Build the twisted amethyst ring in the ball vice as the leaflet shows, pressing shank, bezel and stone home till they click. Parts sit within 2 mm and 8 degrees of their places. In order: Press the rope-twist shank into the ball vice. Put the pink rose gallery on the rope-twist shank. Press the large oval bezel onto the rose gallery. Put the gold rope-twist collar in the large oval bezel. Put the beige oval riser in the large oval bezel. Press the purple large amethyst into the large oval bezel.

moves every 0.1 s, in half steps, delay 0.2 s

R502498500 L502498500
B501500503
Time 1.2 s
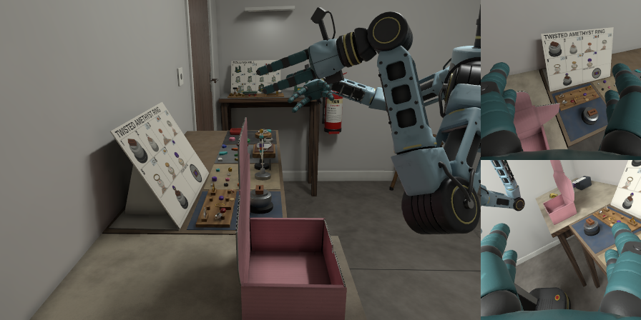C518 R560552570469518406413534535112t519434631i519566631m481566631r481434631e647562598 L522520450415531543543493590112t519566631i519434631m481434631r481566631e586571397

B504498511
R502500500 B508496523
B513495535
B517494545
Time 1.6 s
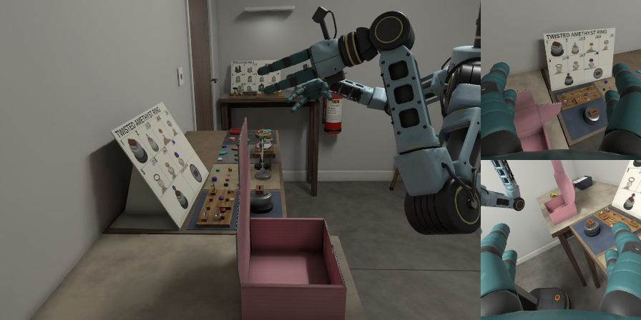C518 R557552568471518406412534533112t519434631i519566631m481566631r481434631e645562598 L522519448414531541541493591112t519566631i519434631m481434631r481566631e586570397

B520493554
L502500500 B523491563
B526490570
B528490575
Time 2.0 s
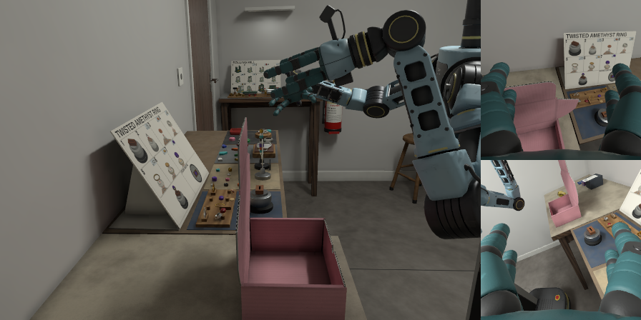C518 R538552557487518402408534518112t519434631i519566631m481566631r481434631e619562601 L523519432409531527526493596112t519566631i519434631m481434631r481566631e596570392

B529490578
B530490580
B530490581
B529490579
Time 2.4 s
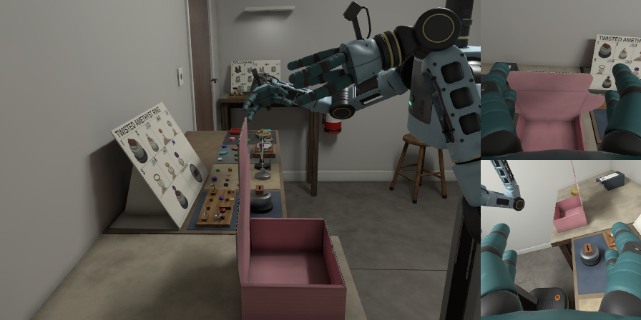C518 R516552536510518402406534497112t519434631i519566631m481566631r481434631e585562597 L530519412405531505503493600112t519566631i519434631m481434631r481566631e609570389

R504498499 B528490575
B526491570
B523492564
B520492556
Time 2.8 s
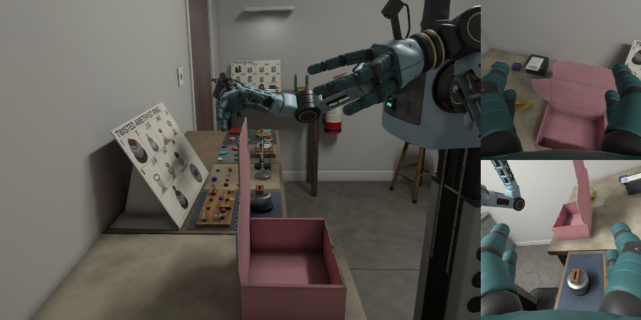C518 R499552511531518407409534476112t519434631i519566631m481566631r481434631e553562586 L540519393406531484481493598112t519566631i519434631m481434631r481566631e623571388

B517493546
B513495535
B509497524
B504498513
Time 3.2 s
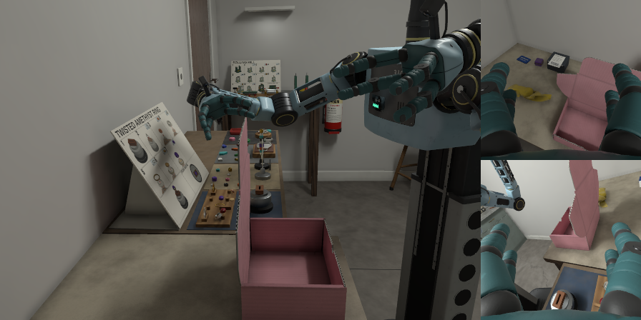C518 R492552494544518412413534463112t519434631i519566631m481566631r481434631e534562575 L549520382410531471468493594112t519566631i519434631m481434631r481566631e632571389

hold
hold
hold
hold
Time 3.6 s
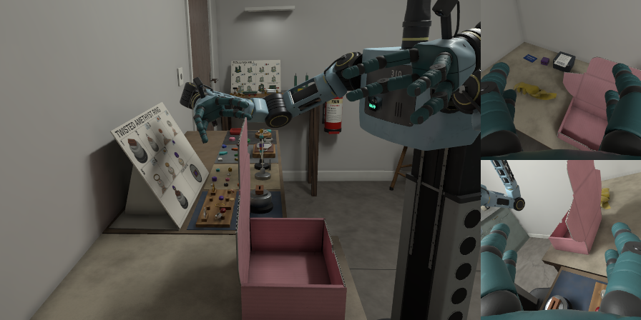C518 R492552491546518413414534461112t519434631i519566631m481566631r481434631e532562573 L551519381410531469465493594112t519566631i519434631m481434631r481566631e633571390

hold
hold
hold
hold
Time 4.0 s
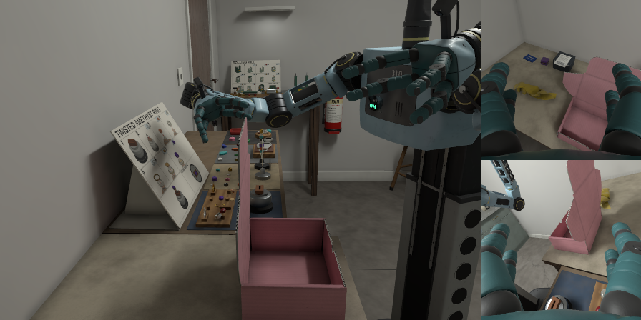C518 R491552491546518413414534461112t519434631i519566631m481566631r481434631e532562573 L551520381410531469465493594112t519566631i519434631m481434631r481566631e633570390

E491503
E467511
E433521
E400532
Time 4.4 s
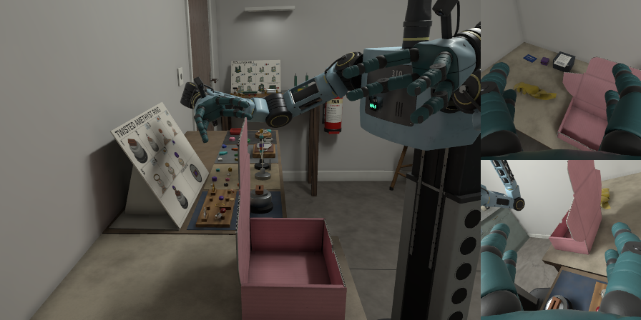C518 R491552491546518413414534461112t519434631i519566631m481566631r481434631e532562573 L551519381410531469465493594112t519566631i519434631m481434631r481566631e633571390

E376539
E367542
E374540
E396533
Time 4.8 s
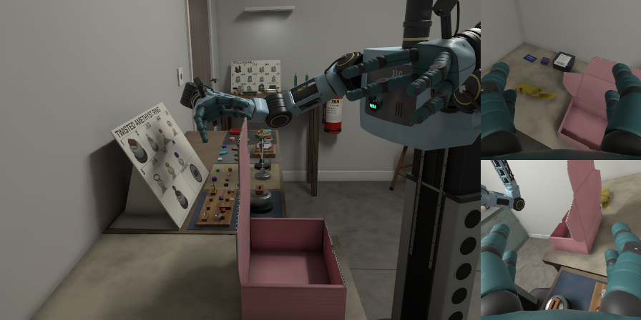C518 R491552491546518413414534461112t519434631i519566631m481566631r481434631e532562573 L551520381410531469465493594112t519566631i519434631m481434631r481566631e633571390

E431522
hold
hold
hold
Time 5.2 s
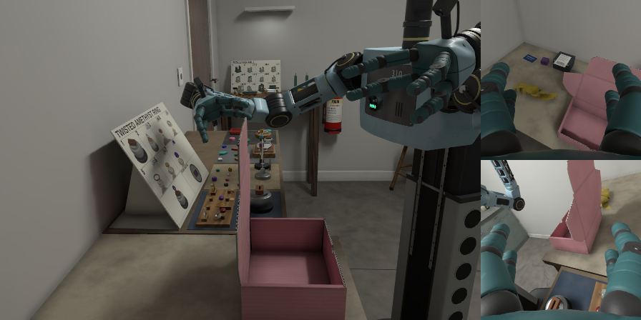C518 R491552491546518413414534461112t519434631i519566631m481566631r481434631e532562573 L551519381410531469465493594112t519566631i519434631m481434631r481566631e633571390

hold
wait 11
R505512515508506508500
R510524526516512517500
R513536540522516526500
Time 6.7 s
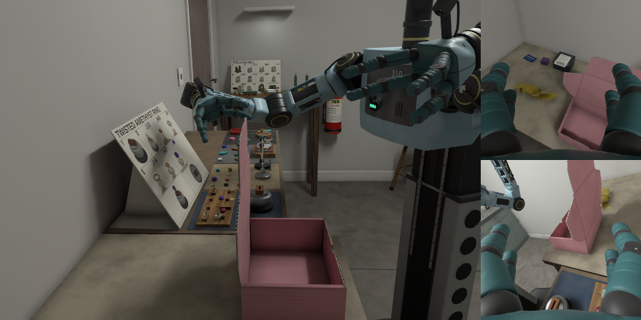C518 R491552491546518413414534461112t519434631i519566631m481566631r481434631e532562573 L551520381410531469465493594112t519566631i519434631m481434631r481566631e633571390

R514542546527518529500
R515546550529520530500
R513546548531520530500
R513548548533520528500
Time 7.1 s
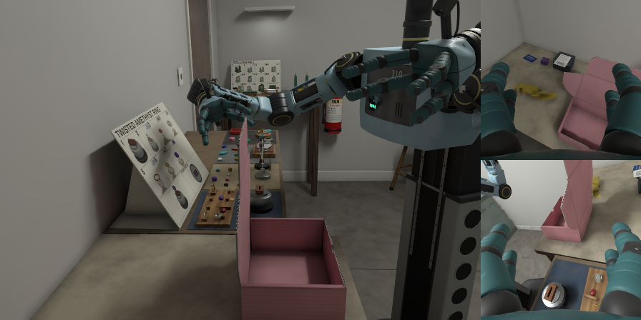C518 R493558496535534413407526473112t519434631i519566631m481566631r481434631e537562585 L551519381410531469465493594112t519566631i519434631m481434631r481566631e633571390

R513548548534520525500
R513550548536520525500
R513550548536520523500
R512550546536520523500
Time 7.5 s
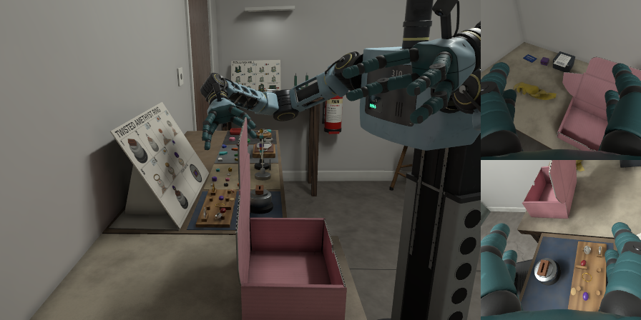C518 R494566504518553417402515488112t519434631i519566631m481566631r481434631e542560596 L551519381410531469465493594112t519566631i519434631m481434631r481566631e633571390

R512552546535520521500
R509550543530516516500
R508546537525512511500
R506534527516506507500
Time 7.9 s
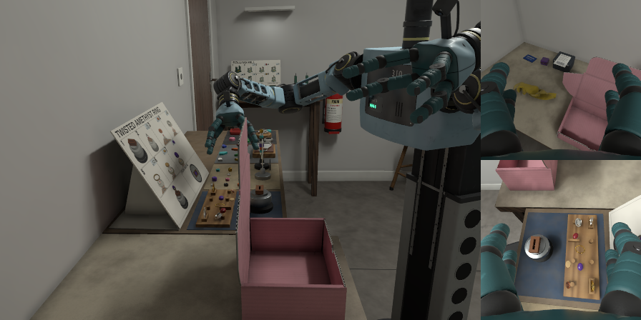C518 R495575511502569428400504501112t519434631i519566631m481566631r481434631e547555604 L551519381410531469465493594112t519566631i519434631m481434631r481566631e633570390

hold
hold
hold
hold
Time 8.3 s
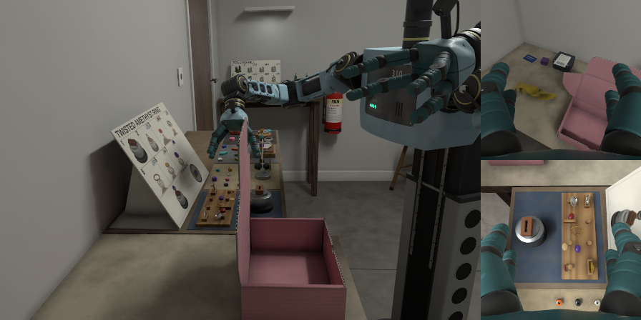C518 R496580516497575434400500505112t519434631i519566631m481566631r481434631e549554606 L551519381410531469465493594112t519566631i519434631m481434631r481566631e633570390

hold
hold
hold
R504498501
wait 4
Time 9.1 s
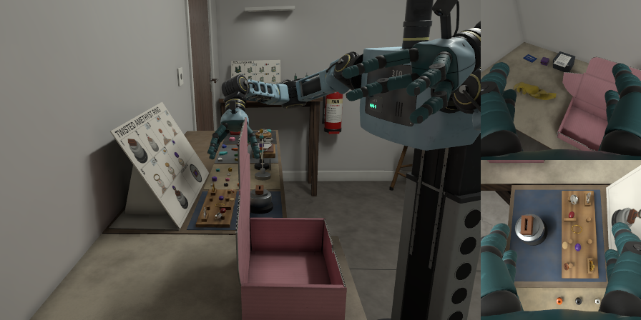C518 R496580516497575434400500505112t519434631i519566631m481566631r481434631e549554606 L551519381410531469465493594112t519566631i519434631m481434631r481566631e633570390

R494506483t500505500i500495500m500495500r500505500
R484516463t500511500i500489500m500489500r500511500
R472526437500502500500t500512500i500488500m500488500r500512500
R462536420t500511500i500489500m500489500r500511500
R457540407t500511500i500489500m500489500r500511500
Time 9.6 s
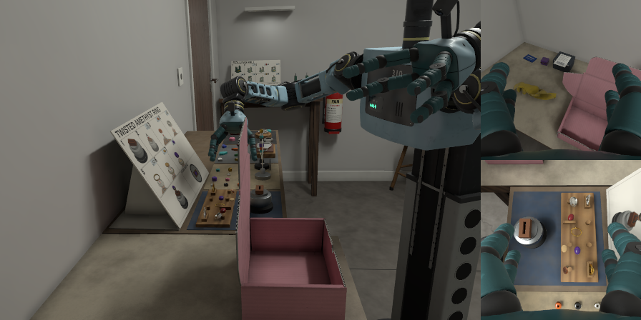C518 R494582511497575434400500505097t519444631i519557632m481557632r481443632e546557602 L551519381410531469465493594112t519566631i519434631m481434631r481566631e633570390

R456544401t500511496i500489498m500489498r500511498
R455546397t500511490i500489493m500489493r500511493
R455548397498502500500t500516483i500488486m500488486r500512486
R456548401t500514485i500484483m500484483r500516483
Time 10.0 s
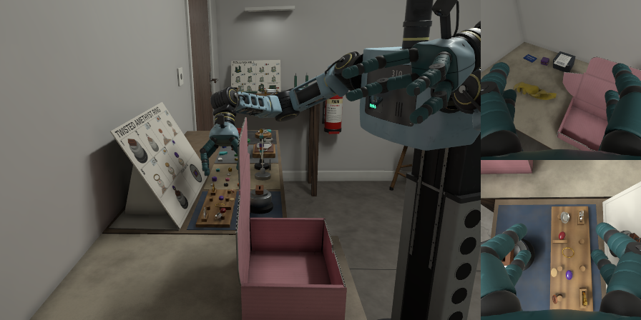C518 R487588498497575434400501505073t519456629i519546631m481546631r481454631e541562592 L551520381410531469465493594112t519566631i519434631m481434631r481566631e633570390

R459546409t500511488i500487485m500487485r500513485
R466540421t500509493i500490490m500490490r500510490
R471536435t500508496i500492494m500492494r500508494
R479530451t500510499i500492497m500492497r500508497
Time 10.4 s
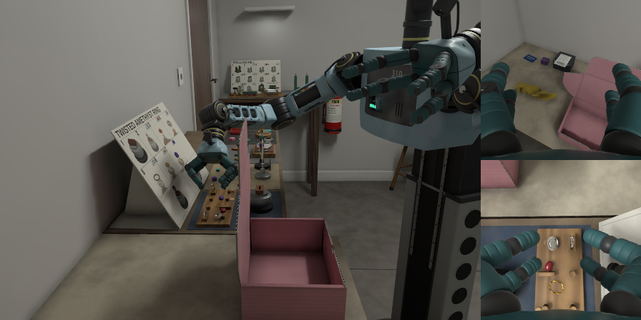C518 R480596483498575434400502505040t519473612i519529614m481529614r481471614e535565576 L551520381410531469465493594112t519566631i519434631m481434631r481566631e633570390

R484524467t500506499i500491498m500491498r500509498
R492516481t500505500i500494499m500494499r500506499
R496508493500502502500i500494499m500494499r500506499
R500502498t500501500i500498499m500498499r500502499
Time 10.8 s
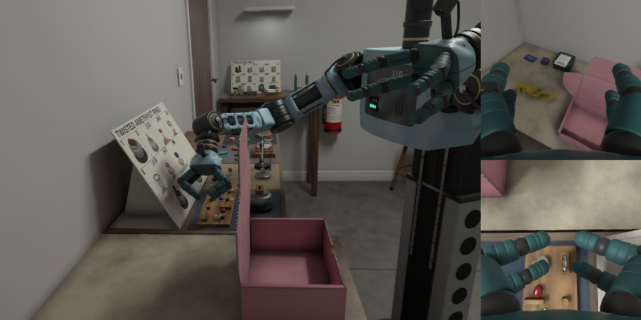C518 R477601475497575434400501506021t519483609i519520610m481520610r481480610e532566566 L551520381410531469465493594112t519566631i519434631m481434631r481566631e633570390

Rt500504498i500495497m500495497r500505497
Rt500501499i500499499m500499499r500501499
Rt500503498i500496498m500496498r500504498
R500502502t500499501i500500502m500500502r500500502
R501516504501500504500
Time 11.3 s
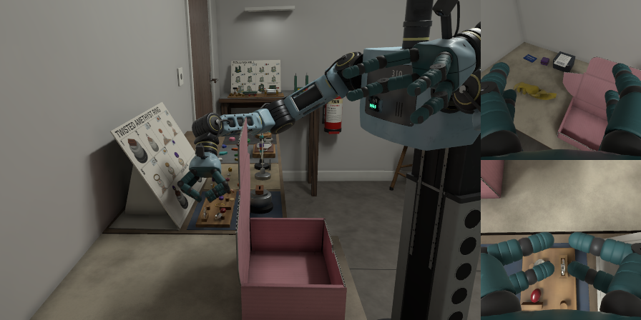C518 R476601474496575434400501506012t519486608i519515608m481515608r481485608e532566565 L551520381410531469465493594112t519566631i519434631m481434631r481566631e633571390

R499530504499500506500
R499538504
R499538504499500504500
R500528502
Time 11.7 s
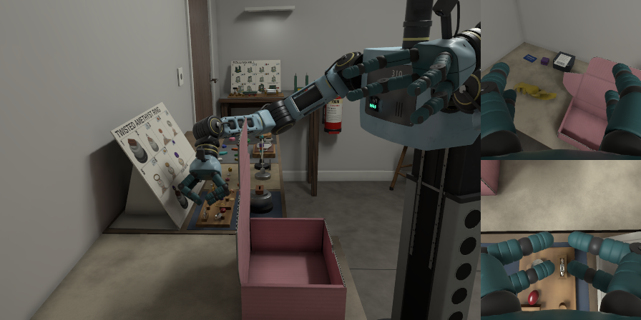C518 R476605474495575434400499506013t519486609i519515609m481515609r481485609e533567565 L551520381410531469465493594112t519566631i519434631m481434631r481566631e633571390

R500516502500500502500
hold
hold
hold
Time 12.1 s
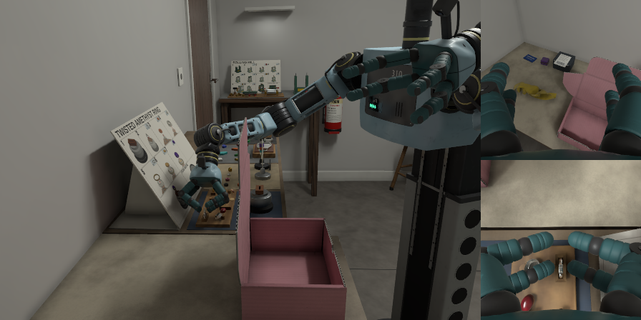C518 R476609475494575434400497506013t519486609i519515609m481515609r481485609e534568565 L551520381410531469465493594112t519566631i519434631m481434631r481566631e633570390

Rt500505500i500495500m500495500r500505500
hold
Rt500505500i500495500m500495500r500505500
Rt500505500i500495500m500495500r500505500
Rt500505500i500495500m500495500r500505500
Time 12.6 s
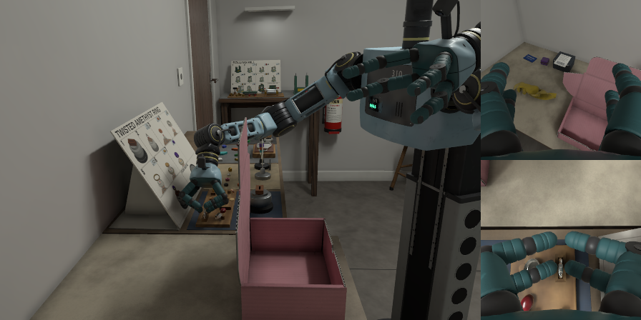C518 R476609475494575434400497506005t519490609i519511609m481511609r481489609e534568565 L551520381410531469465493594112t519566631i519434631m481434631r481566631e633571390

Rt500503500m500499499r500501499
Rt500500499i500498498m500497497r500503497
Rt500502497i500495495m500493494r500507494
Rt500505494i500491491m500490491r500510491
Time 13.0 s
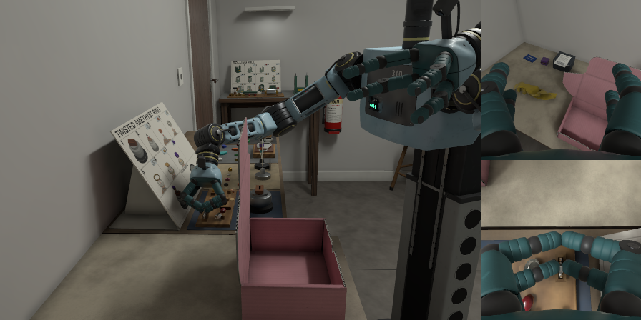C518 R476609475494575434400497506000t519494609i519507610m481509610r481491610e534568565 L551520381410531469465493594112t519566631i519434631m481434631r481566631e633571390

Rt500505495m500490492r500510492
hold
Rt500504497
hold
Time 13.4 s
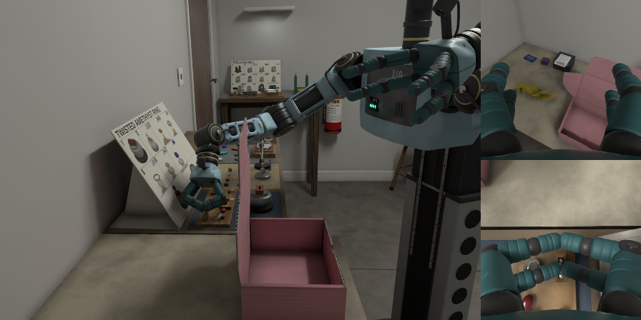C518 R476609475494575434400497506000t519495607i519505607m481507608r481493607e534568565 L551520381410531469465493594112t519566631i519434631m481434631r481566631e633571390

R502492502
R502480502
R514470509
R535464519
R563460533
R586458547500498498500
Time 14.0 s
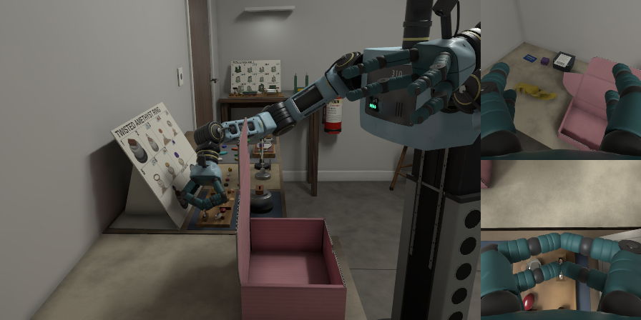C518 R476606475494575434400497506000t519495607i519505607m481507608r481493607e534567567 L551520381410531469465493594112t519566631i519434631m481434631r481566631e633571390

R602454555
R611456560499498496500e539500592
R613458557
R606464553499498496500
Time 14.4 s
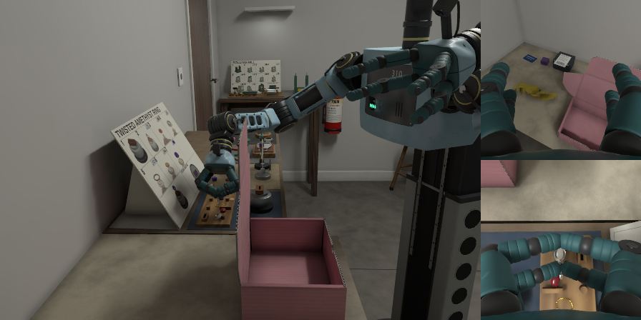C518 R489599482493575434400497507000t519495607i519505607m481507608r481493607e538567581 L551519381410531469465493594112t519566631i519434631m481434631r481566631e633571390

R596470546
R583478541501496496500
R567490534
R551500526
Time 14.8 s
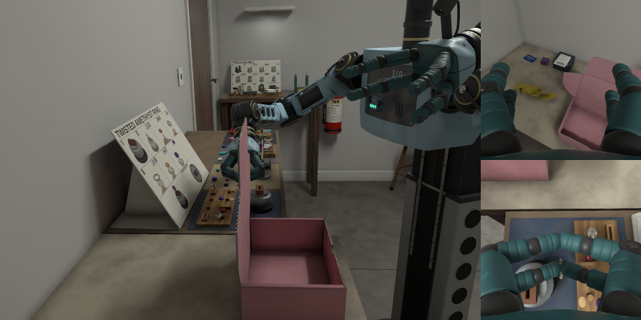C518 R505594490494575434400498507000t519495607i519505607m481507608r481493607e545566594 L551519381410531469465493594112t519566631i519434631m481434631r481566631e633571389

R532506517
R521506510
hold
hold
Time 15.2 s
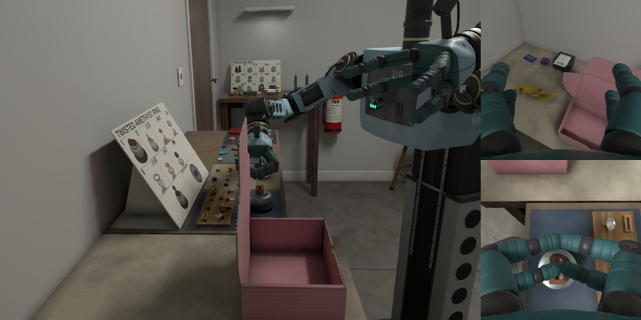C518 R512593493496575434400499506000t519495607i519505607m481507608r481493607e547564598 L551519381410531469465493594112t519566631i519434631m481434631r481566631e633570389

hold
hold
R502502500502498498500
R502506500505496497500
R502510500505496497500
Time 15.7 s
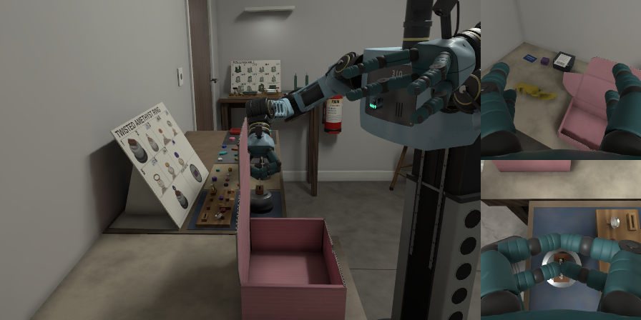C518 R513594494496575434400500505000t519495607i519505607m481507608r481493607e548564598 L551519381410531469465493594112t519566631i519434631m481434631r481566631e633570389

R502512502
R502512502
R502512502
R502512502
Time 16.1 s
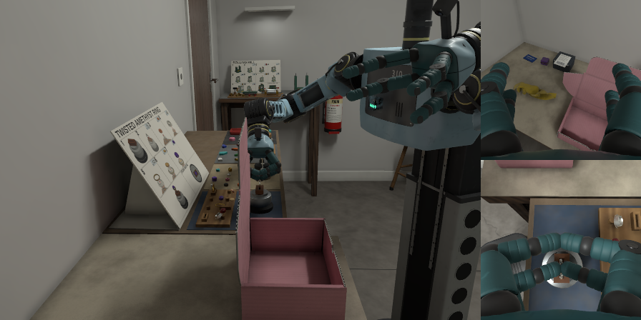C518 R513596494499577436400501503000t519495607i519505607m481507608r481493607e547565597 L551520381410531469465493594112t519566631i519434631m481434631r481566631e633570389

R500512502
R500512502
R502512502
R502510502
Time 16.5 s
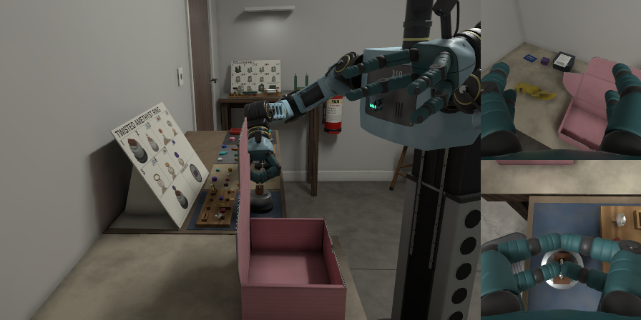C518 R513597494499577436400501503000t519495607i519505607m481507607r481493607e547565597 L551519381410531469465493594112t519566631i519434631m481434631r481566631e633570389

hold
hold
hold
hold
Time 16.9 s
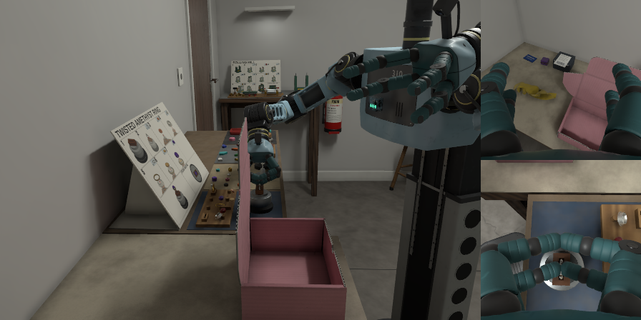C518 R513599494499577436400501503000t519495607i519505607m481507607r481493607e547565597 L551519381410531469465493594112t519566631i519434631m481434631r481566631e633570389

R500500502
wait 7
Ri500493495m500492495
R502502502t500500499i500497497m500496497r500504497
R502504502t500495501i500504500m500503500r500498500
Rt500492502i500508502m500507502r500493502
Ri500508502m500507502r500493502
Rm500506502r500493502
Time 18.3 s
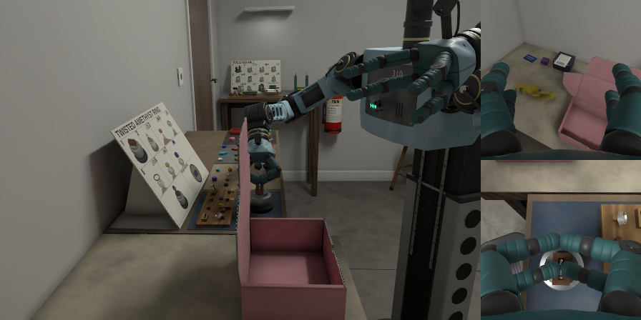C518 R513599494499577436400501503000t519492607i519507607m481508607r481492607e547565597 L551519381410531469465493594112t519566631i519434631m481434631r481566631e633570389

Rm500503501r500497501
Rm500501500r500499500
R502496502r500501500
R502488502
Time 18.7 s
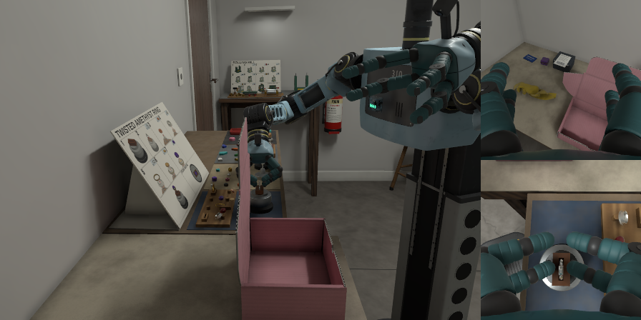C518 R513599494499577436400501503011t519486609i519514609m481515609r481485609e548565597 L551519381410531469465493594112t519566631i519434631m481434631r481566631e633570389

R500480502500502500500
R495472505502516500500
R488468513502530500500
R478468521502542500500r500499500
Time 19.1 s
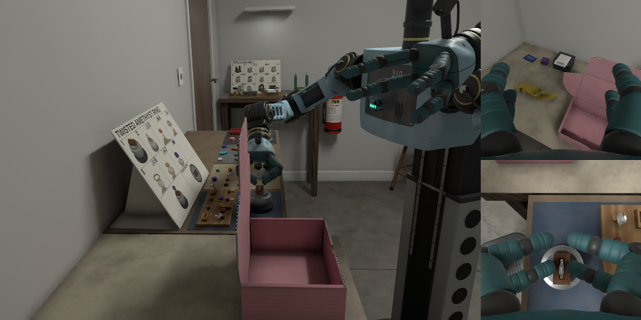C518 R513597494499577436400501504012t519486609i519514609m481514609r481486609e547565597 L551519381410531469465493594112t519566631i519434631m481434631r481566631e633570389

R472476531502548500500
R469486535502550500500
R465494538502550500500t500499500i500501500
R464500541502550500500
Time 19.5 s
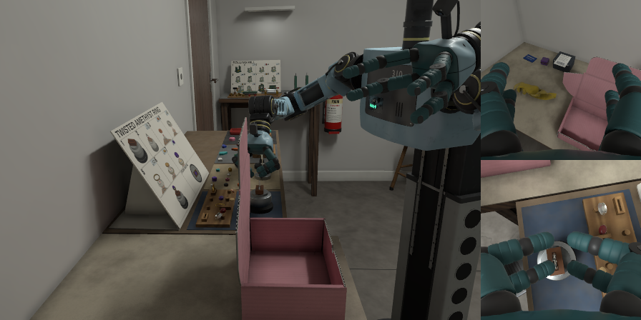C518 R509593498483578440404502529012t519486609i519514609m481514609r481485609e548563600 L551519381410531469465493594112t519566631i519434631m481434631r481566631e633570389

R464506541504548501500
R466510542504550499500
R466514540504550499500m500501500
R468514542502550500500
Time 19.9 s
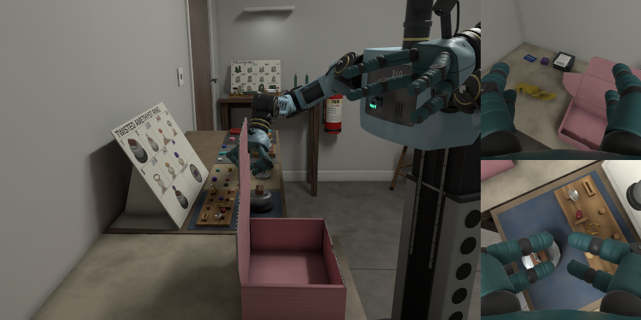C518 R503593503470579446413502550013t519485609i519515609m481514609r481485609e550562602 L551519381410531469465493594112t519566631i519434631m481434631r481566631e633570389

R468518542502550500500
R470520541504550499500
R470522539504550499500
R472524539504550499500
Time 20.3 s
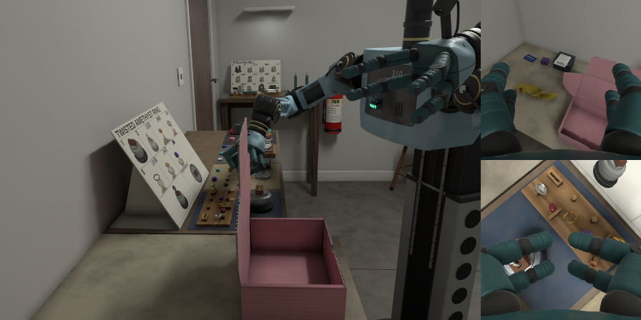C518 R498596510458580457430502571013t519485609i519515609m481515609r481485609e551562603 L551519381410531469465493594112t519566631i519434631m481434631r481566631e633570389

R474526539502550500500
R476528538502550500500
R478530538504550499500
R479534533504550499500
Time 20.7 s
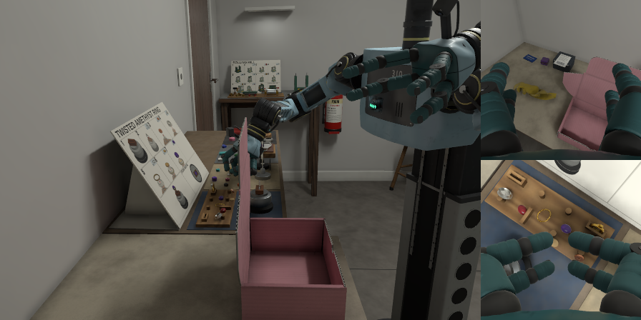C518 R493600516449581471452501588014t519485609i519515609m481515609r481485609e552565602 L551520381410531469465493594112t519566631i519434631m481434631r481566631e633570389

R482538531502546498500
R487538523502536500500
R491534516502522500500
R496522509
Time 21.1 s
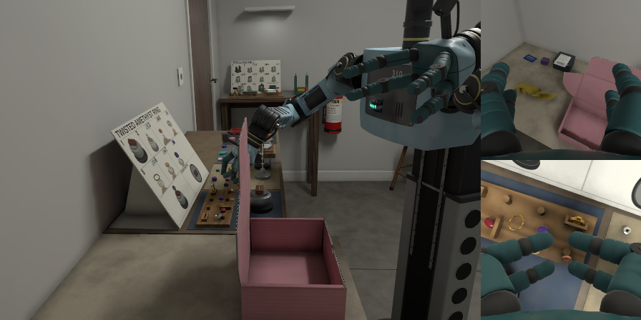C518 R489606522444582487478501598014t519485609i519515609m481515609r481485609e552569598 L551520381410531469465493594112t519566631i519434631m481434631r481566631e633570389

R499512504
hold
R502502502
hold
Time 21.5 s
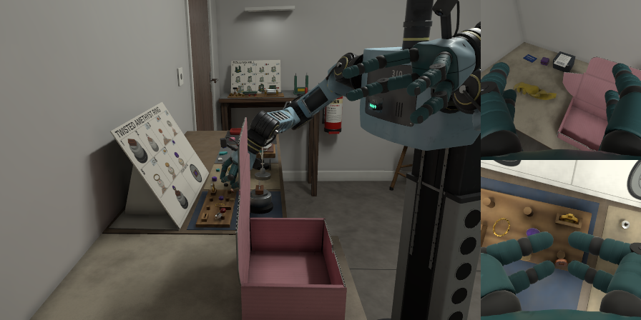C518 R488609523444582490483500598014t519485609i519515609m481515609r481485609e552570597 L551519381410531469465493594112t519566631i519434631m481434631r481566631e633570389

hold
R503508503
R505516505498502500500
R505522505
R503520505
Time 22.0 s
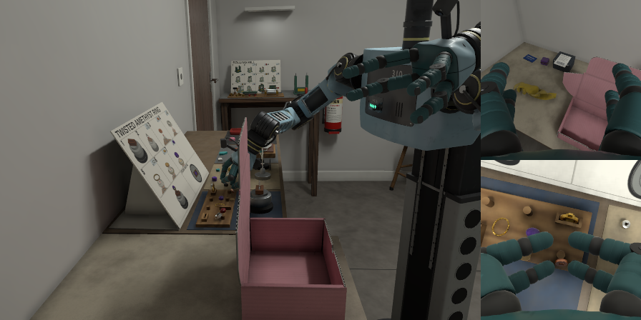C518 R488610523444582490483500598014t519485609i519515609m481515609r481485609e553571597 L551519381410531469465493594112t519566631i519434631m481434631r481566631e633570389

R501514506
R500508510
R499504515
R500500516
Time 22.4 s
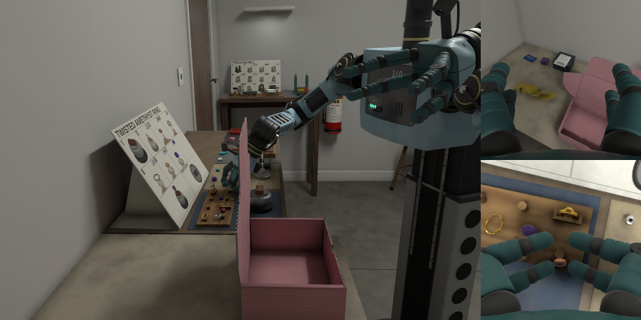C518 R488613524443582490483500599014t519485609i519515609m481515609r481485609e554571598 L551519381410531469465493594112t519566631i519434631m481434631r481566631e633570389

R500498518
R500498516
R499498513
R500496508t500498500i500502500m500502500r500498500
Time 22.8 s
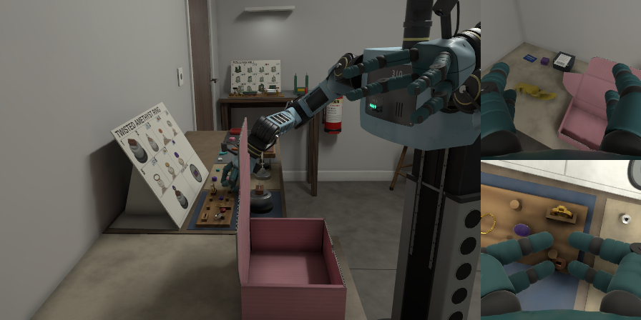C518 R488613526444582490484501599014t519485609i519515609m481515609r481485609e554570599 L551519381410531469465493594112t519566631i519434631m481434631r481566631e633570389

R501488504
R500480502
R502474502
R502472502
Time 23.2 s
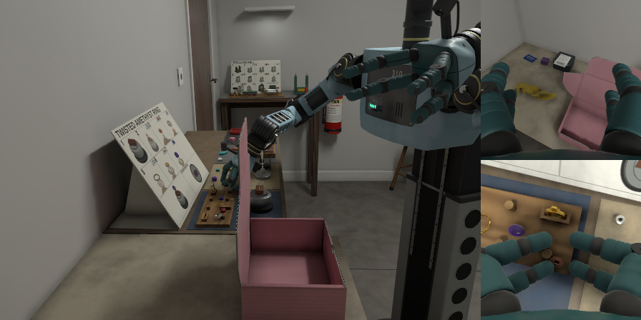C518 R488613528443582490484500599016t519484609i519516609m481517609r481484609e555569601 L551519381410531469465493594112t519566631i519434631m481434631r481566631e633570389

R502478502
hold
hold
hold
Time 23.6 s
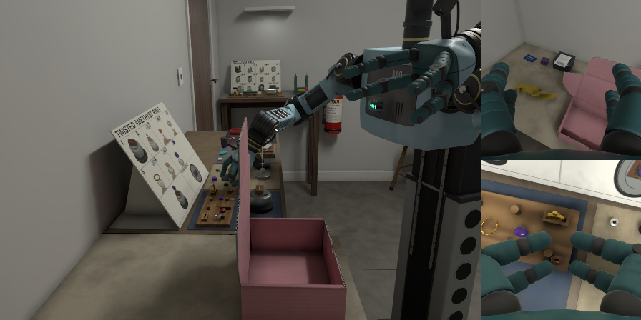C518 R488609528443582490484501599017t519483609i519517609m481517609r481483609e554568601 L551519381410531469465493594112t519566631i519434631m481434631r481566631e633570389

R500498500
hold
R500498500500498500500m500499500
R502498498500486500500
R501498496502472500500i500499500r500501499
R501498494502460498500r500501500
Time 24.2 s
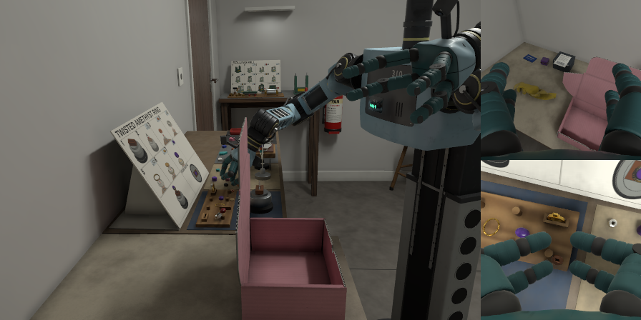C518 R488608527444582490483500599017t519483609i519517609m481517609r481483609e554568601 L551519381410531469465493594112t519566631i519434631m481434631r481566631e633570389

R503498493502454498500
R503498493500452498500t500501500
R502498491500452498500t500500501
R502500491500452498500t500502499i500497498m500497498r500503498
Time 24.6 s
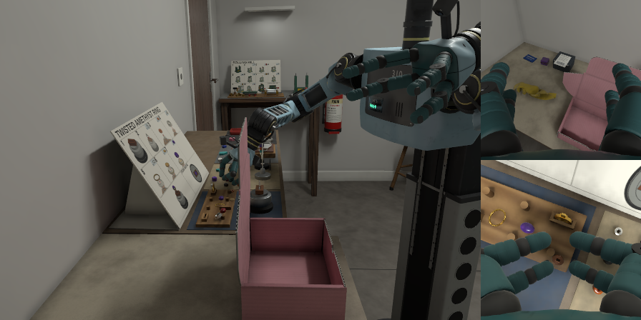C518 R488608526448583480463500593017t519483609i519516609m481516609r481484609e554563605 L551519381410531469465493594112t519566631i519434631m481434631r481566631e633570389

R503500493500452498500t500501500i500499500m500499500r500501500
R505500493500452498500
R505500495502452498500
R507500492502452498500t500501500
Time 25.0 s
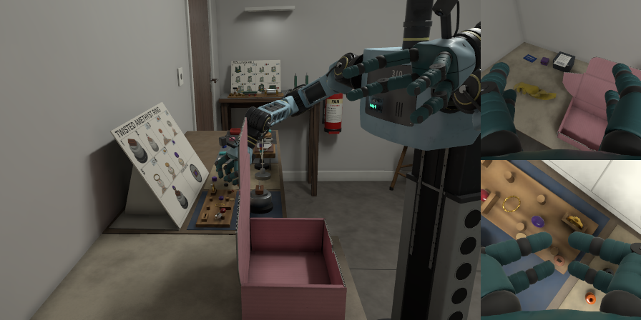C518 R488608524454583469443500582014t519485608i519514608m481515608r481485608e554560607 L551519381410531469465493594112t519566631i519434631m481434631r481566631e633570389

R507502494502452498500m500499500
R507502494502452498500
R505502497502452498500
R507502496502452500500
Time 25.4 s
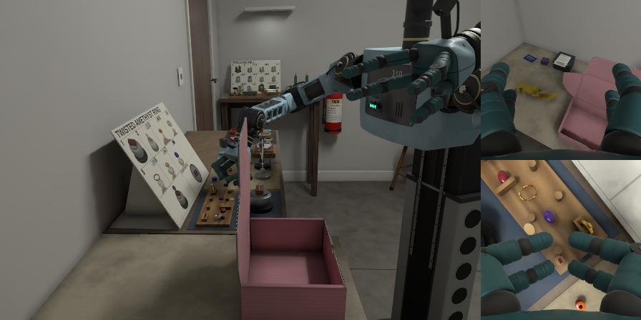C518 R489609523467584458422500562013t519485609i519515609m481515609r481485609e553557608 L551519381410531469465493594112t519566631i519434631m481434631r481566631e633570389

R507502496502452500500
R509502496502452500500
R509502496502452500500
R508504498502456500500
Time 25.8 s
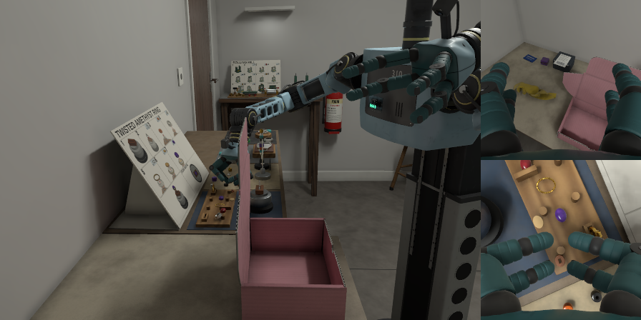C518 R490609522479585452408500540013t519486609i519515609m481514609r481485609e551557606 L551519381410531469465493594112t519566631i519434631m481434631r481566631e633570389

R508506498502462500500
R506506499500474500500
hold
hold
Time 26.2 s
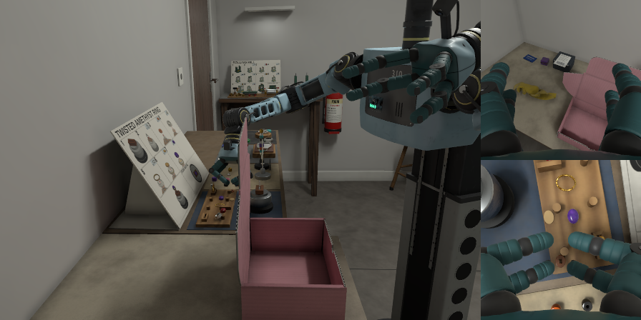C518 R492610522490586449402500520013t519486609i519515609m481514609r481485609e550558605 L551519381410531469465493594112t519566631i519434631m481434631r481566631e633570389

hold
hold
hold
R500506500500504500500
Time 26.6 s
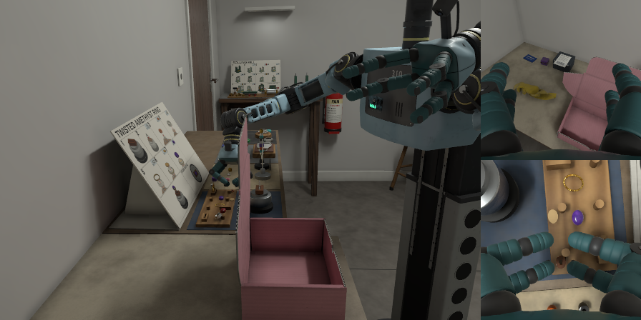C518 R492611521493586449401500514013t519486609i519515609m481514609r481485609e550558604 L551519381410531469465493594112t519566631i519434631m481434631r481566631e633570389

R500512500500508500500
R500518500
R500518500500506500500
R502514502
R502508502
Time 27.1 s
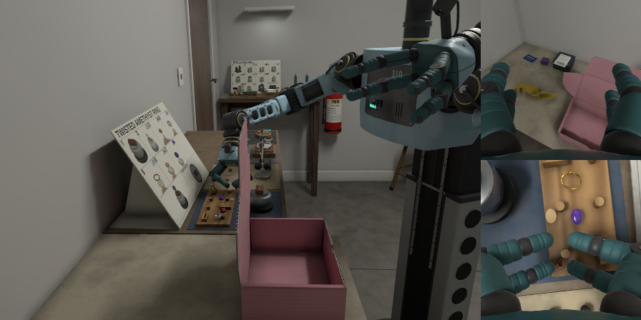C518 R492613521491586449401500517013t519486609i519515609m481514609r481485609e550559604 L551519381410531469465493594112t519566631i519434631m481434631r481566631e633570389

R502504502
hold
hold
Rt500505500i500495500m500495500r500505500
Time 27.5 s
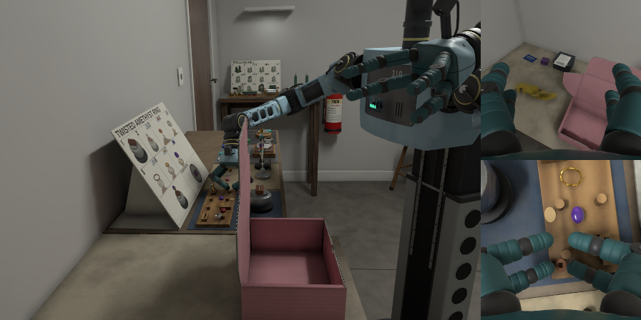C518 R492614521491586449402500518013t519486609i519515609m481514609r481485609e550559604 L551519381410531469465493594112t519566631i519434631m481434631r481566631e633570389

hold
Rt500505500r500505500
Rt500505500i500495500m500495500r500505500
Rt500505500i500495500m500499500r500499500
Rm500500499r500499500
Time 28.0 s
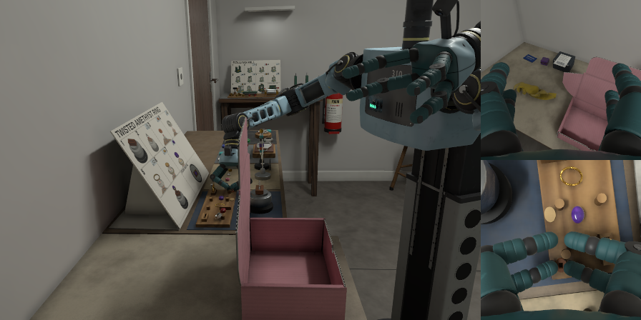C518 R492614521491586449402500518003t519491609i519510609m481510609r481489609e550559604 L551519381410531469465493594112t519566631i519434631m481434631r481566631e633570389

Rt500499500i500500499m500498499r500502499
Rt500501498i500498497m500496497r500505497
Rt500504497i500494496m500492496r500509496
Rt500505497i500492495m500490494r500510494
hold
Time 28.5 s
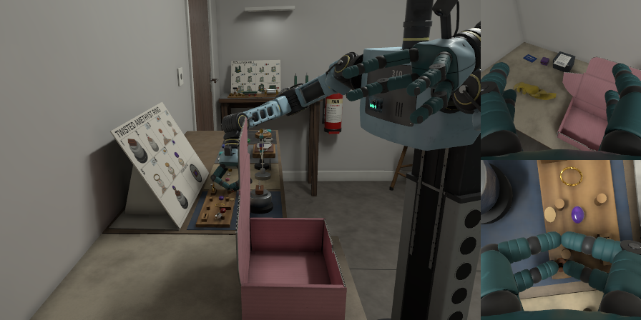C518 R492614521491586449402500518000t519495608i519506608m481510610r481490610e550559604 L551519381410531469465493594112t519566631i519434631m481434631r481566631e633570389

hold
R500494500
R502486498
R510468488500498500500i500494496
R521450475500496500500
R540436457500494500500
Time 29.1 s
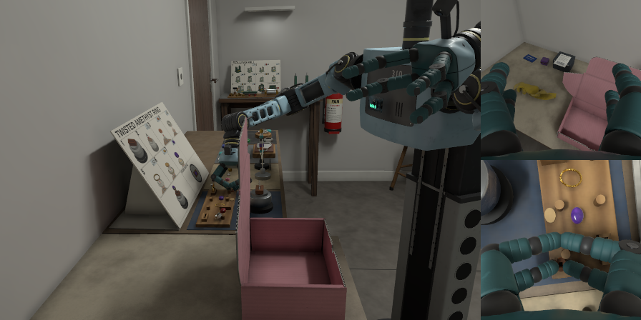C518 R492613521491586449402500518000t519495608i519506608m481510610r481490610e550559604 L551520381410531469465493594112t519566631i519434631m481434631r481566631e633570389

R552432439500492500500
R562432427500490500500
R564436420500490498500
R563444423500490498500
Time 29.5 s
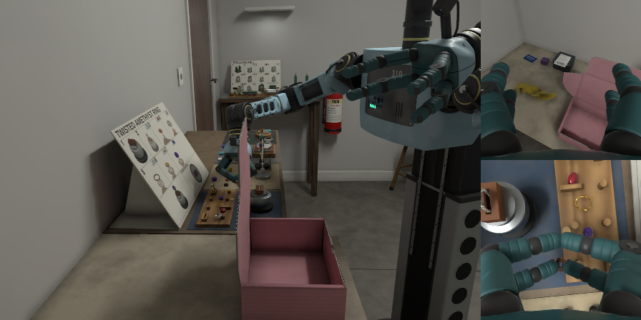C518 R499603513493586449401500514000t519495608i519506608m481510610r481490610e548558603 L551519381410531469465493594112t519566631i519434631m481434631r481566631e633570389

R560452427500492498500
R554464437500494500500
R548476447498494500500
R536490459r500510493
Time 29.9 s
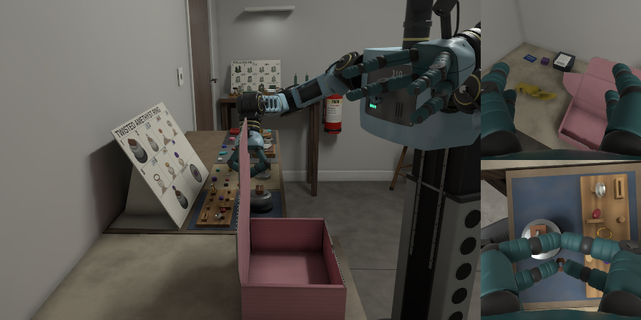C518 R508595501495586449400500510000t519495608i519506608m481510610r481490610e543560597 L551520381410531469465493594112t519566631i519434631m481434631r481566631e633570389

R527502472
hold
R509504494
hold
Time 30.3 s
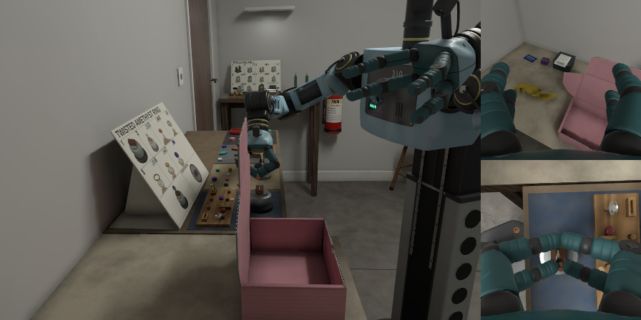C518 R512594495496586449400500508000t519495608i519506608m481510610r481490610e542562593 L551520381410531469465493594112t519566631i519434631m481434631r481566631e633570389

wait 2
R502502500
R502506500500502500500
R500508502500504500500
R500510502
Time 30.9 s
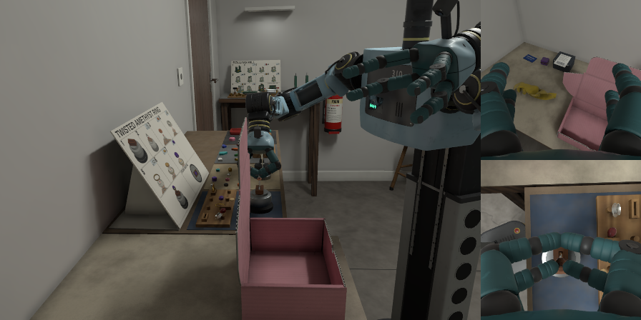C518 R513594495496586448400500508000t519495608i519506608m481510610r481490610e542562593 L551519381410531469465493594112t519566631i519434631m481434631r481566631e633570389

R500510502
R502512502
R502510502
hold
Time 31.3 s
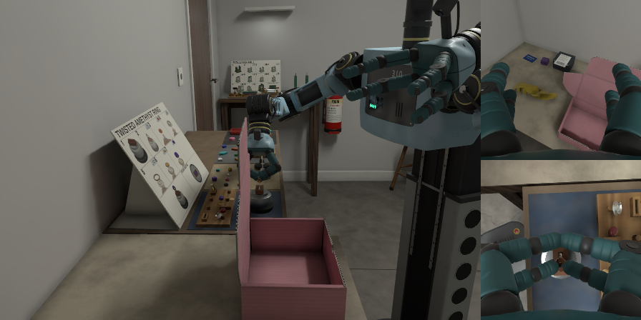C518 R513596495496586449400500509000t519495608i519506608m481510610r481490610e542563593 L551519381410531469465493594112t519566631i519434631m481434631r481566631e633570389

hold
hold
hold
Rt500503498i500495497m500492494r500509494
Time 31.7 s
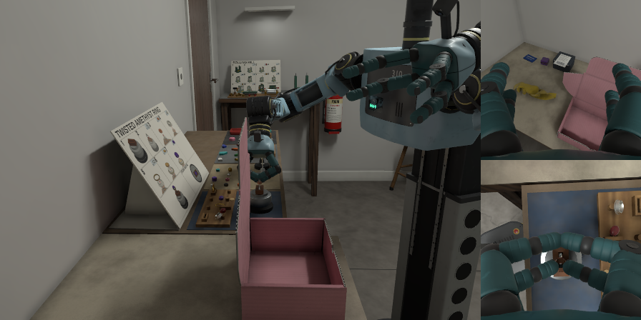C518 R513597495495586449400500509000t519495608i519506608m481510610r481490610e543563594 L551519381410531469465493594112t519566631i519434631m481434631r481566631e633570389

Rt500498499i500500498m500497496r500504496
Rt500493501i500506501m500502499r500498499
Rt500492501i500508501m500504499r500496499
Rm500504500
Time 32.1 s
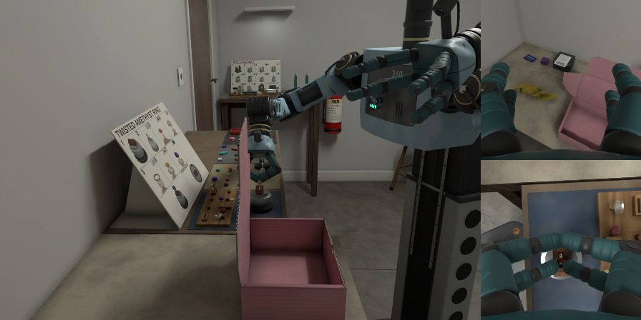C518 R513597495495586449400500509000t519493608i519507608m481510609r481490610e543563593 L551520381410531469465493594112t519566631i519434631m481434631r481566631e633570389

hold
hold
hold
hold
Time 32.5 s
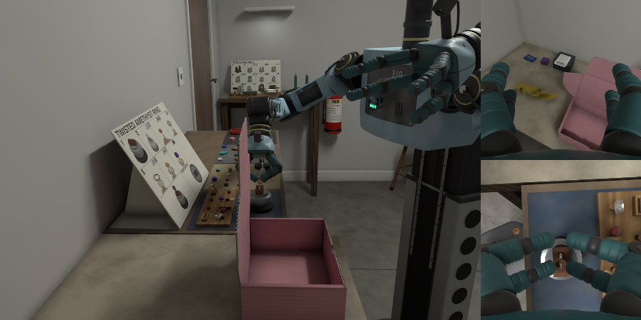C518 R513597495495586449400500509012t519486609i519514609m481514609r481486609e543563594 L551519381410531469465493594112t519566631i519434631m481434631r481566631e633570389

hold
R500494502
R500486502
R495482497502508500500t500499500i500501500m500501500
R484480491505522497500
R472486484509536494500t500499500i500501500m500501500r500499500
R463496481510544492500t500499500
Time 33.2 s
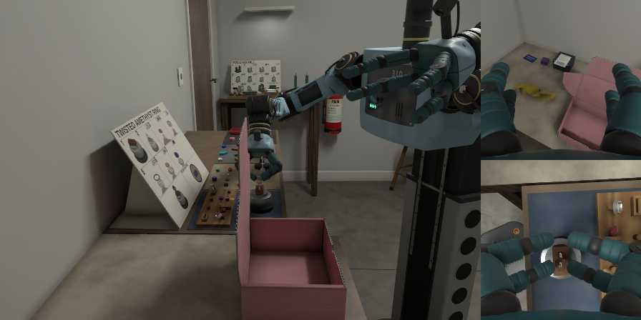C518 R512596495495586449401500510012t519486609i519514609m481514609r481486609e542563593 L551519381410531469465493594112t519566631i519434631m481434631r481566631e633570389

R458504478510548490500t500499500i500501500m500501500r500498500e478516447
R458510478510550490500t500499500e480516445
R459512480508550490500t500498500i500502500m500502500e482514445
R459514480508550490500t500499500r500499500e484512446
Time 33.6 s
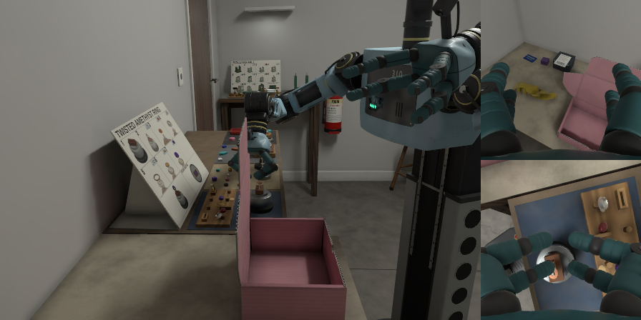C518 R506595492488589456406504534015t519485609i519515609m481515609r481484609e538564585 L551520381410531469465493594112t519566631i519434631m481434631r481566631e633570389

R459516482508550488500t500499500r500499500
R459516482506550489500t500499500i500501500m500501500r500499500
R461518482506550489500i500501500m500501500r500498500
R462520484504550489500t500499500
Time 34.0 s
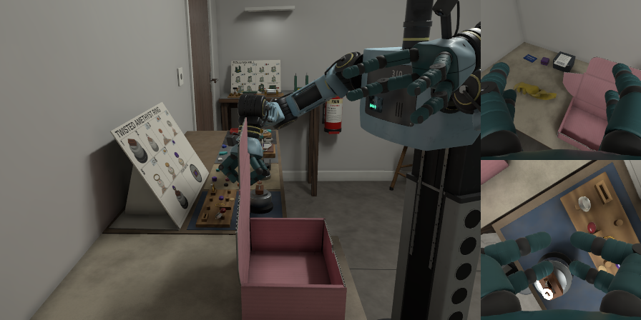C518 R500597489484591463417508555018t519483609i519517609m481517609r481483609e536566579 L551519381410531469465493594112t519566631i519434631m481434631r481566631e633570389

R462520484503548487500t500499500i500501500m500501500
R462520486501548487500
R462520486501550487500
R464522485499550488500
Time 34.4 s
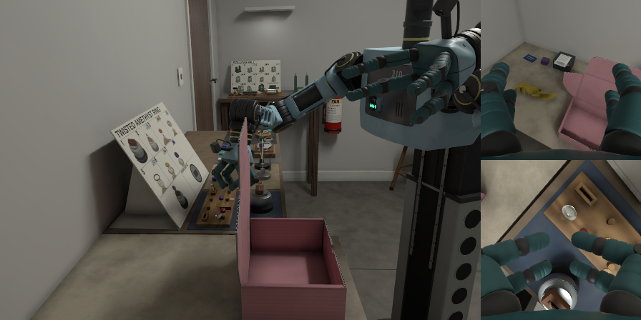C518 R493601486482594471438512577020t519482609i519518609m481518609r481482609e534567569 L551520381410531469465493594112t519566631i519434631m481434631r481566631e633570390

R464522487499550486500
R466522487497550486500
R467524489497550486500
R467526489497548488500
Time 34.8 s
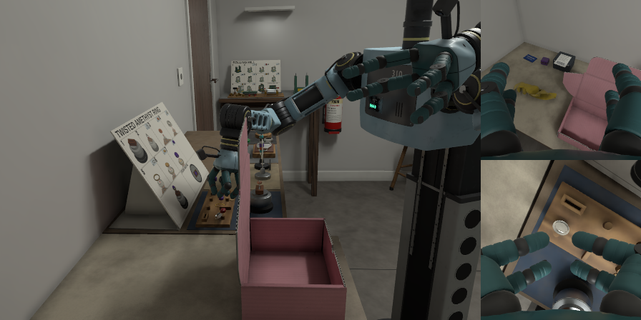C518 R487604483482595476462516591021t519482609i519518609m481518609r481481609e533567562 L551520381410531469465493594112t519566631i519434631m481434631r481566631e633570390

R469526488496542491500
R473524488497530495500
R481520490
hold
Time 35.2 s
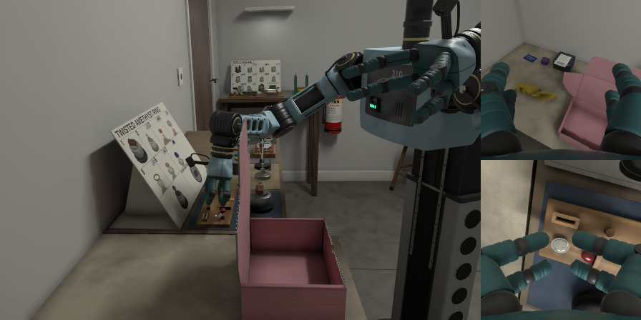C518 R481609481483596479487519597021t519482609i519518609m481518609r481481609e532567556 L551520381410531469465493594112t519566631i519434631m481434631r481566631e633570390

hold
hold
R501500504500500500500
hold
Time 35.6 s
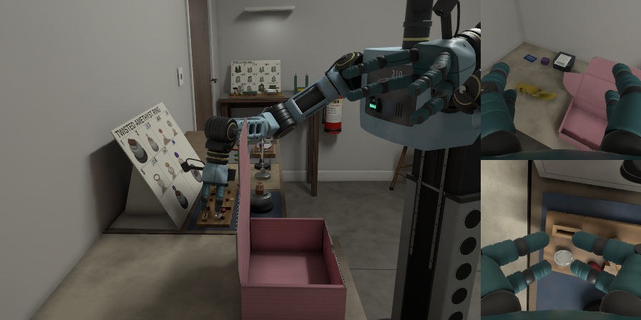C518 R479611480483596479492520598021t519482609i519518609m481518609r481481609e532567554 L551520381410531469465493594112t519566631i519434631m481434631r481566631e633571390

hold
R501502504507508494500
R499506504514516491500
R499510506520524489500
R501510506522526489500
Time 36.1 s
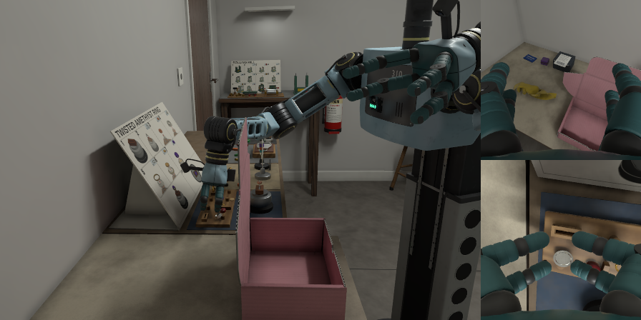C518 R479611480484597481494518598021t519482609i519518609m481518609r481481609e532567554 L551520381410531469465493594112t519566631i519434631m481434631r481566631e633571390

R501514506517520492500
R501516504
R503516503
hold
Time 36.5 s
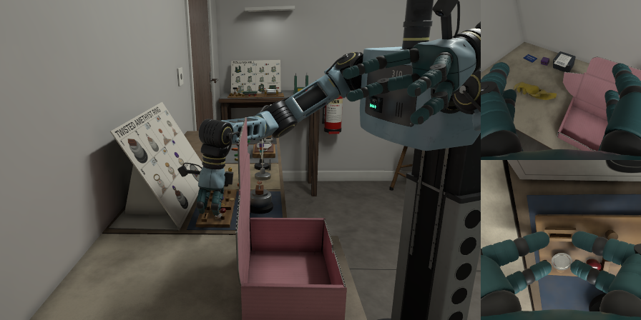C518 R479614481488599494507507599021t519482609i519518609m481518609r481481609e531564547 L551520381410531469465493594112t519566631i519434631m481434631r481566631e633570390

hold
R500502502
Rt500505500i500495500m500495500r500505500
hold
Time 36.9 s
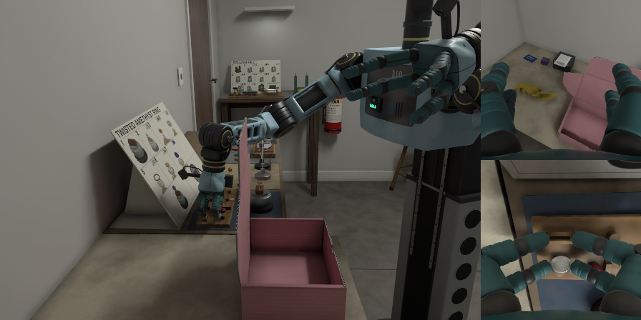C518 R479615481488599494508507599021t519482609i519518609m481518609r481481609e532564546 L551520381410531469465493594112t519566631i519434631m481434631r481566631e633570390

Rt500505500i500495500m500495500r500505500
Rt500505500i500495500m500500499r500499500
Rt500505500i500495500
Rt500505500i500495500
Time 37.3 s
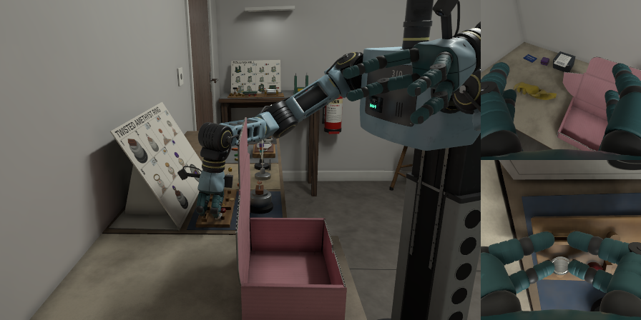C518 R479615481488599494508507599009t519488609i519513609m481515610r481485610e532564546 L551520381410531469465493594112t519566631i519434631m481434631r481566631e633571390

Rt500505500i500495500m500501500
Rt500505500i500495500
Rt500501499i500498499m500498500r500503499
Rt500501498i500497497m500495498r500505497
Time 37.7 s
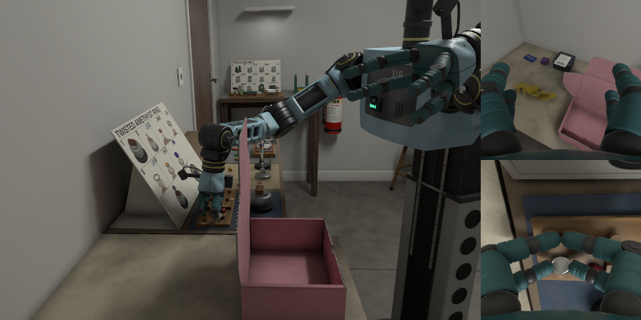C518 R479615481488599494508507599000t519494610i519507610m481516609r481483609e532564546 L551520381410531469465493594112t519566631i519434631m481434631r481566631e633571390

Rt500502497i500496496m500494497r500507497
Rt500503498i500496497
Ri500496497m500494497r500506497
Rt500503498i500495497m500493496r500507496
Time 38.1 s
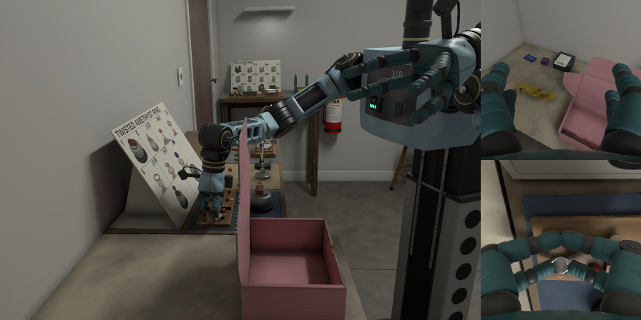C518 R479615481488599494508507599000t519494608i519506608m481515609r481485609e532564546 L551520381410531469465493594112t519566631i519434631m481434631r481566631e633571390

Rt500503498m500492496r500508496
Rt500504497i500494496r500508495
Rm500491495r500509494
Ri500493495
R502496502t500505497m500490494r500510494
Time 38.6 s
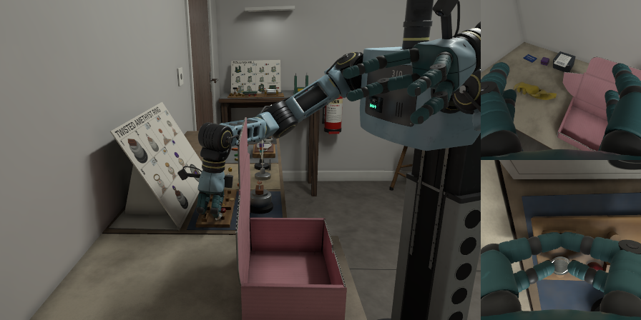C518 R479615481488599494508507599000t519495608i519506608m481515609r481485609e532564546 L551520381410531469465493594112t519566631i519434631m481434631r481566631e633571390

R502494502i500492494m500489493r500511493
R502488502
R503484503t500505496i500491493m500488492r500512492
R501478504t500506495r500513491
R501476504i500490492m500487491
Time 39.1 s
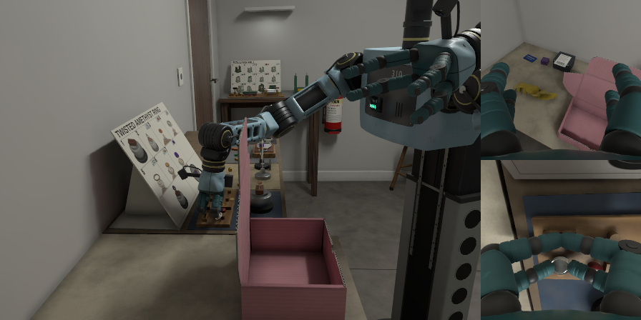C518 R479614481488599494508507599000t519495608i519506608m481515609r481485610e532564546 L551520381410531469465493594112t519566631i519434631m481434631r481566631e633571390

R500480502r500514490e501498494
Rt500507495i500489491m500486490r500515489
hold
Rt500507494i500488490m500485489r500516488
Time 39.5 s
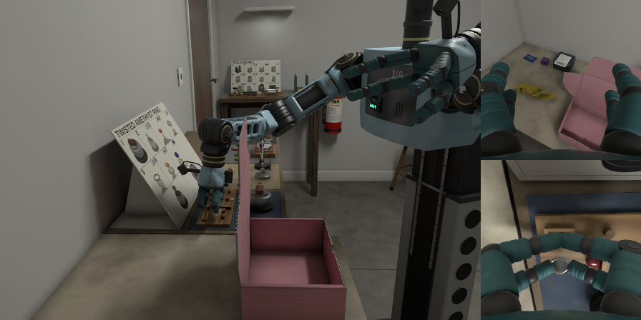C518 R479611481488599494508507599000t519495608i519505608m481515609r481485610e531563546 L551520381410531469465493594112t519566631i519434631m481434631r481566631e633570390

hold
Rt500508494i500487489m500484488r500517487
R505496505t500508493m500483487
R515484511498500509500i500487488r500518486
R529468522496502519500t500509493i500486488m500483486r500518485
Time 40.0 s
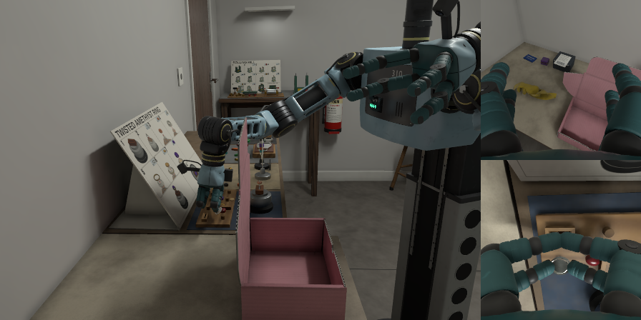C518 R479611481488599494508507599000t519495607i519505608m481515609r481485610e531563546 L551520381410531469465493594112t519566631i519434631m481434631r481566631e633571390

R549452536492504530500
R564440549490506539500e513524606
R576438557489508545500e513512616
R583440560490508547500e511496614
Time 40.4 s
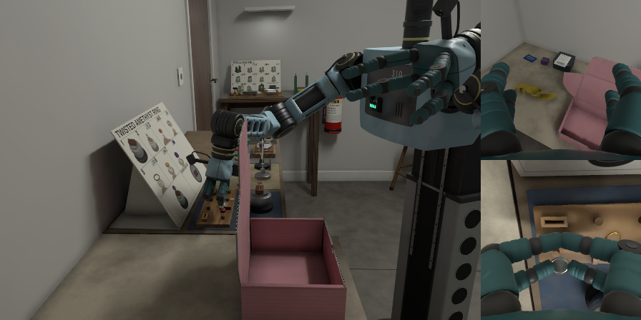C518 R484604485474596491508511599000t519495607i519505608m481515609r481485610e533567557 L551520381410531469465493594112t519566631i519434631m481434631r481566631e633571390

R587446559489508545500e508478609
R587450559489506543500e505466597
R582458556490506539500e508468582
R572470550491506533500e508472564
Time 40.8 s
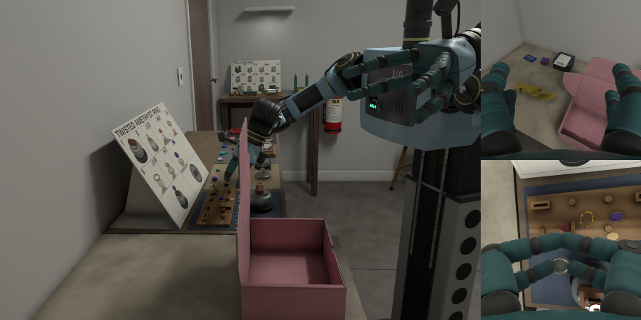C518 R495596493452587488509518598000t519495607i519505608m481515609r481485610e534567571 L551519381410531469465493594112t519566631i519434631m481434631r481566631e633571390

R558484539495504524500e507480543
R541498528e504482530
R524504517499502506500e501488516
R512504510
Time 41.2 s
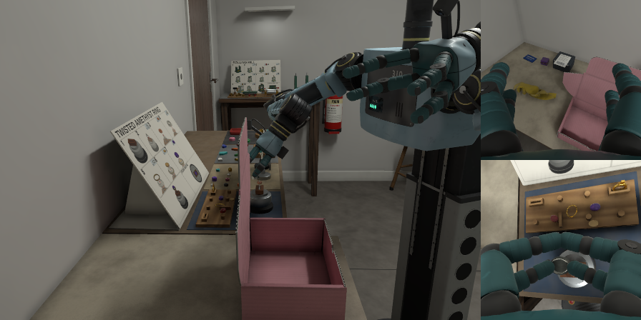C518 R505591500437577485507524597000t519495607i519505608m481515609r481485610e536562583 L551519381410531469465493594112t519566631i519434631m481434631r481566631e633571389

hold
hold
hold
hold
hold
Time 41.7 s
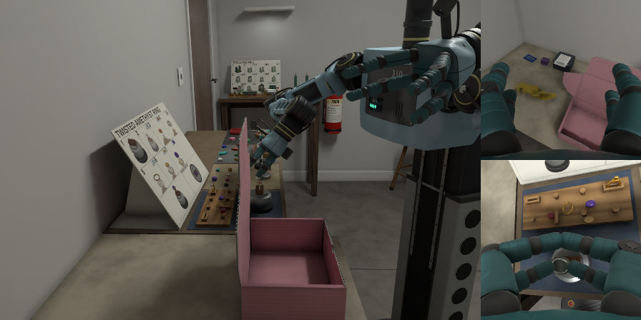C518 R507592501436576486508524597000t519495607i519505608m481515609r481485610e536561585 L551520381410531469465493594112t519566631i519434631m481434631r481566631e633570390

R503500503
R503504503
R503508505500498500500
R501512504
R501512504
R500512502
R502510502
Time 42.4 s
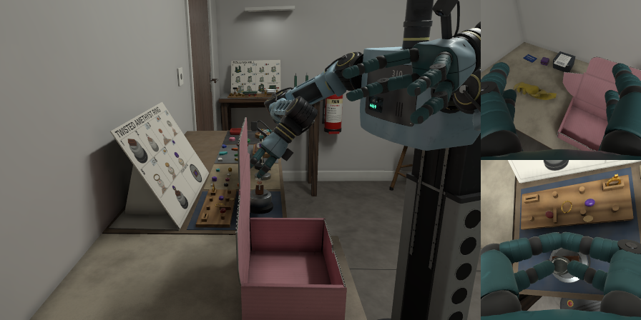C518 R507594502436576485507524597000t519495607i519505608m481515609r481485610e536561586 L551520381410531469465493594112t519566631i519434631m481434631r481566631e633570390

hold
hold
hold
R500500502
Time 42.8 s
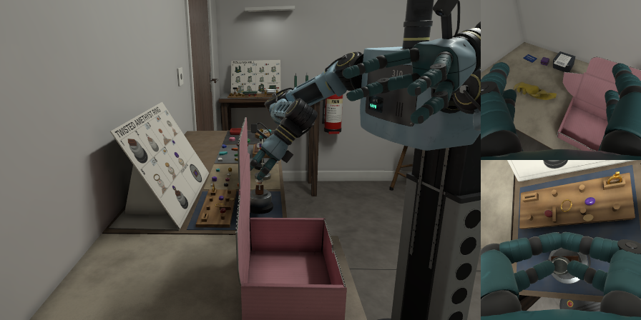C518 R508595502436576485507525597000t519495607i519505608m481515609r481485610e537561586 L551520381410531469465493594112t519566631i519434631m481434631r481566631e633570390

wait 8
Rt500506494i500489490m500485488r500516487
R502502502t500497499i500500497m500493495r500508494
Rt500490501i500511501m500502499r500498498
Rt500487502i500515502m500505500r500495499
Rt500489502m500506501r500494500
Rt500493501m500506501
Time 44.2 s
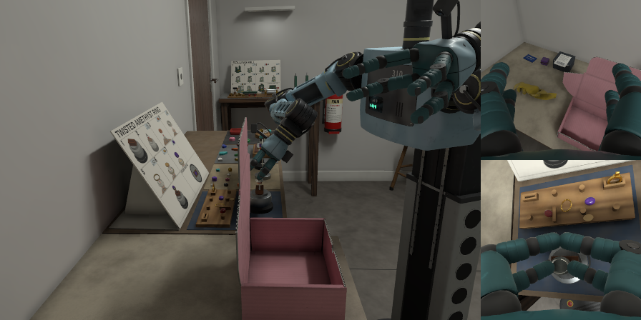C518 R508595502436576485507524597000t519492607i519507607m481515609r481485609e537561586 L551520381410531469465493594112t519566631i519434631m481434631r481566631e633570390

Rm500502500
R500500502t500499500r500500501
Rr500501500
Rr500501500
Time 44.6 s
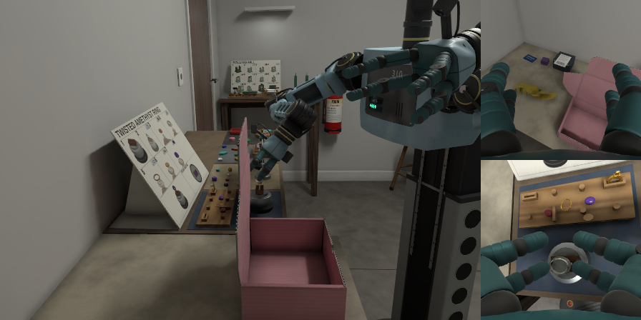C518 R508595502436576485507524597024t519480609i519520609m481520609r481480609e537561586 L551520381410531469465493594112t519566631i519434631m481434631r481566631e633570390

R502498502
hold
R502492502
R500486502t500501500i500499500m500499500r500501500
R486486503503506497500t500501499i500497498m500498499r500502498
R464496504506516490500t500501500i500498500m500499500r500501500e476478477
R443510502511526485500t500501499i500498499m500498499r500502499e466472458
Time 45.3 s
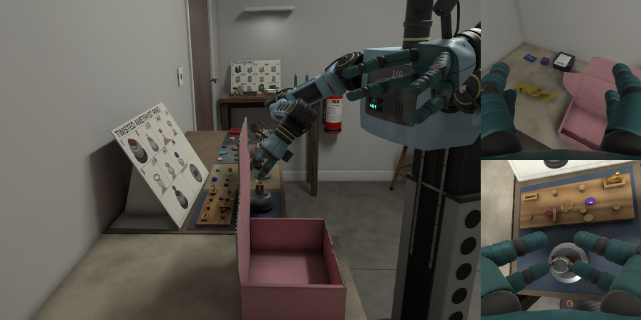C518 R508594502436576485507524597023t519480609i519520609m481520609r481480609e536561586 L551520381410531469465493594112t519566631i519434631m481434631r481566631e633570390

R429524503514532481500t500503499i500496498m500496498r500504498e463466451
R423534505516534480500t500501500i500499500m500499500r500501500e468478446
R422538507514536479500t500502499i500496498m500496498r500504498
R426544506514536479500t500501500i500499500m500499500r500501500
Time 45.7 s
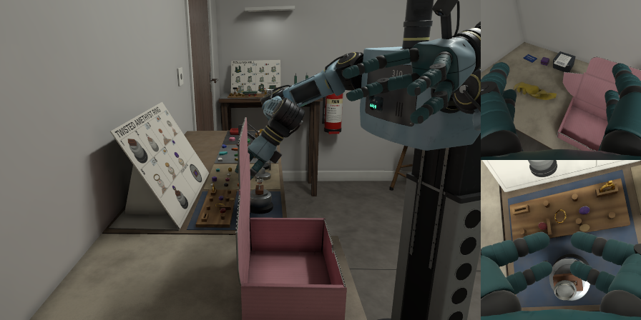C518 R497597502443582501524516596017t519483608i519516608m481517607r481483608e531557578 L551520381410531469465493594112t519566631i519434631m481434631r481566631e633570390

R428546508511536477500t500502499i500497499m500497499r500503499
R436548506510534479500t500500501i500502502m500501502r500499502
R446548506506530480500
R460542505505522487500
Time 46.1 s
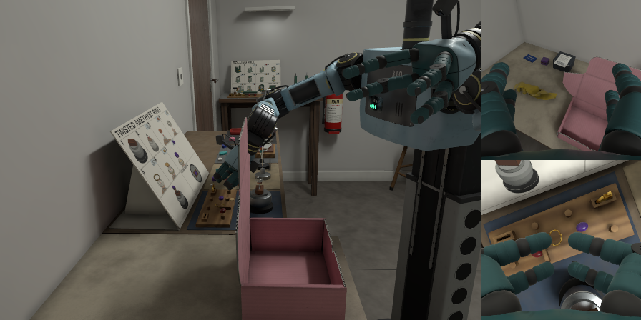C518 R487603503453587515541506591014t519484608i519514607m481515607r481485607e529557571 L551519381410531469465493594112t519566631i519434631m481434631r481566631e633570389

R472536504502514491500
R484526503
Rr500499500
hold
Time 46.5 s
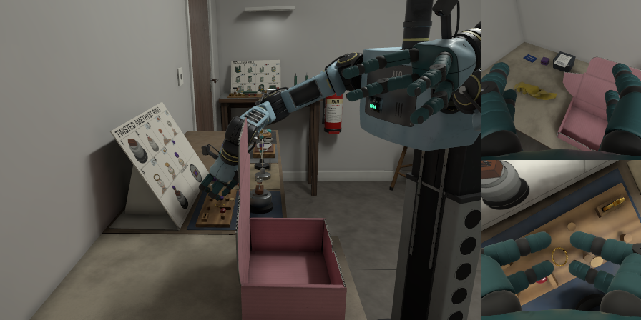C518 R480610504463590523552500585017t519483609i519517609m481516609r481484609e528558564 L551520381410531469465493594112t519566631i519434631m481434631r481566631e633570389

R500502502
hold
hold
R500500502500500498500
R500506502494498489500
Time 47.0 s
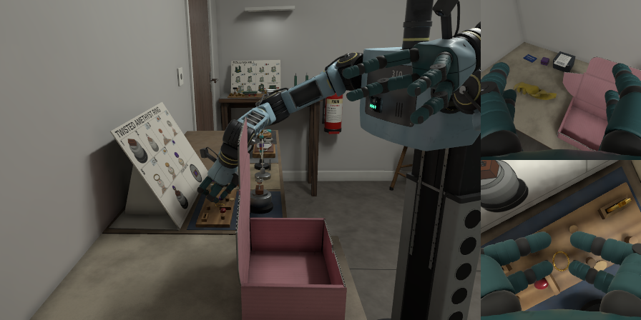C518 R480611504463590523553500585017t519483609i519517609m481516609r481483609e528558563 L551520381410531469465493594112t519566631i519434631m481434631r481566631e633571389

R501514504488496482500
R501520504488496482500
R501522504491498488500
R502516502494498493500
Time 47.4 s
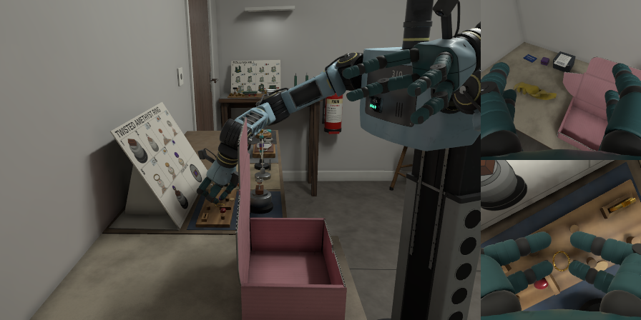C518 R480613504468593520552500586017t519483609i519517609m481516609r481483609e528559563 L551520381410531469465493594112t519566631i519434631m481434631r481566631e633571389

R502512502
R502506502
hold
hold
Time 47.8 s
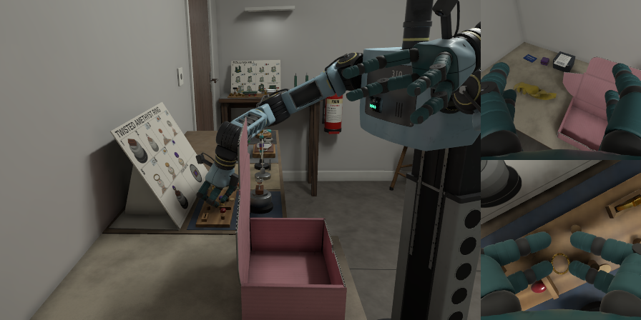C518 R480616504472595517551500586017t519483609i519517609m481516609r481483609e529559564 L551520381410531469465493594112t519566631i519434631m481434631r481566631e633571389

Rt500505500i500495500m500495500r500505500
hold
Rt500505500i500495500
Rt500505500i500495500m500500501r500500501
Rt500505501i500495500m500500499r500500499
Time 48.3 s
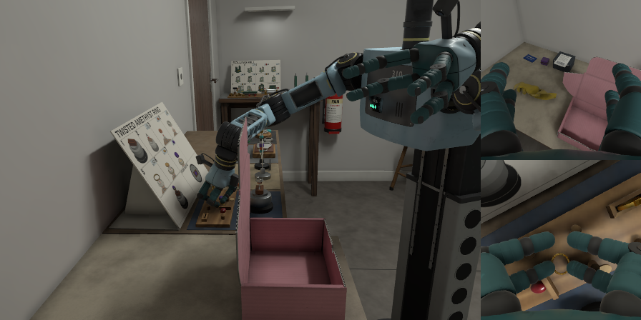C518 R480616504472595516551500586009t519488609i519513609m481514609r481485609e529559564 L551520381410531469465493594112t519566631i519434631m481434631r481566631e633571389

Rt500505500i500495500
Rt500505500i500495500
Rt500500499i500499499m500498499r500502499
Rt500501498i500497497m500495498r500505498
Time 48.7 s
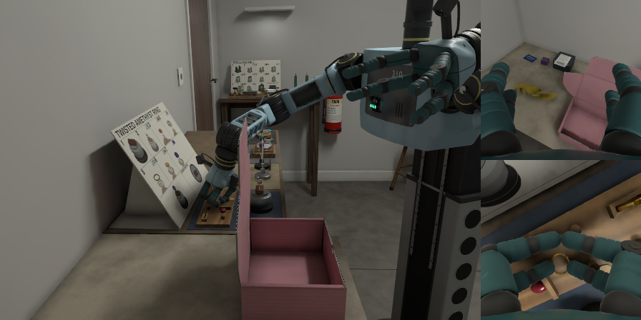C518 R480616504472595516551500586000t519493609i519508609m481514609r481485609e529560564 L551520381410531469465493594112t519566631i519434631m481434631r481566631e633571389

Rt500503496i500494494m500492495r500508495
Rt500505496i500492494m500490494r500510494
hold
Ri500494495
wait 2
R500492502
R500486502500498500500
R504476499500484500500
R508470498500470500500m500490493
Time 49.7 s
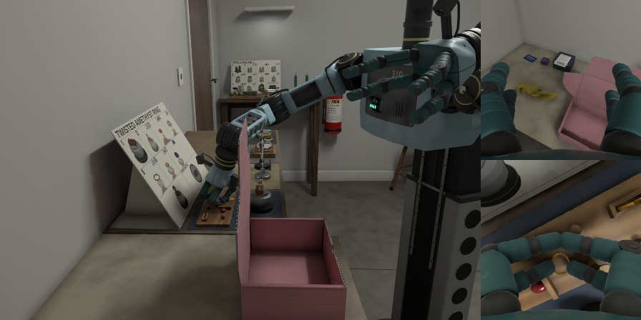C518 R480615504472595516551500586000t519494607i519506607m481514609r481486609e529559564 L551520381410531469465493594112t519566631i519434631m481434631r481566631e633571389

R511468495500458500500
R515468495500450500500
R517470494500448500500
R521470493500448500500
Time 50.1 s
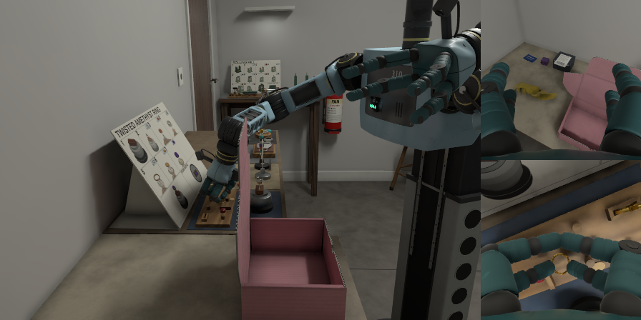C518 R481611503470595512537500593000t519494607i519506607m481514609r481485609e528557568 L551520381410531469465493594112t519566631i519434631m481434631r481566631e633571389

R521470493500448500500
R525472491500448500500
R525472492500448500500
R527474492500448500500
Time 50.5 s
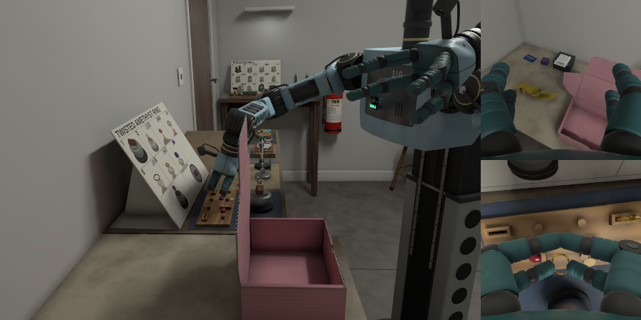C518 R484606502467594503509500600000t519494607i519506607m481514609r481486609e528555573 L551520381410531469465493594112t519566631i519434631m481434631r481566631e633571389

R529474492498448500500
R529474494498448500500
R531474493498448500500
R531474493500448500500
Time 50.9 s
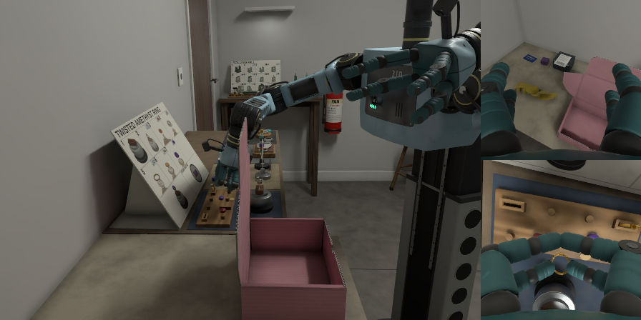C518 R488602500467594494481500598000t519494607i519506607m481514609r481486609e529553577 L551520381410531469465493594112t519566631i519434631m481434631r481566631e633571389

R531476493500446500500
R533476493500446500500
R533478493500448498500
R536478494500448498500
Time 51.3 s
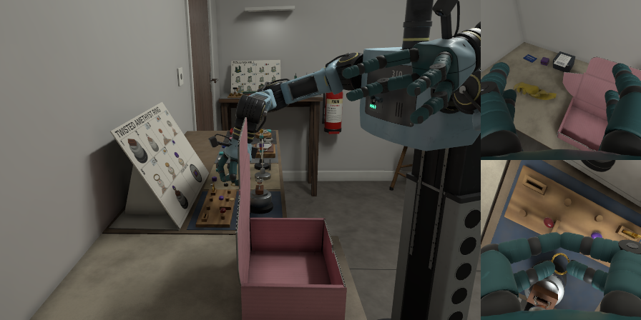C518 R493599498470594485453500589000t519494607i519506607m481514609r481486609e529551581 L551520381410531469465493594112t519566631i519434631m481434631r481566631e633571389

R536478494500448498500
R538478496500448500500
R538478496498448500500
R540480495498448500500
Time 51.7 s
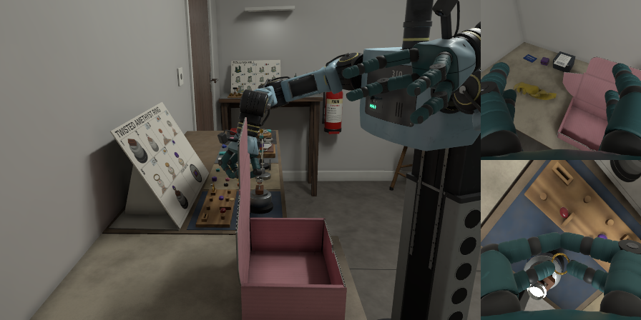C518 R497596497475594478433500574000t519494607i519506607m481514609r481486609e530549583 L551520381410531469465493594112t519566631i519434631m481434631r481566631e633571389

R540482495498448500500
R542486497500448500500
R544490496500448498500
R543496499500450498500
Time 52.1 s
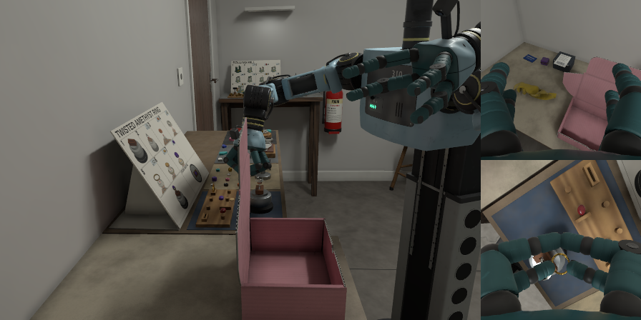C518 R504592496483594470413500549000t519494607i519506607m481514609r481486609e531548586 L551519381410531469465493594112t519566631i519434631m481434631r481566631e633571389

R536506498500460498500
R529516500500472500500
R518516500
hold
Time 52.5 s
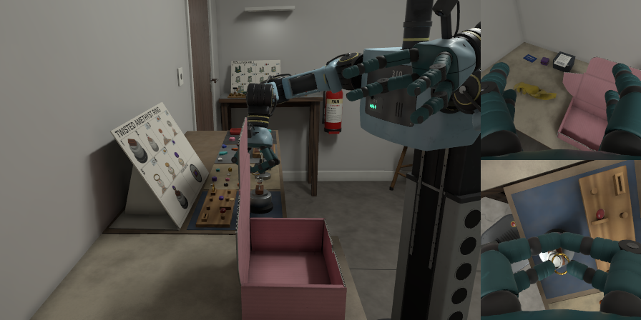C518 R510592495491594467404500528000t519494607i519506607m481514609r481486609e531548588 L551520381410531469465493594112t519566631i519434631m481434631r481566631e633570389

hold
hold
R502500502
hold
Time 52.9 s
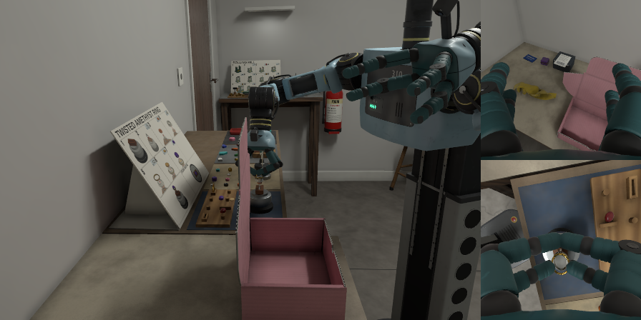C518 R512594495493594467402500522000t519494607i519506607m481514609r481486609e532548588 L551520381410531469465493594112t519566631i519434631m481434631r481566631e633570389

hold
R501502504498502500500
R501506506496504501500
R499510506
R501510504
R500512502
R502510502
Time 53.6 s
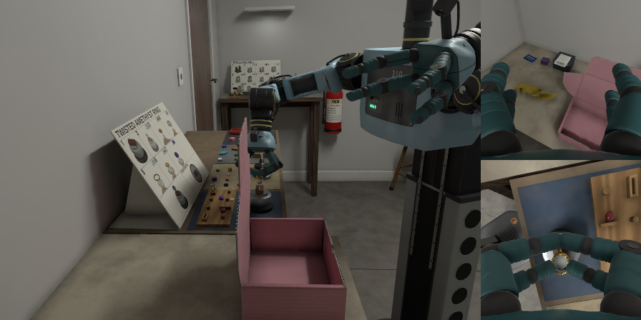C518 R512595495492594466403500523000t519494607i519506607m481514609r481486609e532549589 L551520381410531469465493594112t519566631i519434631m481434631r481566631e633570389

hold
R502504502
hold
hold
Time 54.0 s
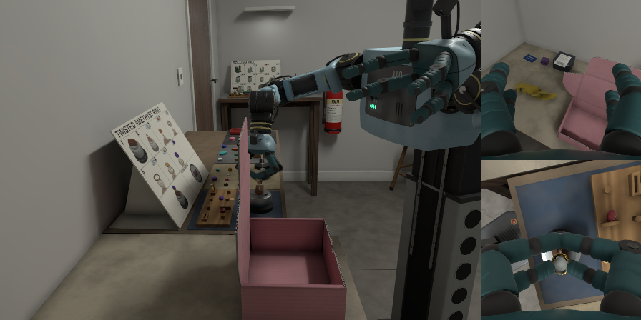C518 R512596495492594466403500523000t519494607i519506607m481514609r481486609e533549589 L551520381410531469465493594112t519566631i519434631m481434631r481566631e633570389

R500500502
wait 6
Rt500500498i500498497m500493495r500507495
Rt500493500i500506500m500499498r500501498
Rt500490502i500511502m500503500r500497500
Rt500490502i500511502m500504500
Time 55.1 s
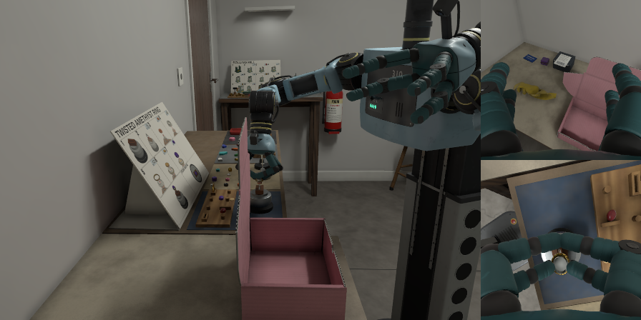C518 R512596495492594466403500524000t519494607i519506607m481514609r481485609e533549589 L551520381410531469465493594112t519566631i519434631m481434631r481566631e633570389

R502498502m500504501r500496501
Ri500504501r500498501
hold
hold
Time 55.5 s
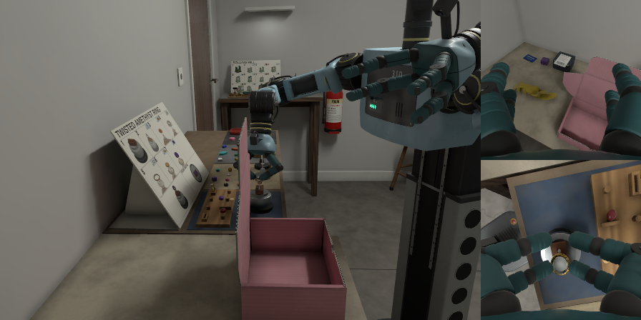C518 R512597495492594466403500524017t519483609i519516609m481517609r481483609e533549589 L551520381410531469465493594112t519566631i519434631m481434631r481566631e633570389

hold
R500496502
R500490502
R498482502498500500500i500499500m500499500r500501500
R482476512492502502500t500502499i500497498m500497498r500504498
R460476525486506503500t500504500i500496500m500496500r500504500
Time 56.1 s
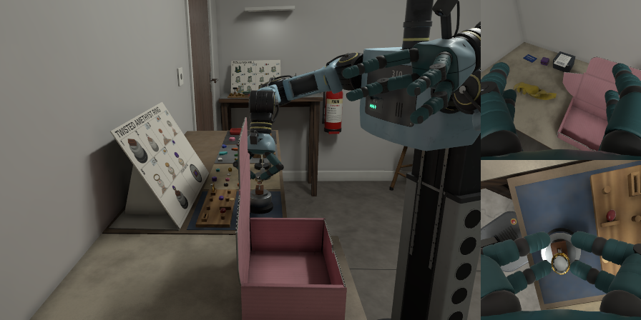C518 R512596495492594466403500524019t519482609i519518609m481518609r481482609e533549589 L551520381410531469465493594112t519566631i519434631m481434631r481566631e633570389

R433496539479510505500t500502499i500497498m500497498r500503498
R415522549475512508500t500503501i500498501m500497501r500503501
R413550552473512508500t500501499i500498499m500498499r500503499
R424566545474510510500t500500501i500501501m500501501r500500501
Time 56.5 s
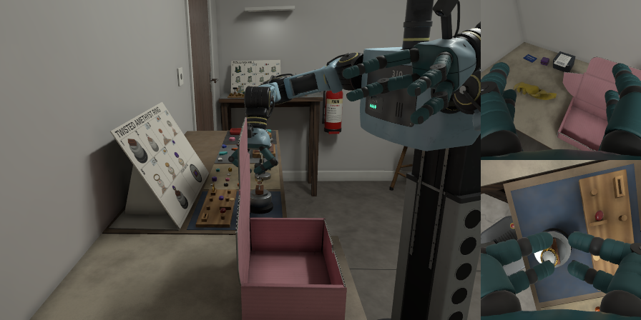C518 R507593498490591460403500526013t519485608i519514608m481515608r481485609e535548593 L551520381410531469465493594112t519566631i519434631m481434631r481566631e633571389

R444572535477510509500t500502499i500497499m500497499r500503499
R462570525481508508500t500499501i500501501m500501501r500500501
R481560514487506505500t500501499i500498499m500498499r500502499
R490548510491504504500t500500501i500500501m500500501r500499501
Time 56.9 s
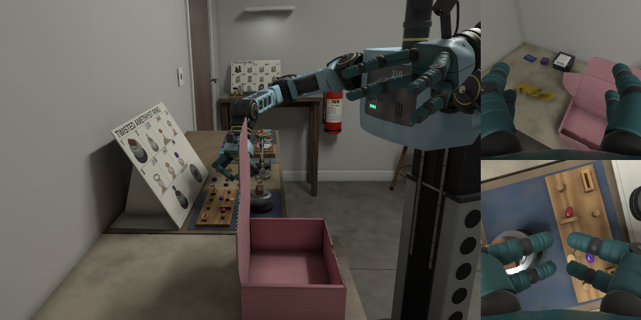C518 R493603505483584448405501532010t519487608i519513608m481513608r481488608e541551600 L551519381410531469465493594112t519566631i519434631m481434631r481566631e633570389

R497530507m500500501
R501516504
hold
hold
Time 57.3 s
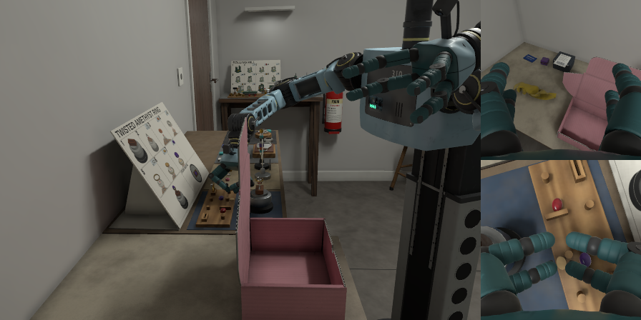C518 R491610506481581444406501534010t519487609i519513609m481513609r481488609e542552601 L551519381410531469465493594112t519566631i519434631m481434631r481566631e633570389

hold
hold
R502506500t500499500i500502500m500502500r500498500
R502514498502498500500
R502518498
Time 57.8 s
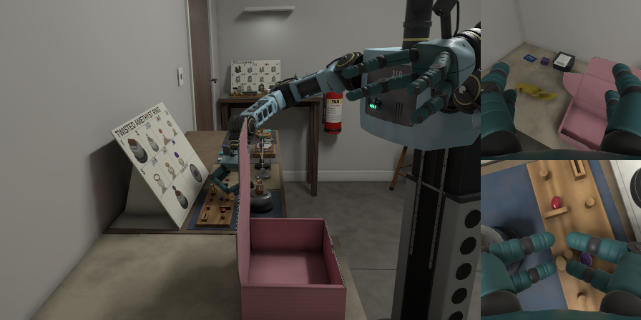C518 R491611506480581444406500534010t519487609i519513609m481513609r481487609e543553601 L551519381410531469465493594112t519566631i519434631m481434631r481566631e633570389

R502518500
R502512500
R502508502
hold
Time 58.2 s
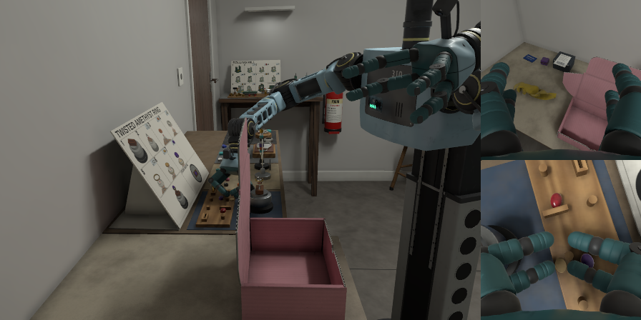C518 R491613506481581445406500533013t519486609i519515609m481515609r481485609e542554600 L551519381410531469465493594112t519566631i519434631m481434631r481566631e633570389

R502502500
hold
Rt500505500i500495500m500495500r500505500
hold
Rt500505500i500495500r500505500
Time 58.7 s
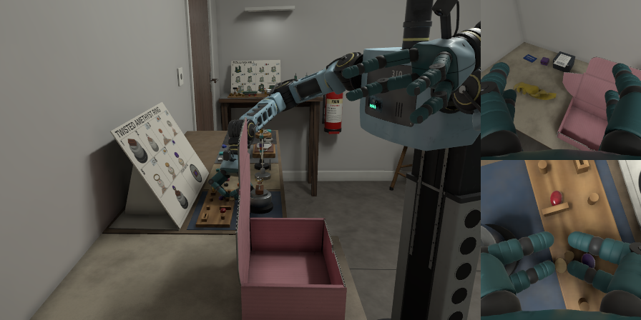C518 R491614506481581445406500533013t519486609i519515609m481515609r481486609e542554600 L551519381410531469465493594112t519566631i519434631m481434631r481566631e633570389

Rt500505500i500495500m500495500r500505500
Rt500505500i500495500m500495500r500505500
Ri500495500m500499500r500501500
Rt500500499i500499499m500497498r500502498
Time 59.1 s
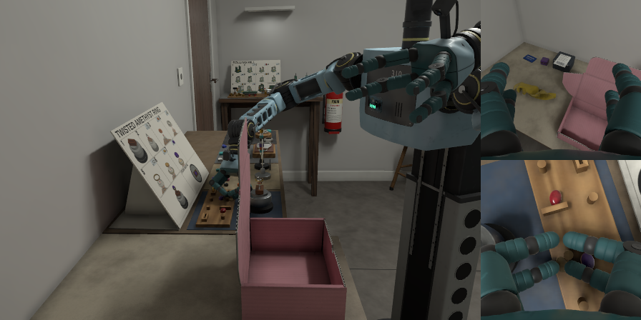C518 R491614506481581445406500533000t519493609i519508609m481511609r481491610e542554600 L551519381410531469465493594112t519566631i519434631m481434631r481566631e633570389

Rt500501497i500497496m500495496r500505496
Rt500503496i500495495m500493495r500507495
Rr500507495
Ri500496497
hold
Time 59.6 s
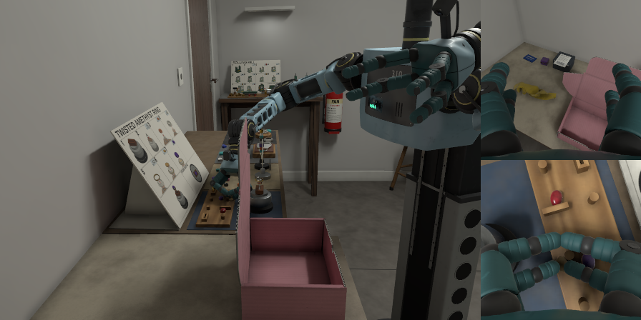C518 R491614506481581445406500533000t519494608i519506608m481511609r481491610e542554600 L551519381410531469465493594112t519566631i519434631m481434631r481566631e633570389

hold
R502492500
R502482500
R505458497
R515434493500498502500
R533412484500496500500
R552400474500496500500
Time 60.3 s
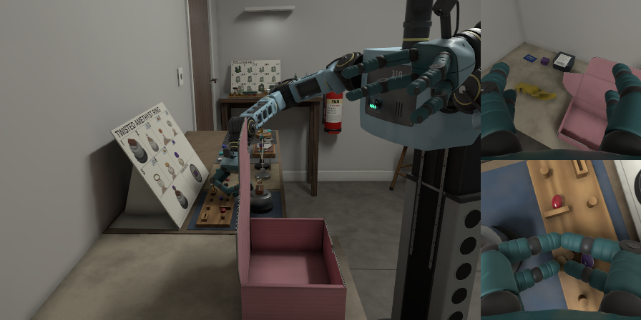C518 R492610506481581445406500533000t519494608i519506608m481511609r481491610e542553600 L551519381410531469465493594112t519566631i519434631m481434631r481566631e633570389

R570406466500494500500
R579420460
R579444460500494500500
R572466464
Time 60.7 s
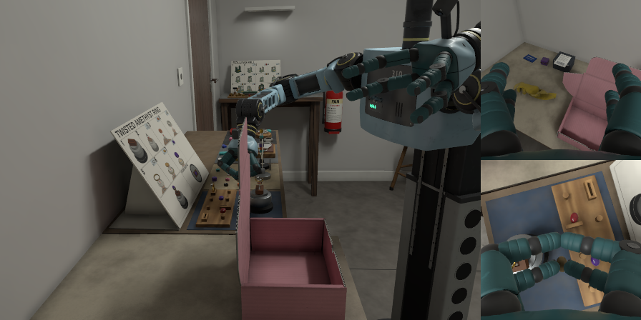C518 R501595501482581444405500531000t519494608i519506608m481511609r481491610e542549602 L551519381410531469465493594112t519566631i519434631m481434631r481566631e633570389

R558490473
R541506481
R524510489
R513506495
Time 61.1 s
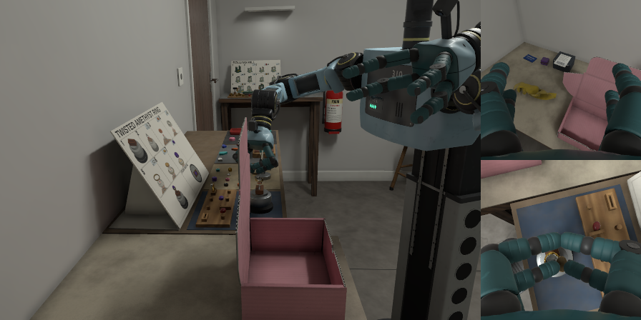C518 R511591496483581444404499529000t519494608i519506608m481511609r481491610e541549600 L551520381410531469465493594112t519566631i519434631m481434631r481566631e633570389

hold
hold
hold
R502500502500498500500
R501502504500492500500
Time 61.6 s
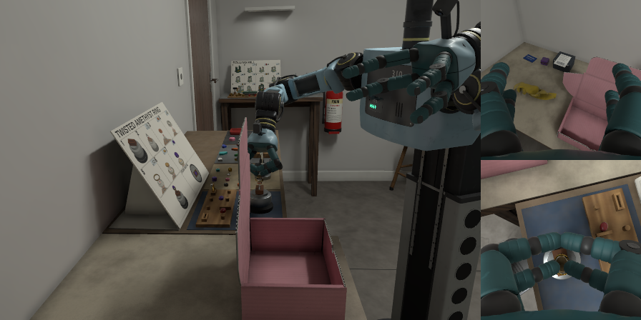C518 R512592495483581444404500529000t519494608i519506608m481511609r481491610e540550600 L551519381410531469465493594112t519566631i519434631m481434631r481566631e633570389

R501506504500488500500
R501508504500488500500
R503510503
hold
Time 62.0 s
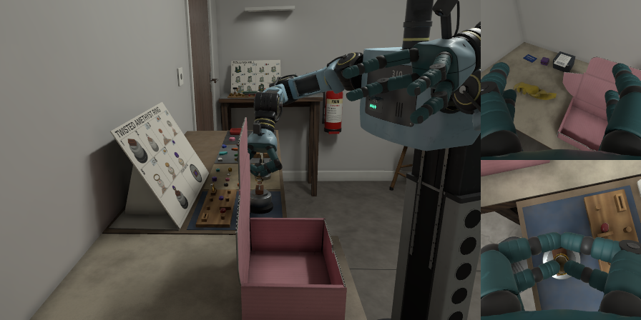C518 R512593495486581443403500524000t519494608i519506608m481511609r481491610e541550600 L551519381410531469465493594112t519566631i519434631m481434631r481566631e633570389

R502504502
R502498502
hold
hold
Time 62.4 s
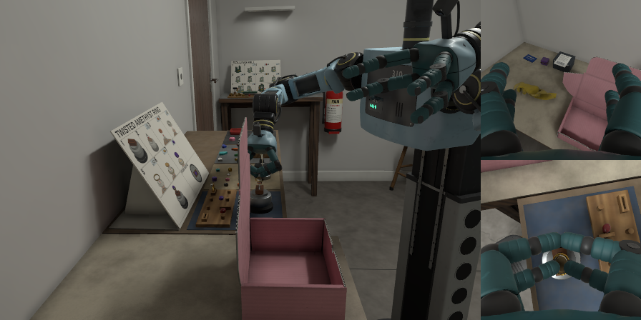C518 R512593495487581443403500522000t519494608i519506608m481511609r481491610e541550600 L551519381410531469465493594112t519566631i519434631m481434631r481566631e633570389

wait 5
Rt500500499i500499498m500496496r500504496
Rt500495500i500504500m500500498r500499498
Rt500492501i500508501m500503500r500495499
Rm500504501r500495500
hold
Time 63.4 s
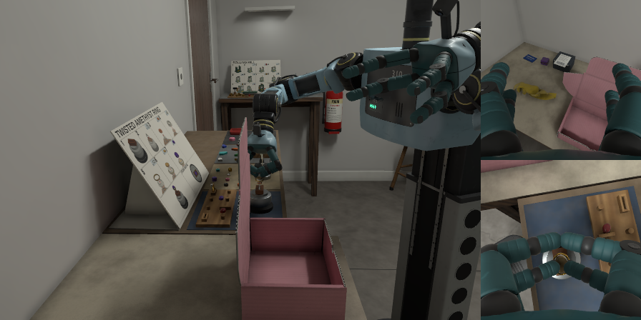C518 R512593495487581443403500523000t519493608i519507607m481511609r481491609e541550600 L551519381410531469465493594112t519566631i519434631m481434631r481566631e633570389

Ri500502501
hold
R502496502
R502490502
R498484502
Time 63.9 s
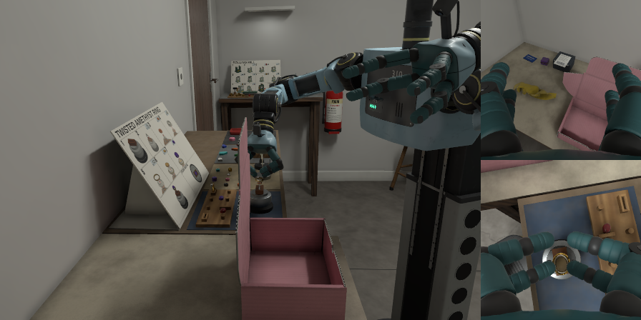C518 R512593495487581443403500523012t519486609i519514609m481515609r481486609e541550600 L551519381410531469465493594112t519566631i519434631m481434631r481566631e633570389

R482482510500498500500
R461486519500496500500t500499500i500501500r500499500
R435502529500494500500
R416520537498492500500
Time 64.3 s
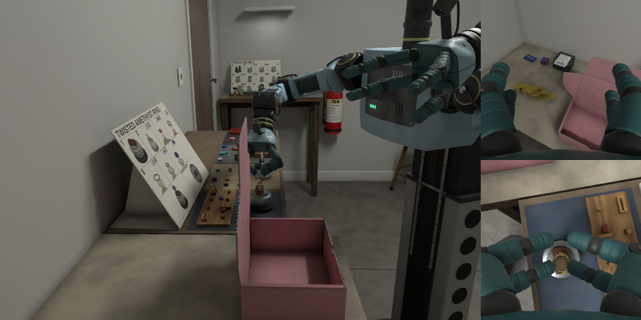C518 R512592496487581443403500522012t519486609i519514609m481515609r481486609e541549600 L551519381410531469465493594112t519566631i519434631m481434631r481566631e633570389

R407540541498490500500
R405552541498490500500
R416558539498492500500
R428560534500492502500
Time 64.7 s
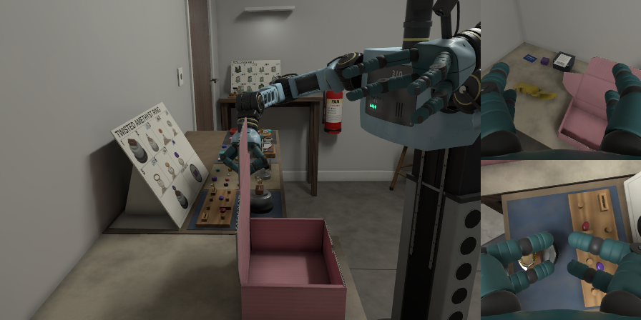C518 R500594500490581442402501518014t519485609i519515609m481515609r481485609e541549600 L551519381410531469465493594112t519566631i519434631m481434631r481566631e633570389

R446558526500494502500
R461556519500496502500
R476548513
R486538509
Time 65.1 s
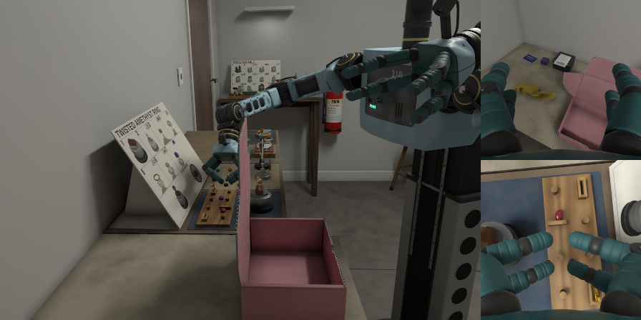C518 R488603506493581441401501513014t519485609i519515609m481515609r481485609e539552598 L551519381410531469465493594112t519566631i519434631m481434631r481566631e633570389

R493522506
R498512502
hold
hold
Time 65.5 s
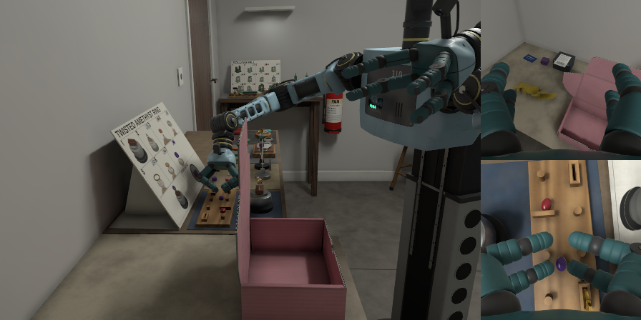C518 R484610507493581441401500512014t519485609i519515609m481515609r481485609e539554596 L551519381410531469465493594112t519566631i519434631m481434631r481566631e633570389

hold
hold
R502506502
R502512502500502500500
R502516502
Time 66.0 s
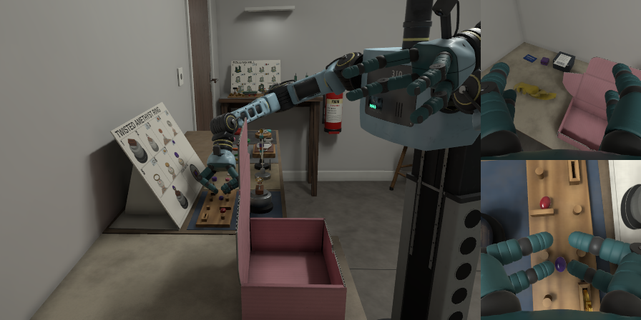C518 R484610507493581441401500513014t519485609i519515609m481515609r481485609e539555596 L551519381410531469465493594112t519566631i519434631m481434631r481566631e633570389

R502516500
R502512500
R502508502
R502504502
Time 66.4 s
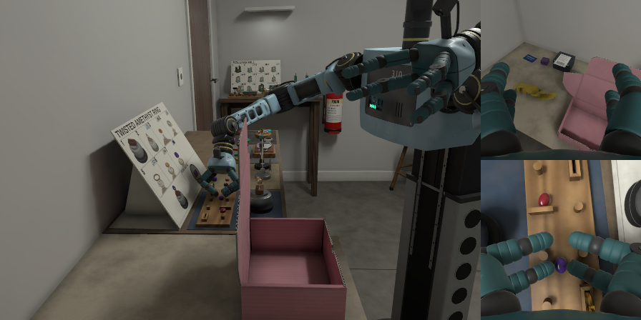C518 R484613507492581442401500513014t519485609i519515609m481515609r481485609e539555595 L551519381410531469465493594112t519566631i519434631m481434631r481566631e633570389

hold
hold
Rt500505500i500495500m500495500r500505500
hold
Rt500505500i500495500m500495500r500505500
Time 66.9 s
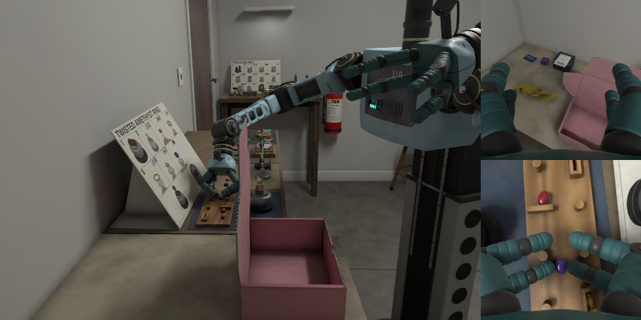C518 R484614507492581442401500513014t519485609i519515609m481515609r481485609e539556595 L551519381410531469465493594112t519566631i519434631m481434631r481566631e633570389

Rt500505500i500495500m500500499r500500499
Rt500505500i500495500m500500499r500499500
Rt500505500i500495500
Rt500500499i500498498m500497498r500503498
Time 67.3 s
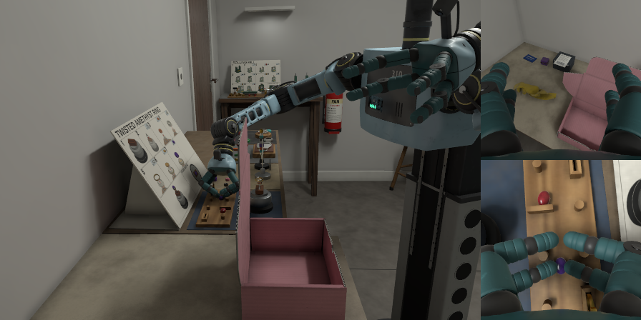C518 R484613507492581442401500513000t519492609i519509609m481512610r481488609e539556595 L551519381410531469465493594112t519566631i519434631m481434631r481566631e633570389

Rt500500498i500497497m500495497r500505497
Rt500502498i500496496m500493497r500507497
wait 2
R500498502i500496498r500506497
R500496500t500503498i500495497m500493496r500507496
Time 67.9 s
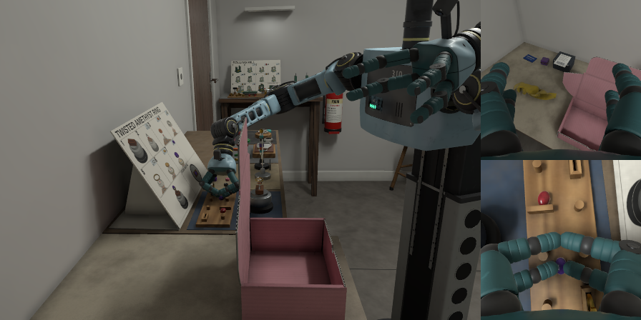C518 R484613507492581442401500513000t519494608i519506608m481510609r481489609e539556595 L551519381410531469465493594112t519566631i519434631m481434631r481566631e633570389

R500492500i500495496m500492495
R504484499i500494496r500508495
R517468494500498502500t500504497i500494495m500491494r500509494
R532452489500496502500i500493495
R553434478500494500500m500490493r500510493
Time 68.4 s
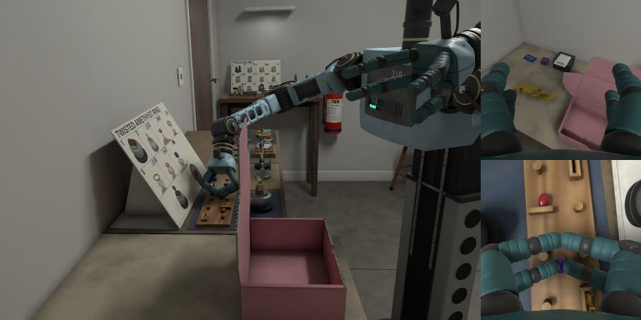C518 R484612507492581442401500513000t519494608i519506608m481510610r481489609e539555595 L551520381410531469465493594112t519566631i519434631m481434631r481566631e633570389

R571424470500492500500i500492494m500489492
R583420466500490498500t500505496r500511492
R588420464498490500500i500491493m500488491
R586428465500490498500t500506496r500512491
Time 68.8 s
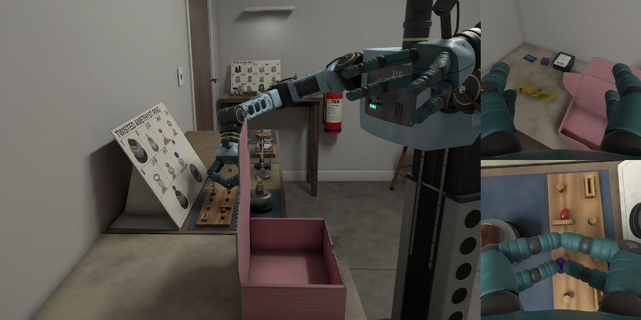C518 R494601503494581442401499510000t519495608i519505608m481510610r481489609e540551599 L551519381410531469465493594112t519566631i519434631m481434631r481566631e633571389

R583440466500492498500i500491492m500487490r500513490
R575456469500492498500t500506496i500490492
R566474473t500506495i500490491m500486489r500514489
R549494481t500507495i500489491
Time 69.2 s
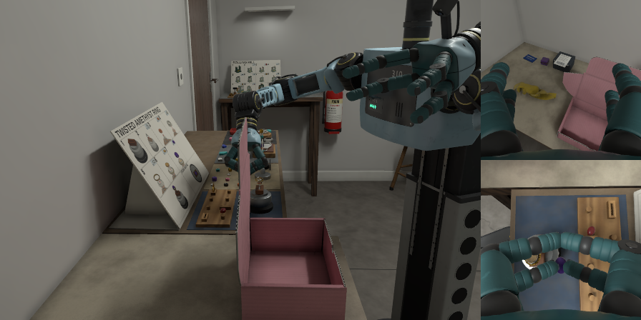C518 R507591497496581441400500506000t519495608i519505608m481510610r481489609e540549600 L551519381410531469465493594112t519566631i519434631m481434631r481566631e633570389

R532508489t500507494i500489490m500485488r500515488
R519512494i500488490m500485487
Rt500508494m500484487r500516487
Rt500508494i500487489m500484486r500516486
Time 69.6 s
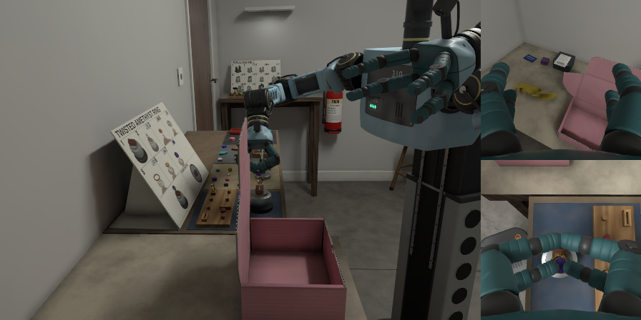C518 R513591495497581441400500504000t519495607i519505608m481510610r481489609e540550599 L551519381410531469465493594112t519566631i519434631m481434631r481566631e633570389

Rt500508493i500487488m500483485r500517485
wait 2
R500500502500506500500
R497500503500520500500
R497502503500526500500
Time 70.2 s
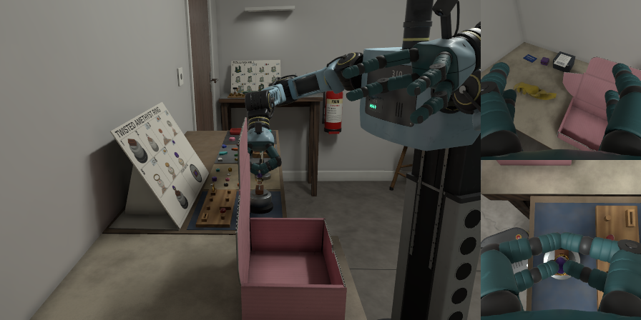C518 R513591495498581441400500504000t519495607i519505607m481510610r481489609e540550599 L551519381410531469465493594112t519566631i519434631m481434631r481566631e633570389

R498504502
R500508502
R500510502
R500510502
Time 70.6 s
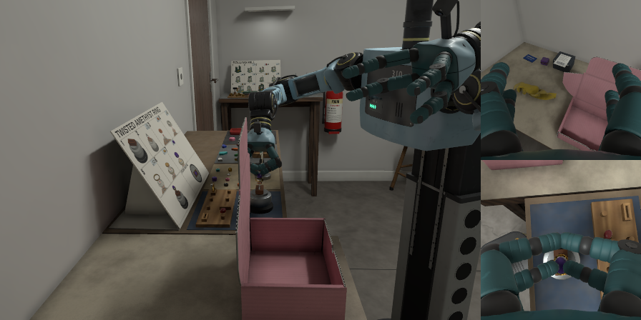C518 R513592495492581442401500514000t519495607i519505607m481510610r481489609e540550600 L551519381410531469465493594112t519566631i519434631m481434631r481566631e633570389

R500510502
R502508502
hold
hold
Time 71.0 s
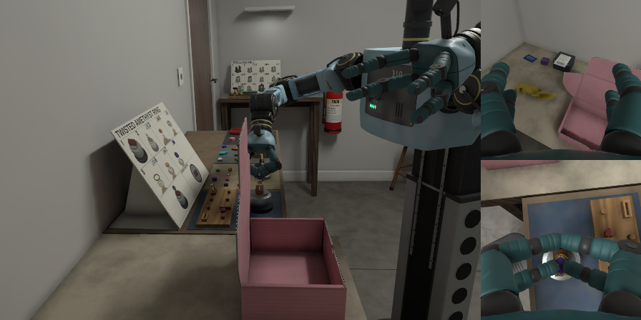C518 R512593495491581442401500516000t519495607i519505607m481510610r481489609e541550600 L551519381410531469465493594112t519566631i519434631m481434631r481566631e633570389

hold
R500500502
hold
hold
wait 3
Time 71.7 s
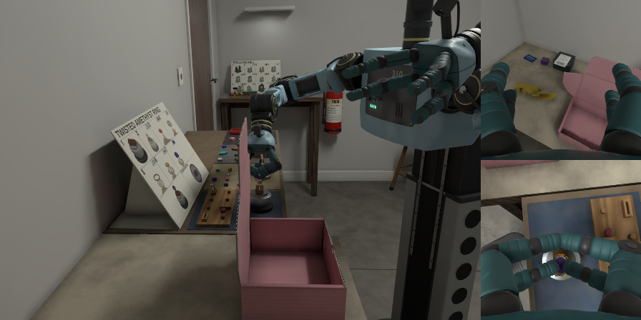C518 R512593495491581442401500516000t519495607i519505607m481510610r481489609e541550600 L551519381410531469465493594112t519566631i519434631m481434631r481566631e633570389

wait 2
Rt500508494r500517486
R502502502t500503496i500492493m500488490r500512490
R502504500t500495500i500502498m500498496r500503496
Rt500491502i500509501m500504499r500496499
Rt500492502m500505500r500495500
Ri500507502m500505501r500495501
Rm500505502r500495502
Ri500502501m500502501r500499501
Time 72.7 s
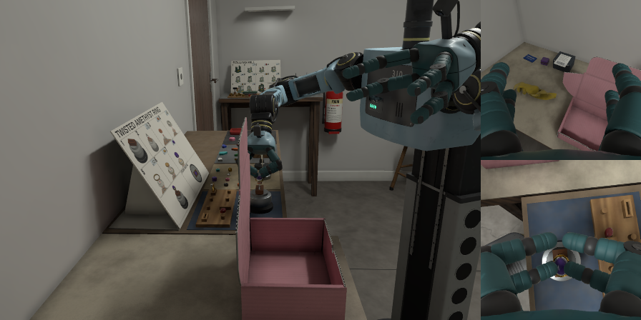C518 R512594495491581442401500516009t519487609i519512608m481512608r481487608e541551600 L551520381410531469465493594112t519566631i519434631m481434631r481566631e633570389

hold
R502498502
R502496502t500495500i500505500m500504500r500496500
R500488502i500505500
R500474502t500493500i500507500m500506500r500494500
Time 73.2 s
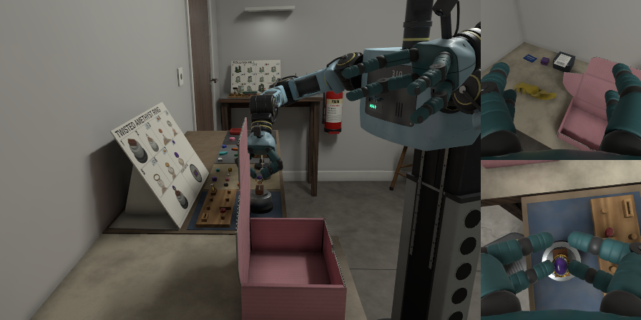C518 R512594495491581442401500516013t519485609i519515609m481515609r481485609e541551600 L551519381410531469465493594112t519566631i519434631m481434631r481566631e633570389

R500452502t500495500i500506500m500505500r500495500
R495432507498500500500t500494500i500506500m500506500r500494500
R478416521496504501500t500495501i500505501m500505501r500495501
R461410537494508501500t500496502i500504502m500505502r500495502
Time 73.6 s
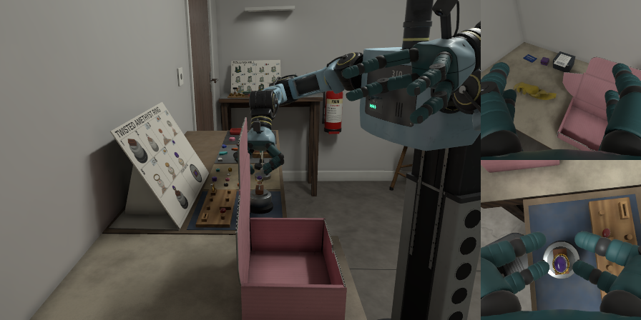C518 R512588495491581442401500516030t519477609i519523609m481522609r481478609e540549600 L551519381410531469465493594112t519566631i519434631m481434631r481566631e633570389

R449414546492510502500t500497502i500503502
R445424549490510502500t500497502i500503502m500503502r500497502
R452440543t500498502i500502502
R462454533492506502500
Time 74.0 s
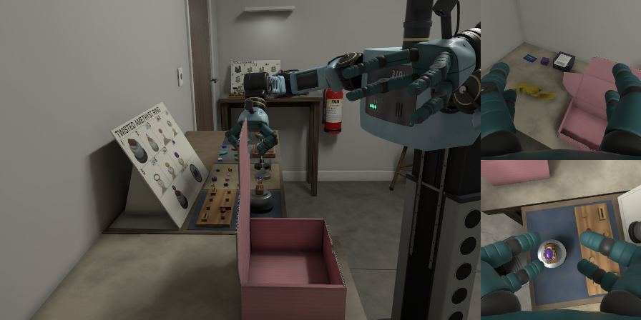C518 R505575501488579439402500520038t519473611i519527611m481527611r481473611e542544604 L551519381410531469465493594112t519566631i519434631m481434631r481566631e633571389

R478472521
hold
hold
hold
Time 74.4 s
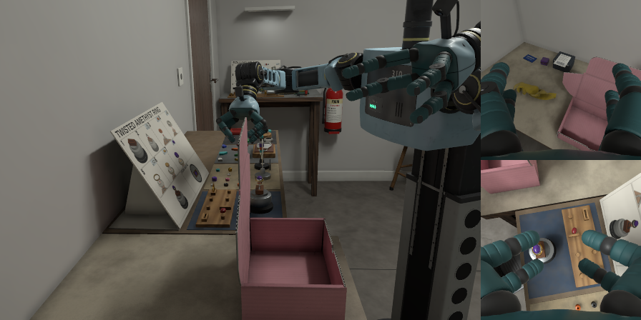C518 R500569505486576437403500523040t519472613i519528613m481528612r481472612e544541606 L551519381410531469465493594112t519566631i519434631m481434631r481566631e633570389

hold
hold
hold
hold
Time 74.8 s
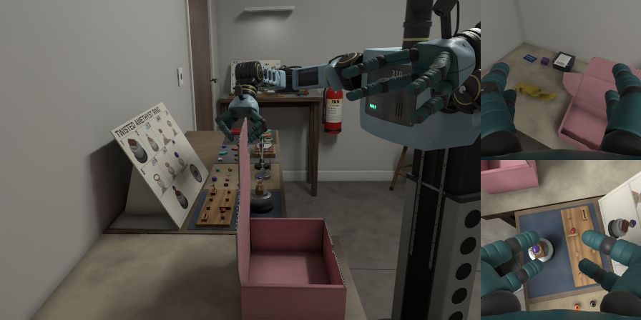C518 R500569505485576437403500523040t519472613i519528613m481528612r481472612e544541606 L551519381410531469465493594112t519566631i519434631m481434631r481566631e633570389

hold
hold
hold
hold
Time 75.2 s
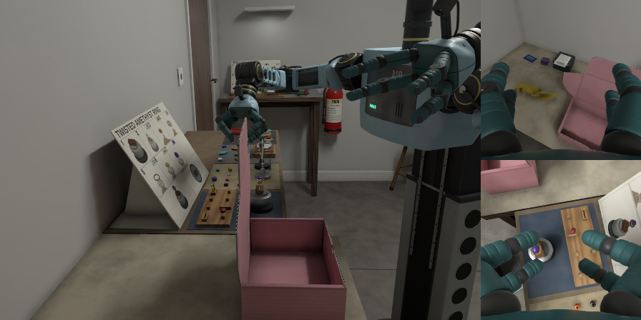C518 R500569505485576437403500523040t519472613i519528613m481528612r481472612e544541606 L551519381410531469465493594112t519566631i519434631m481434631r481566631e633570389

done
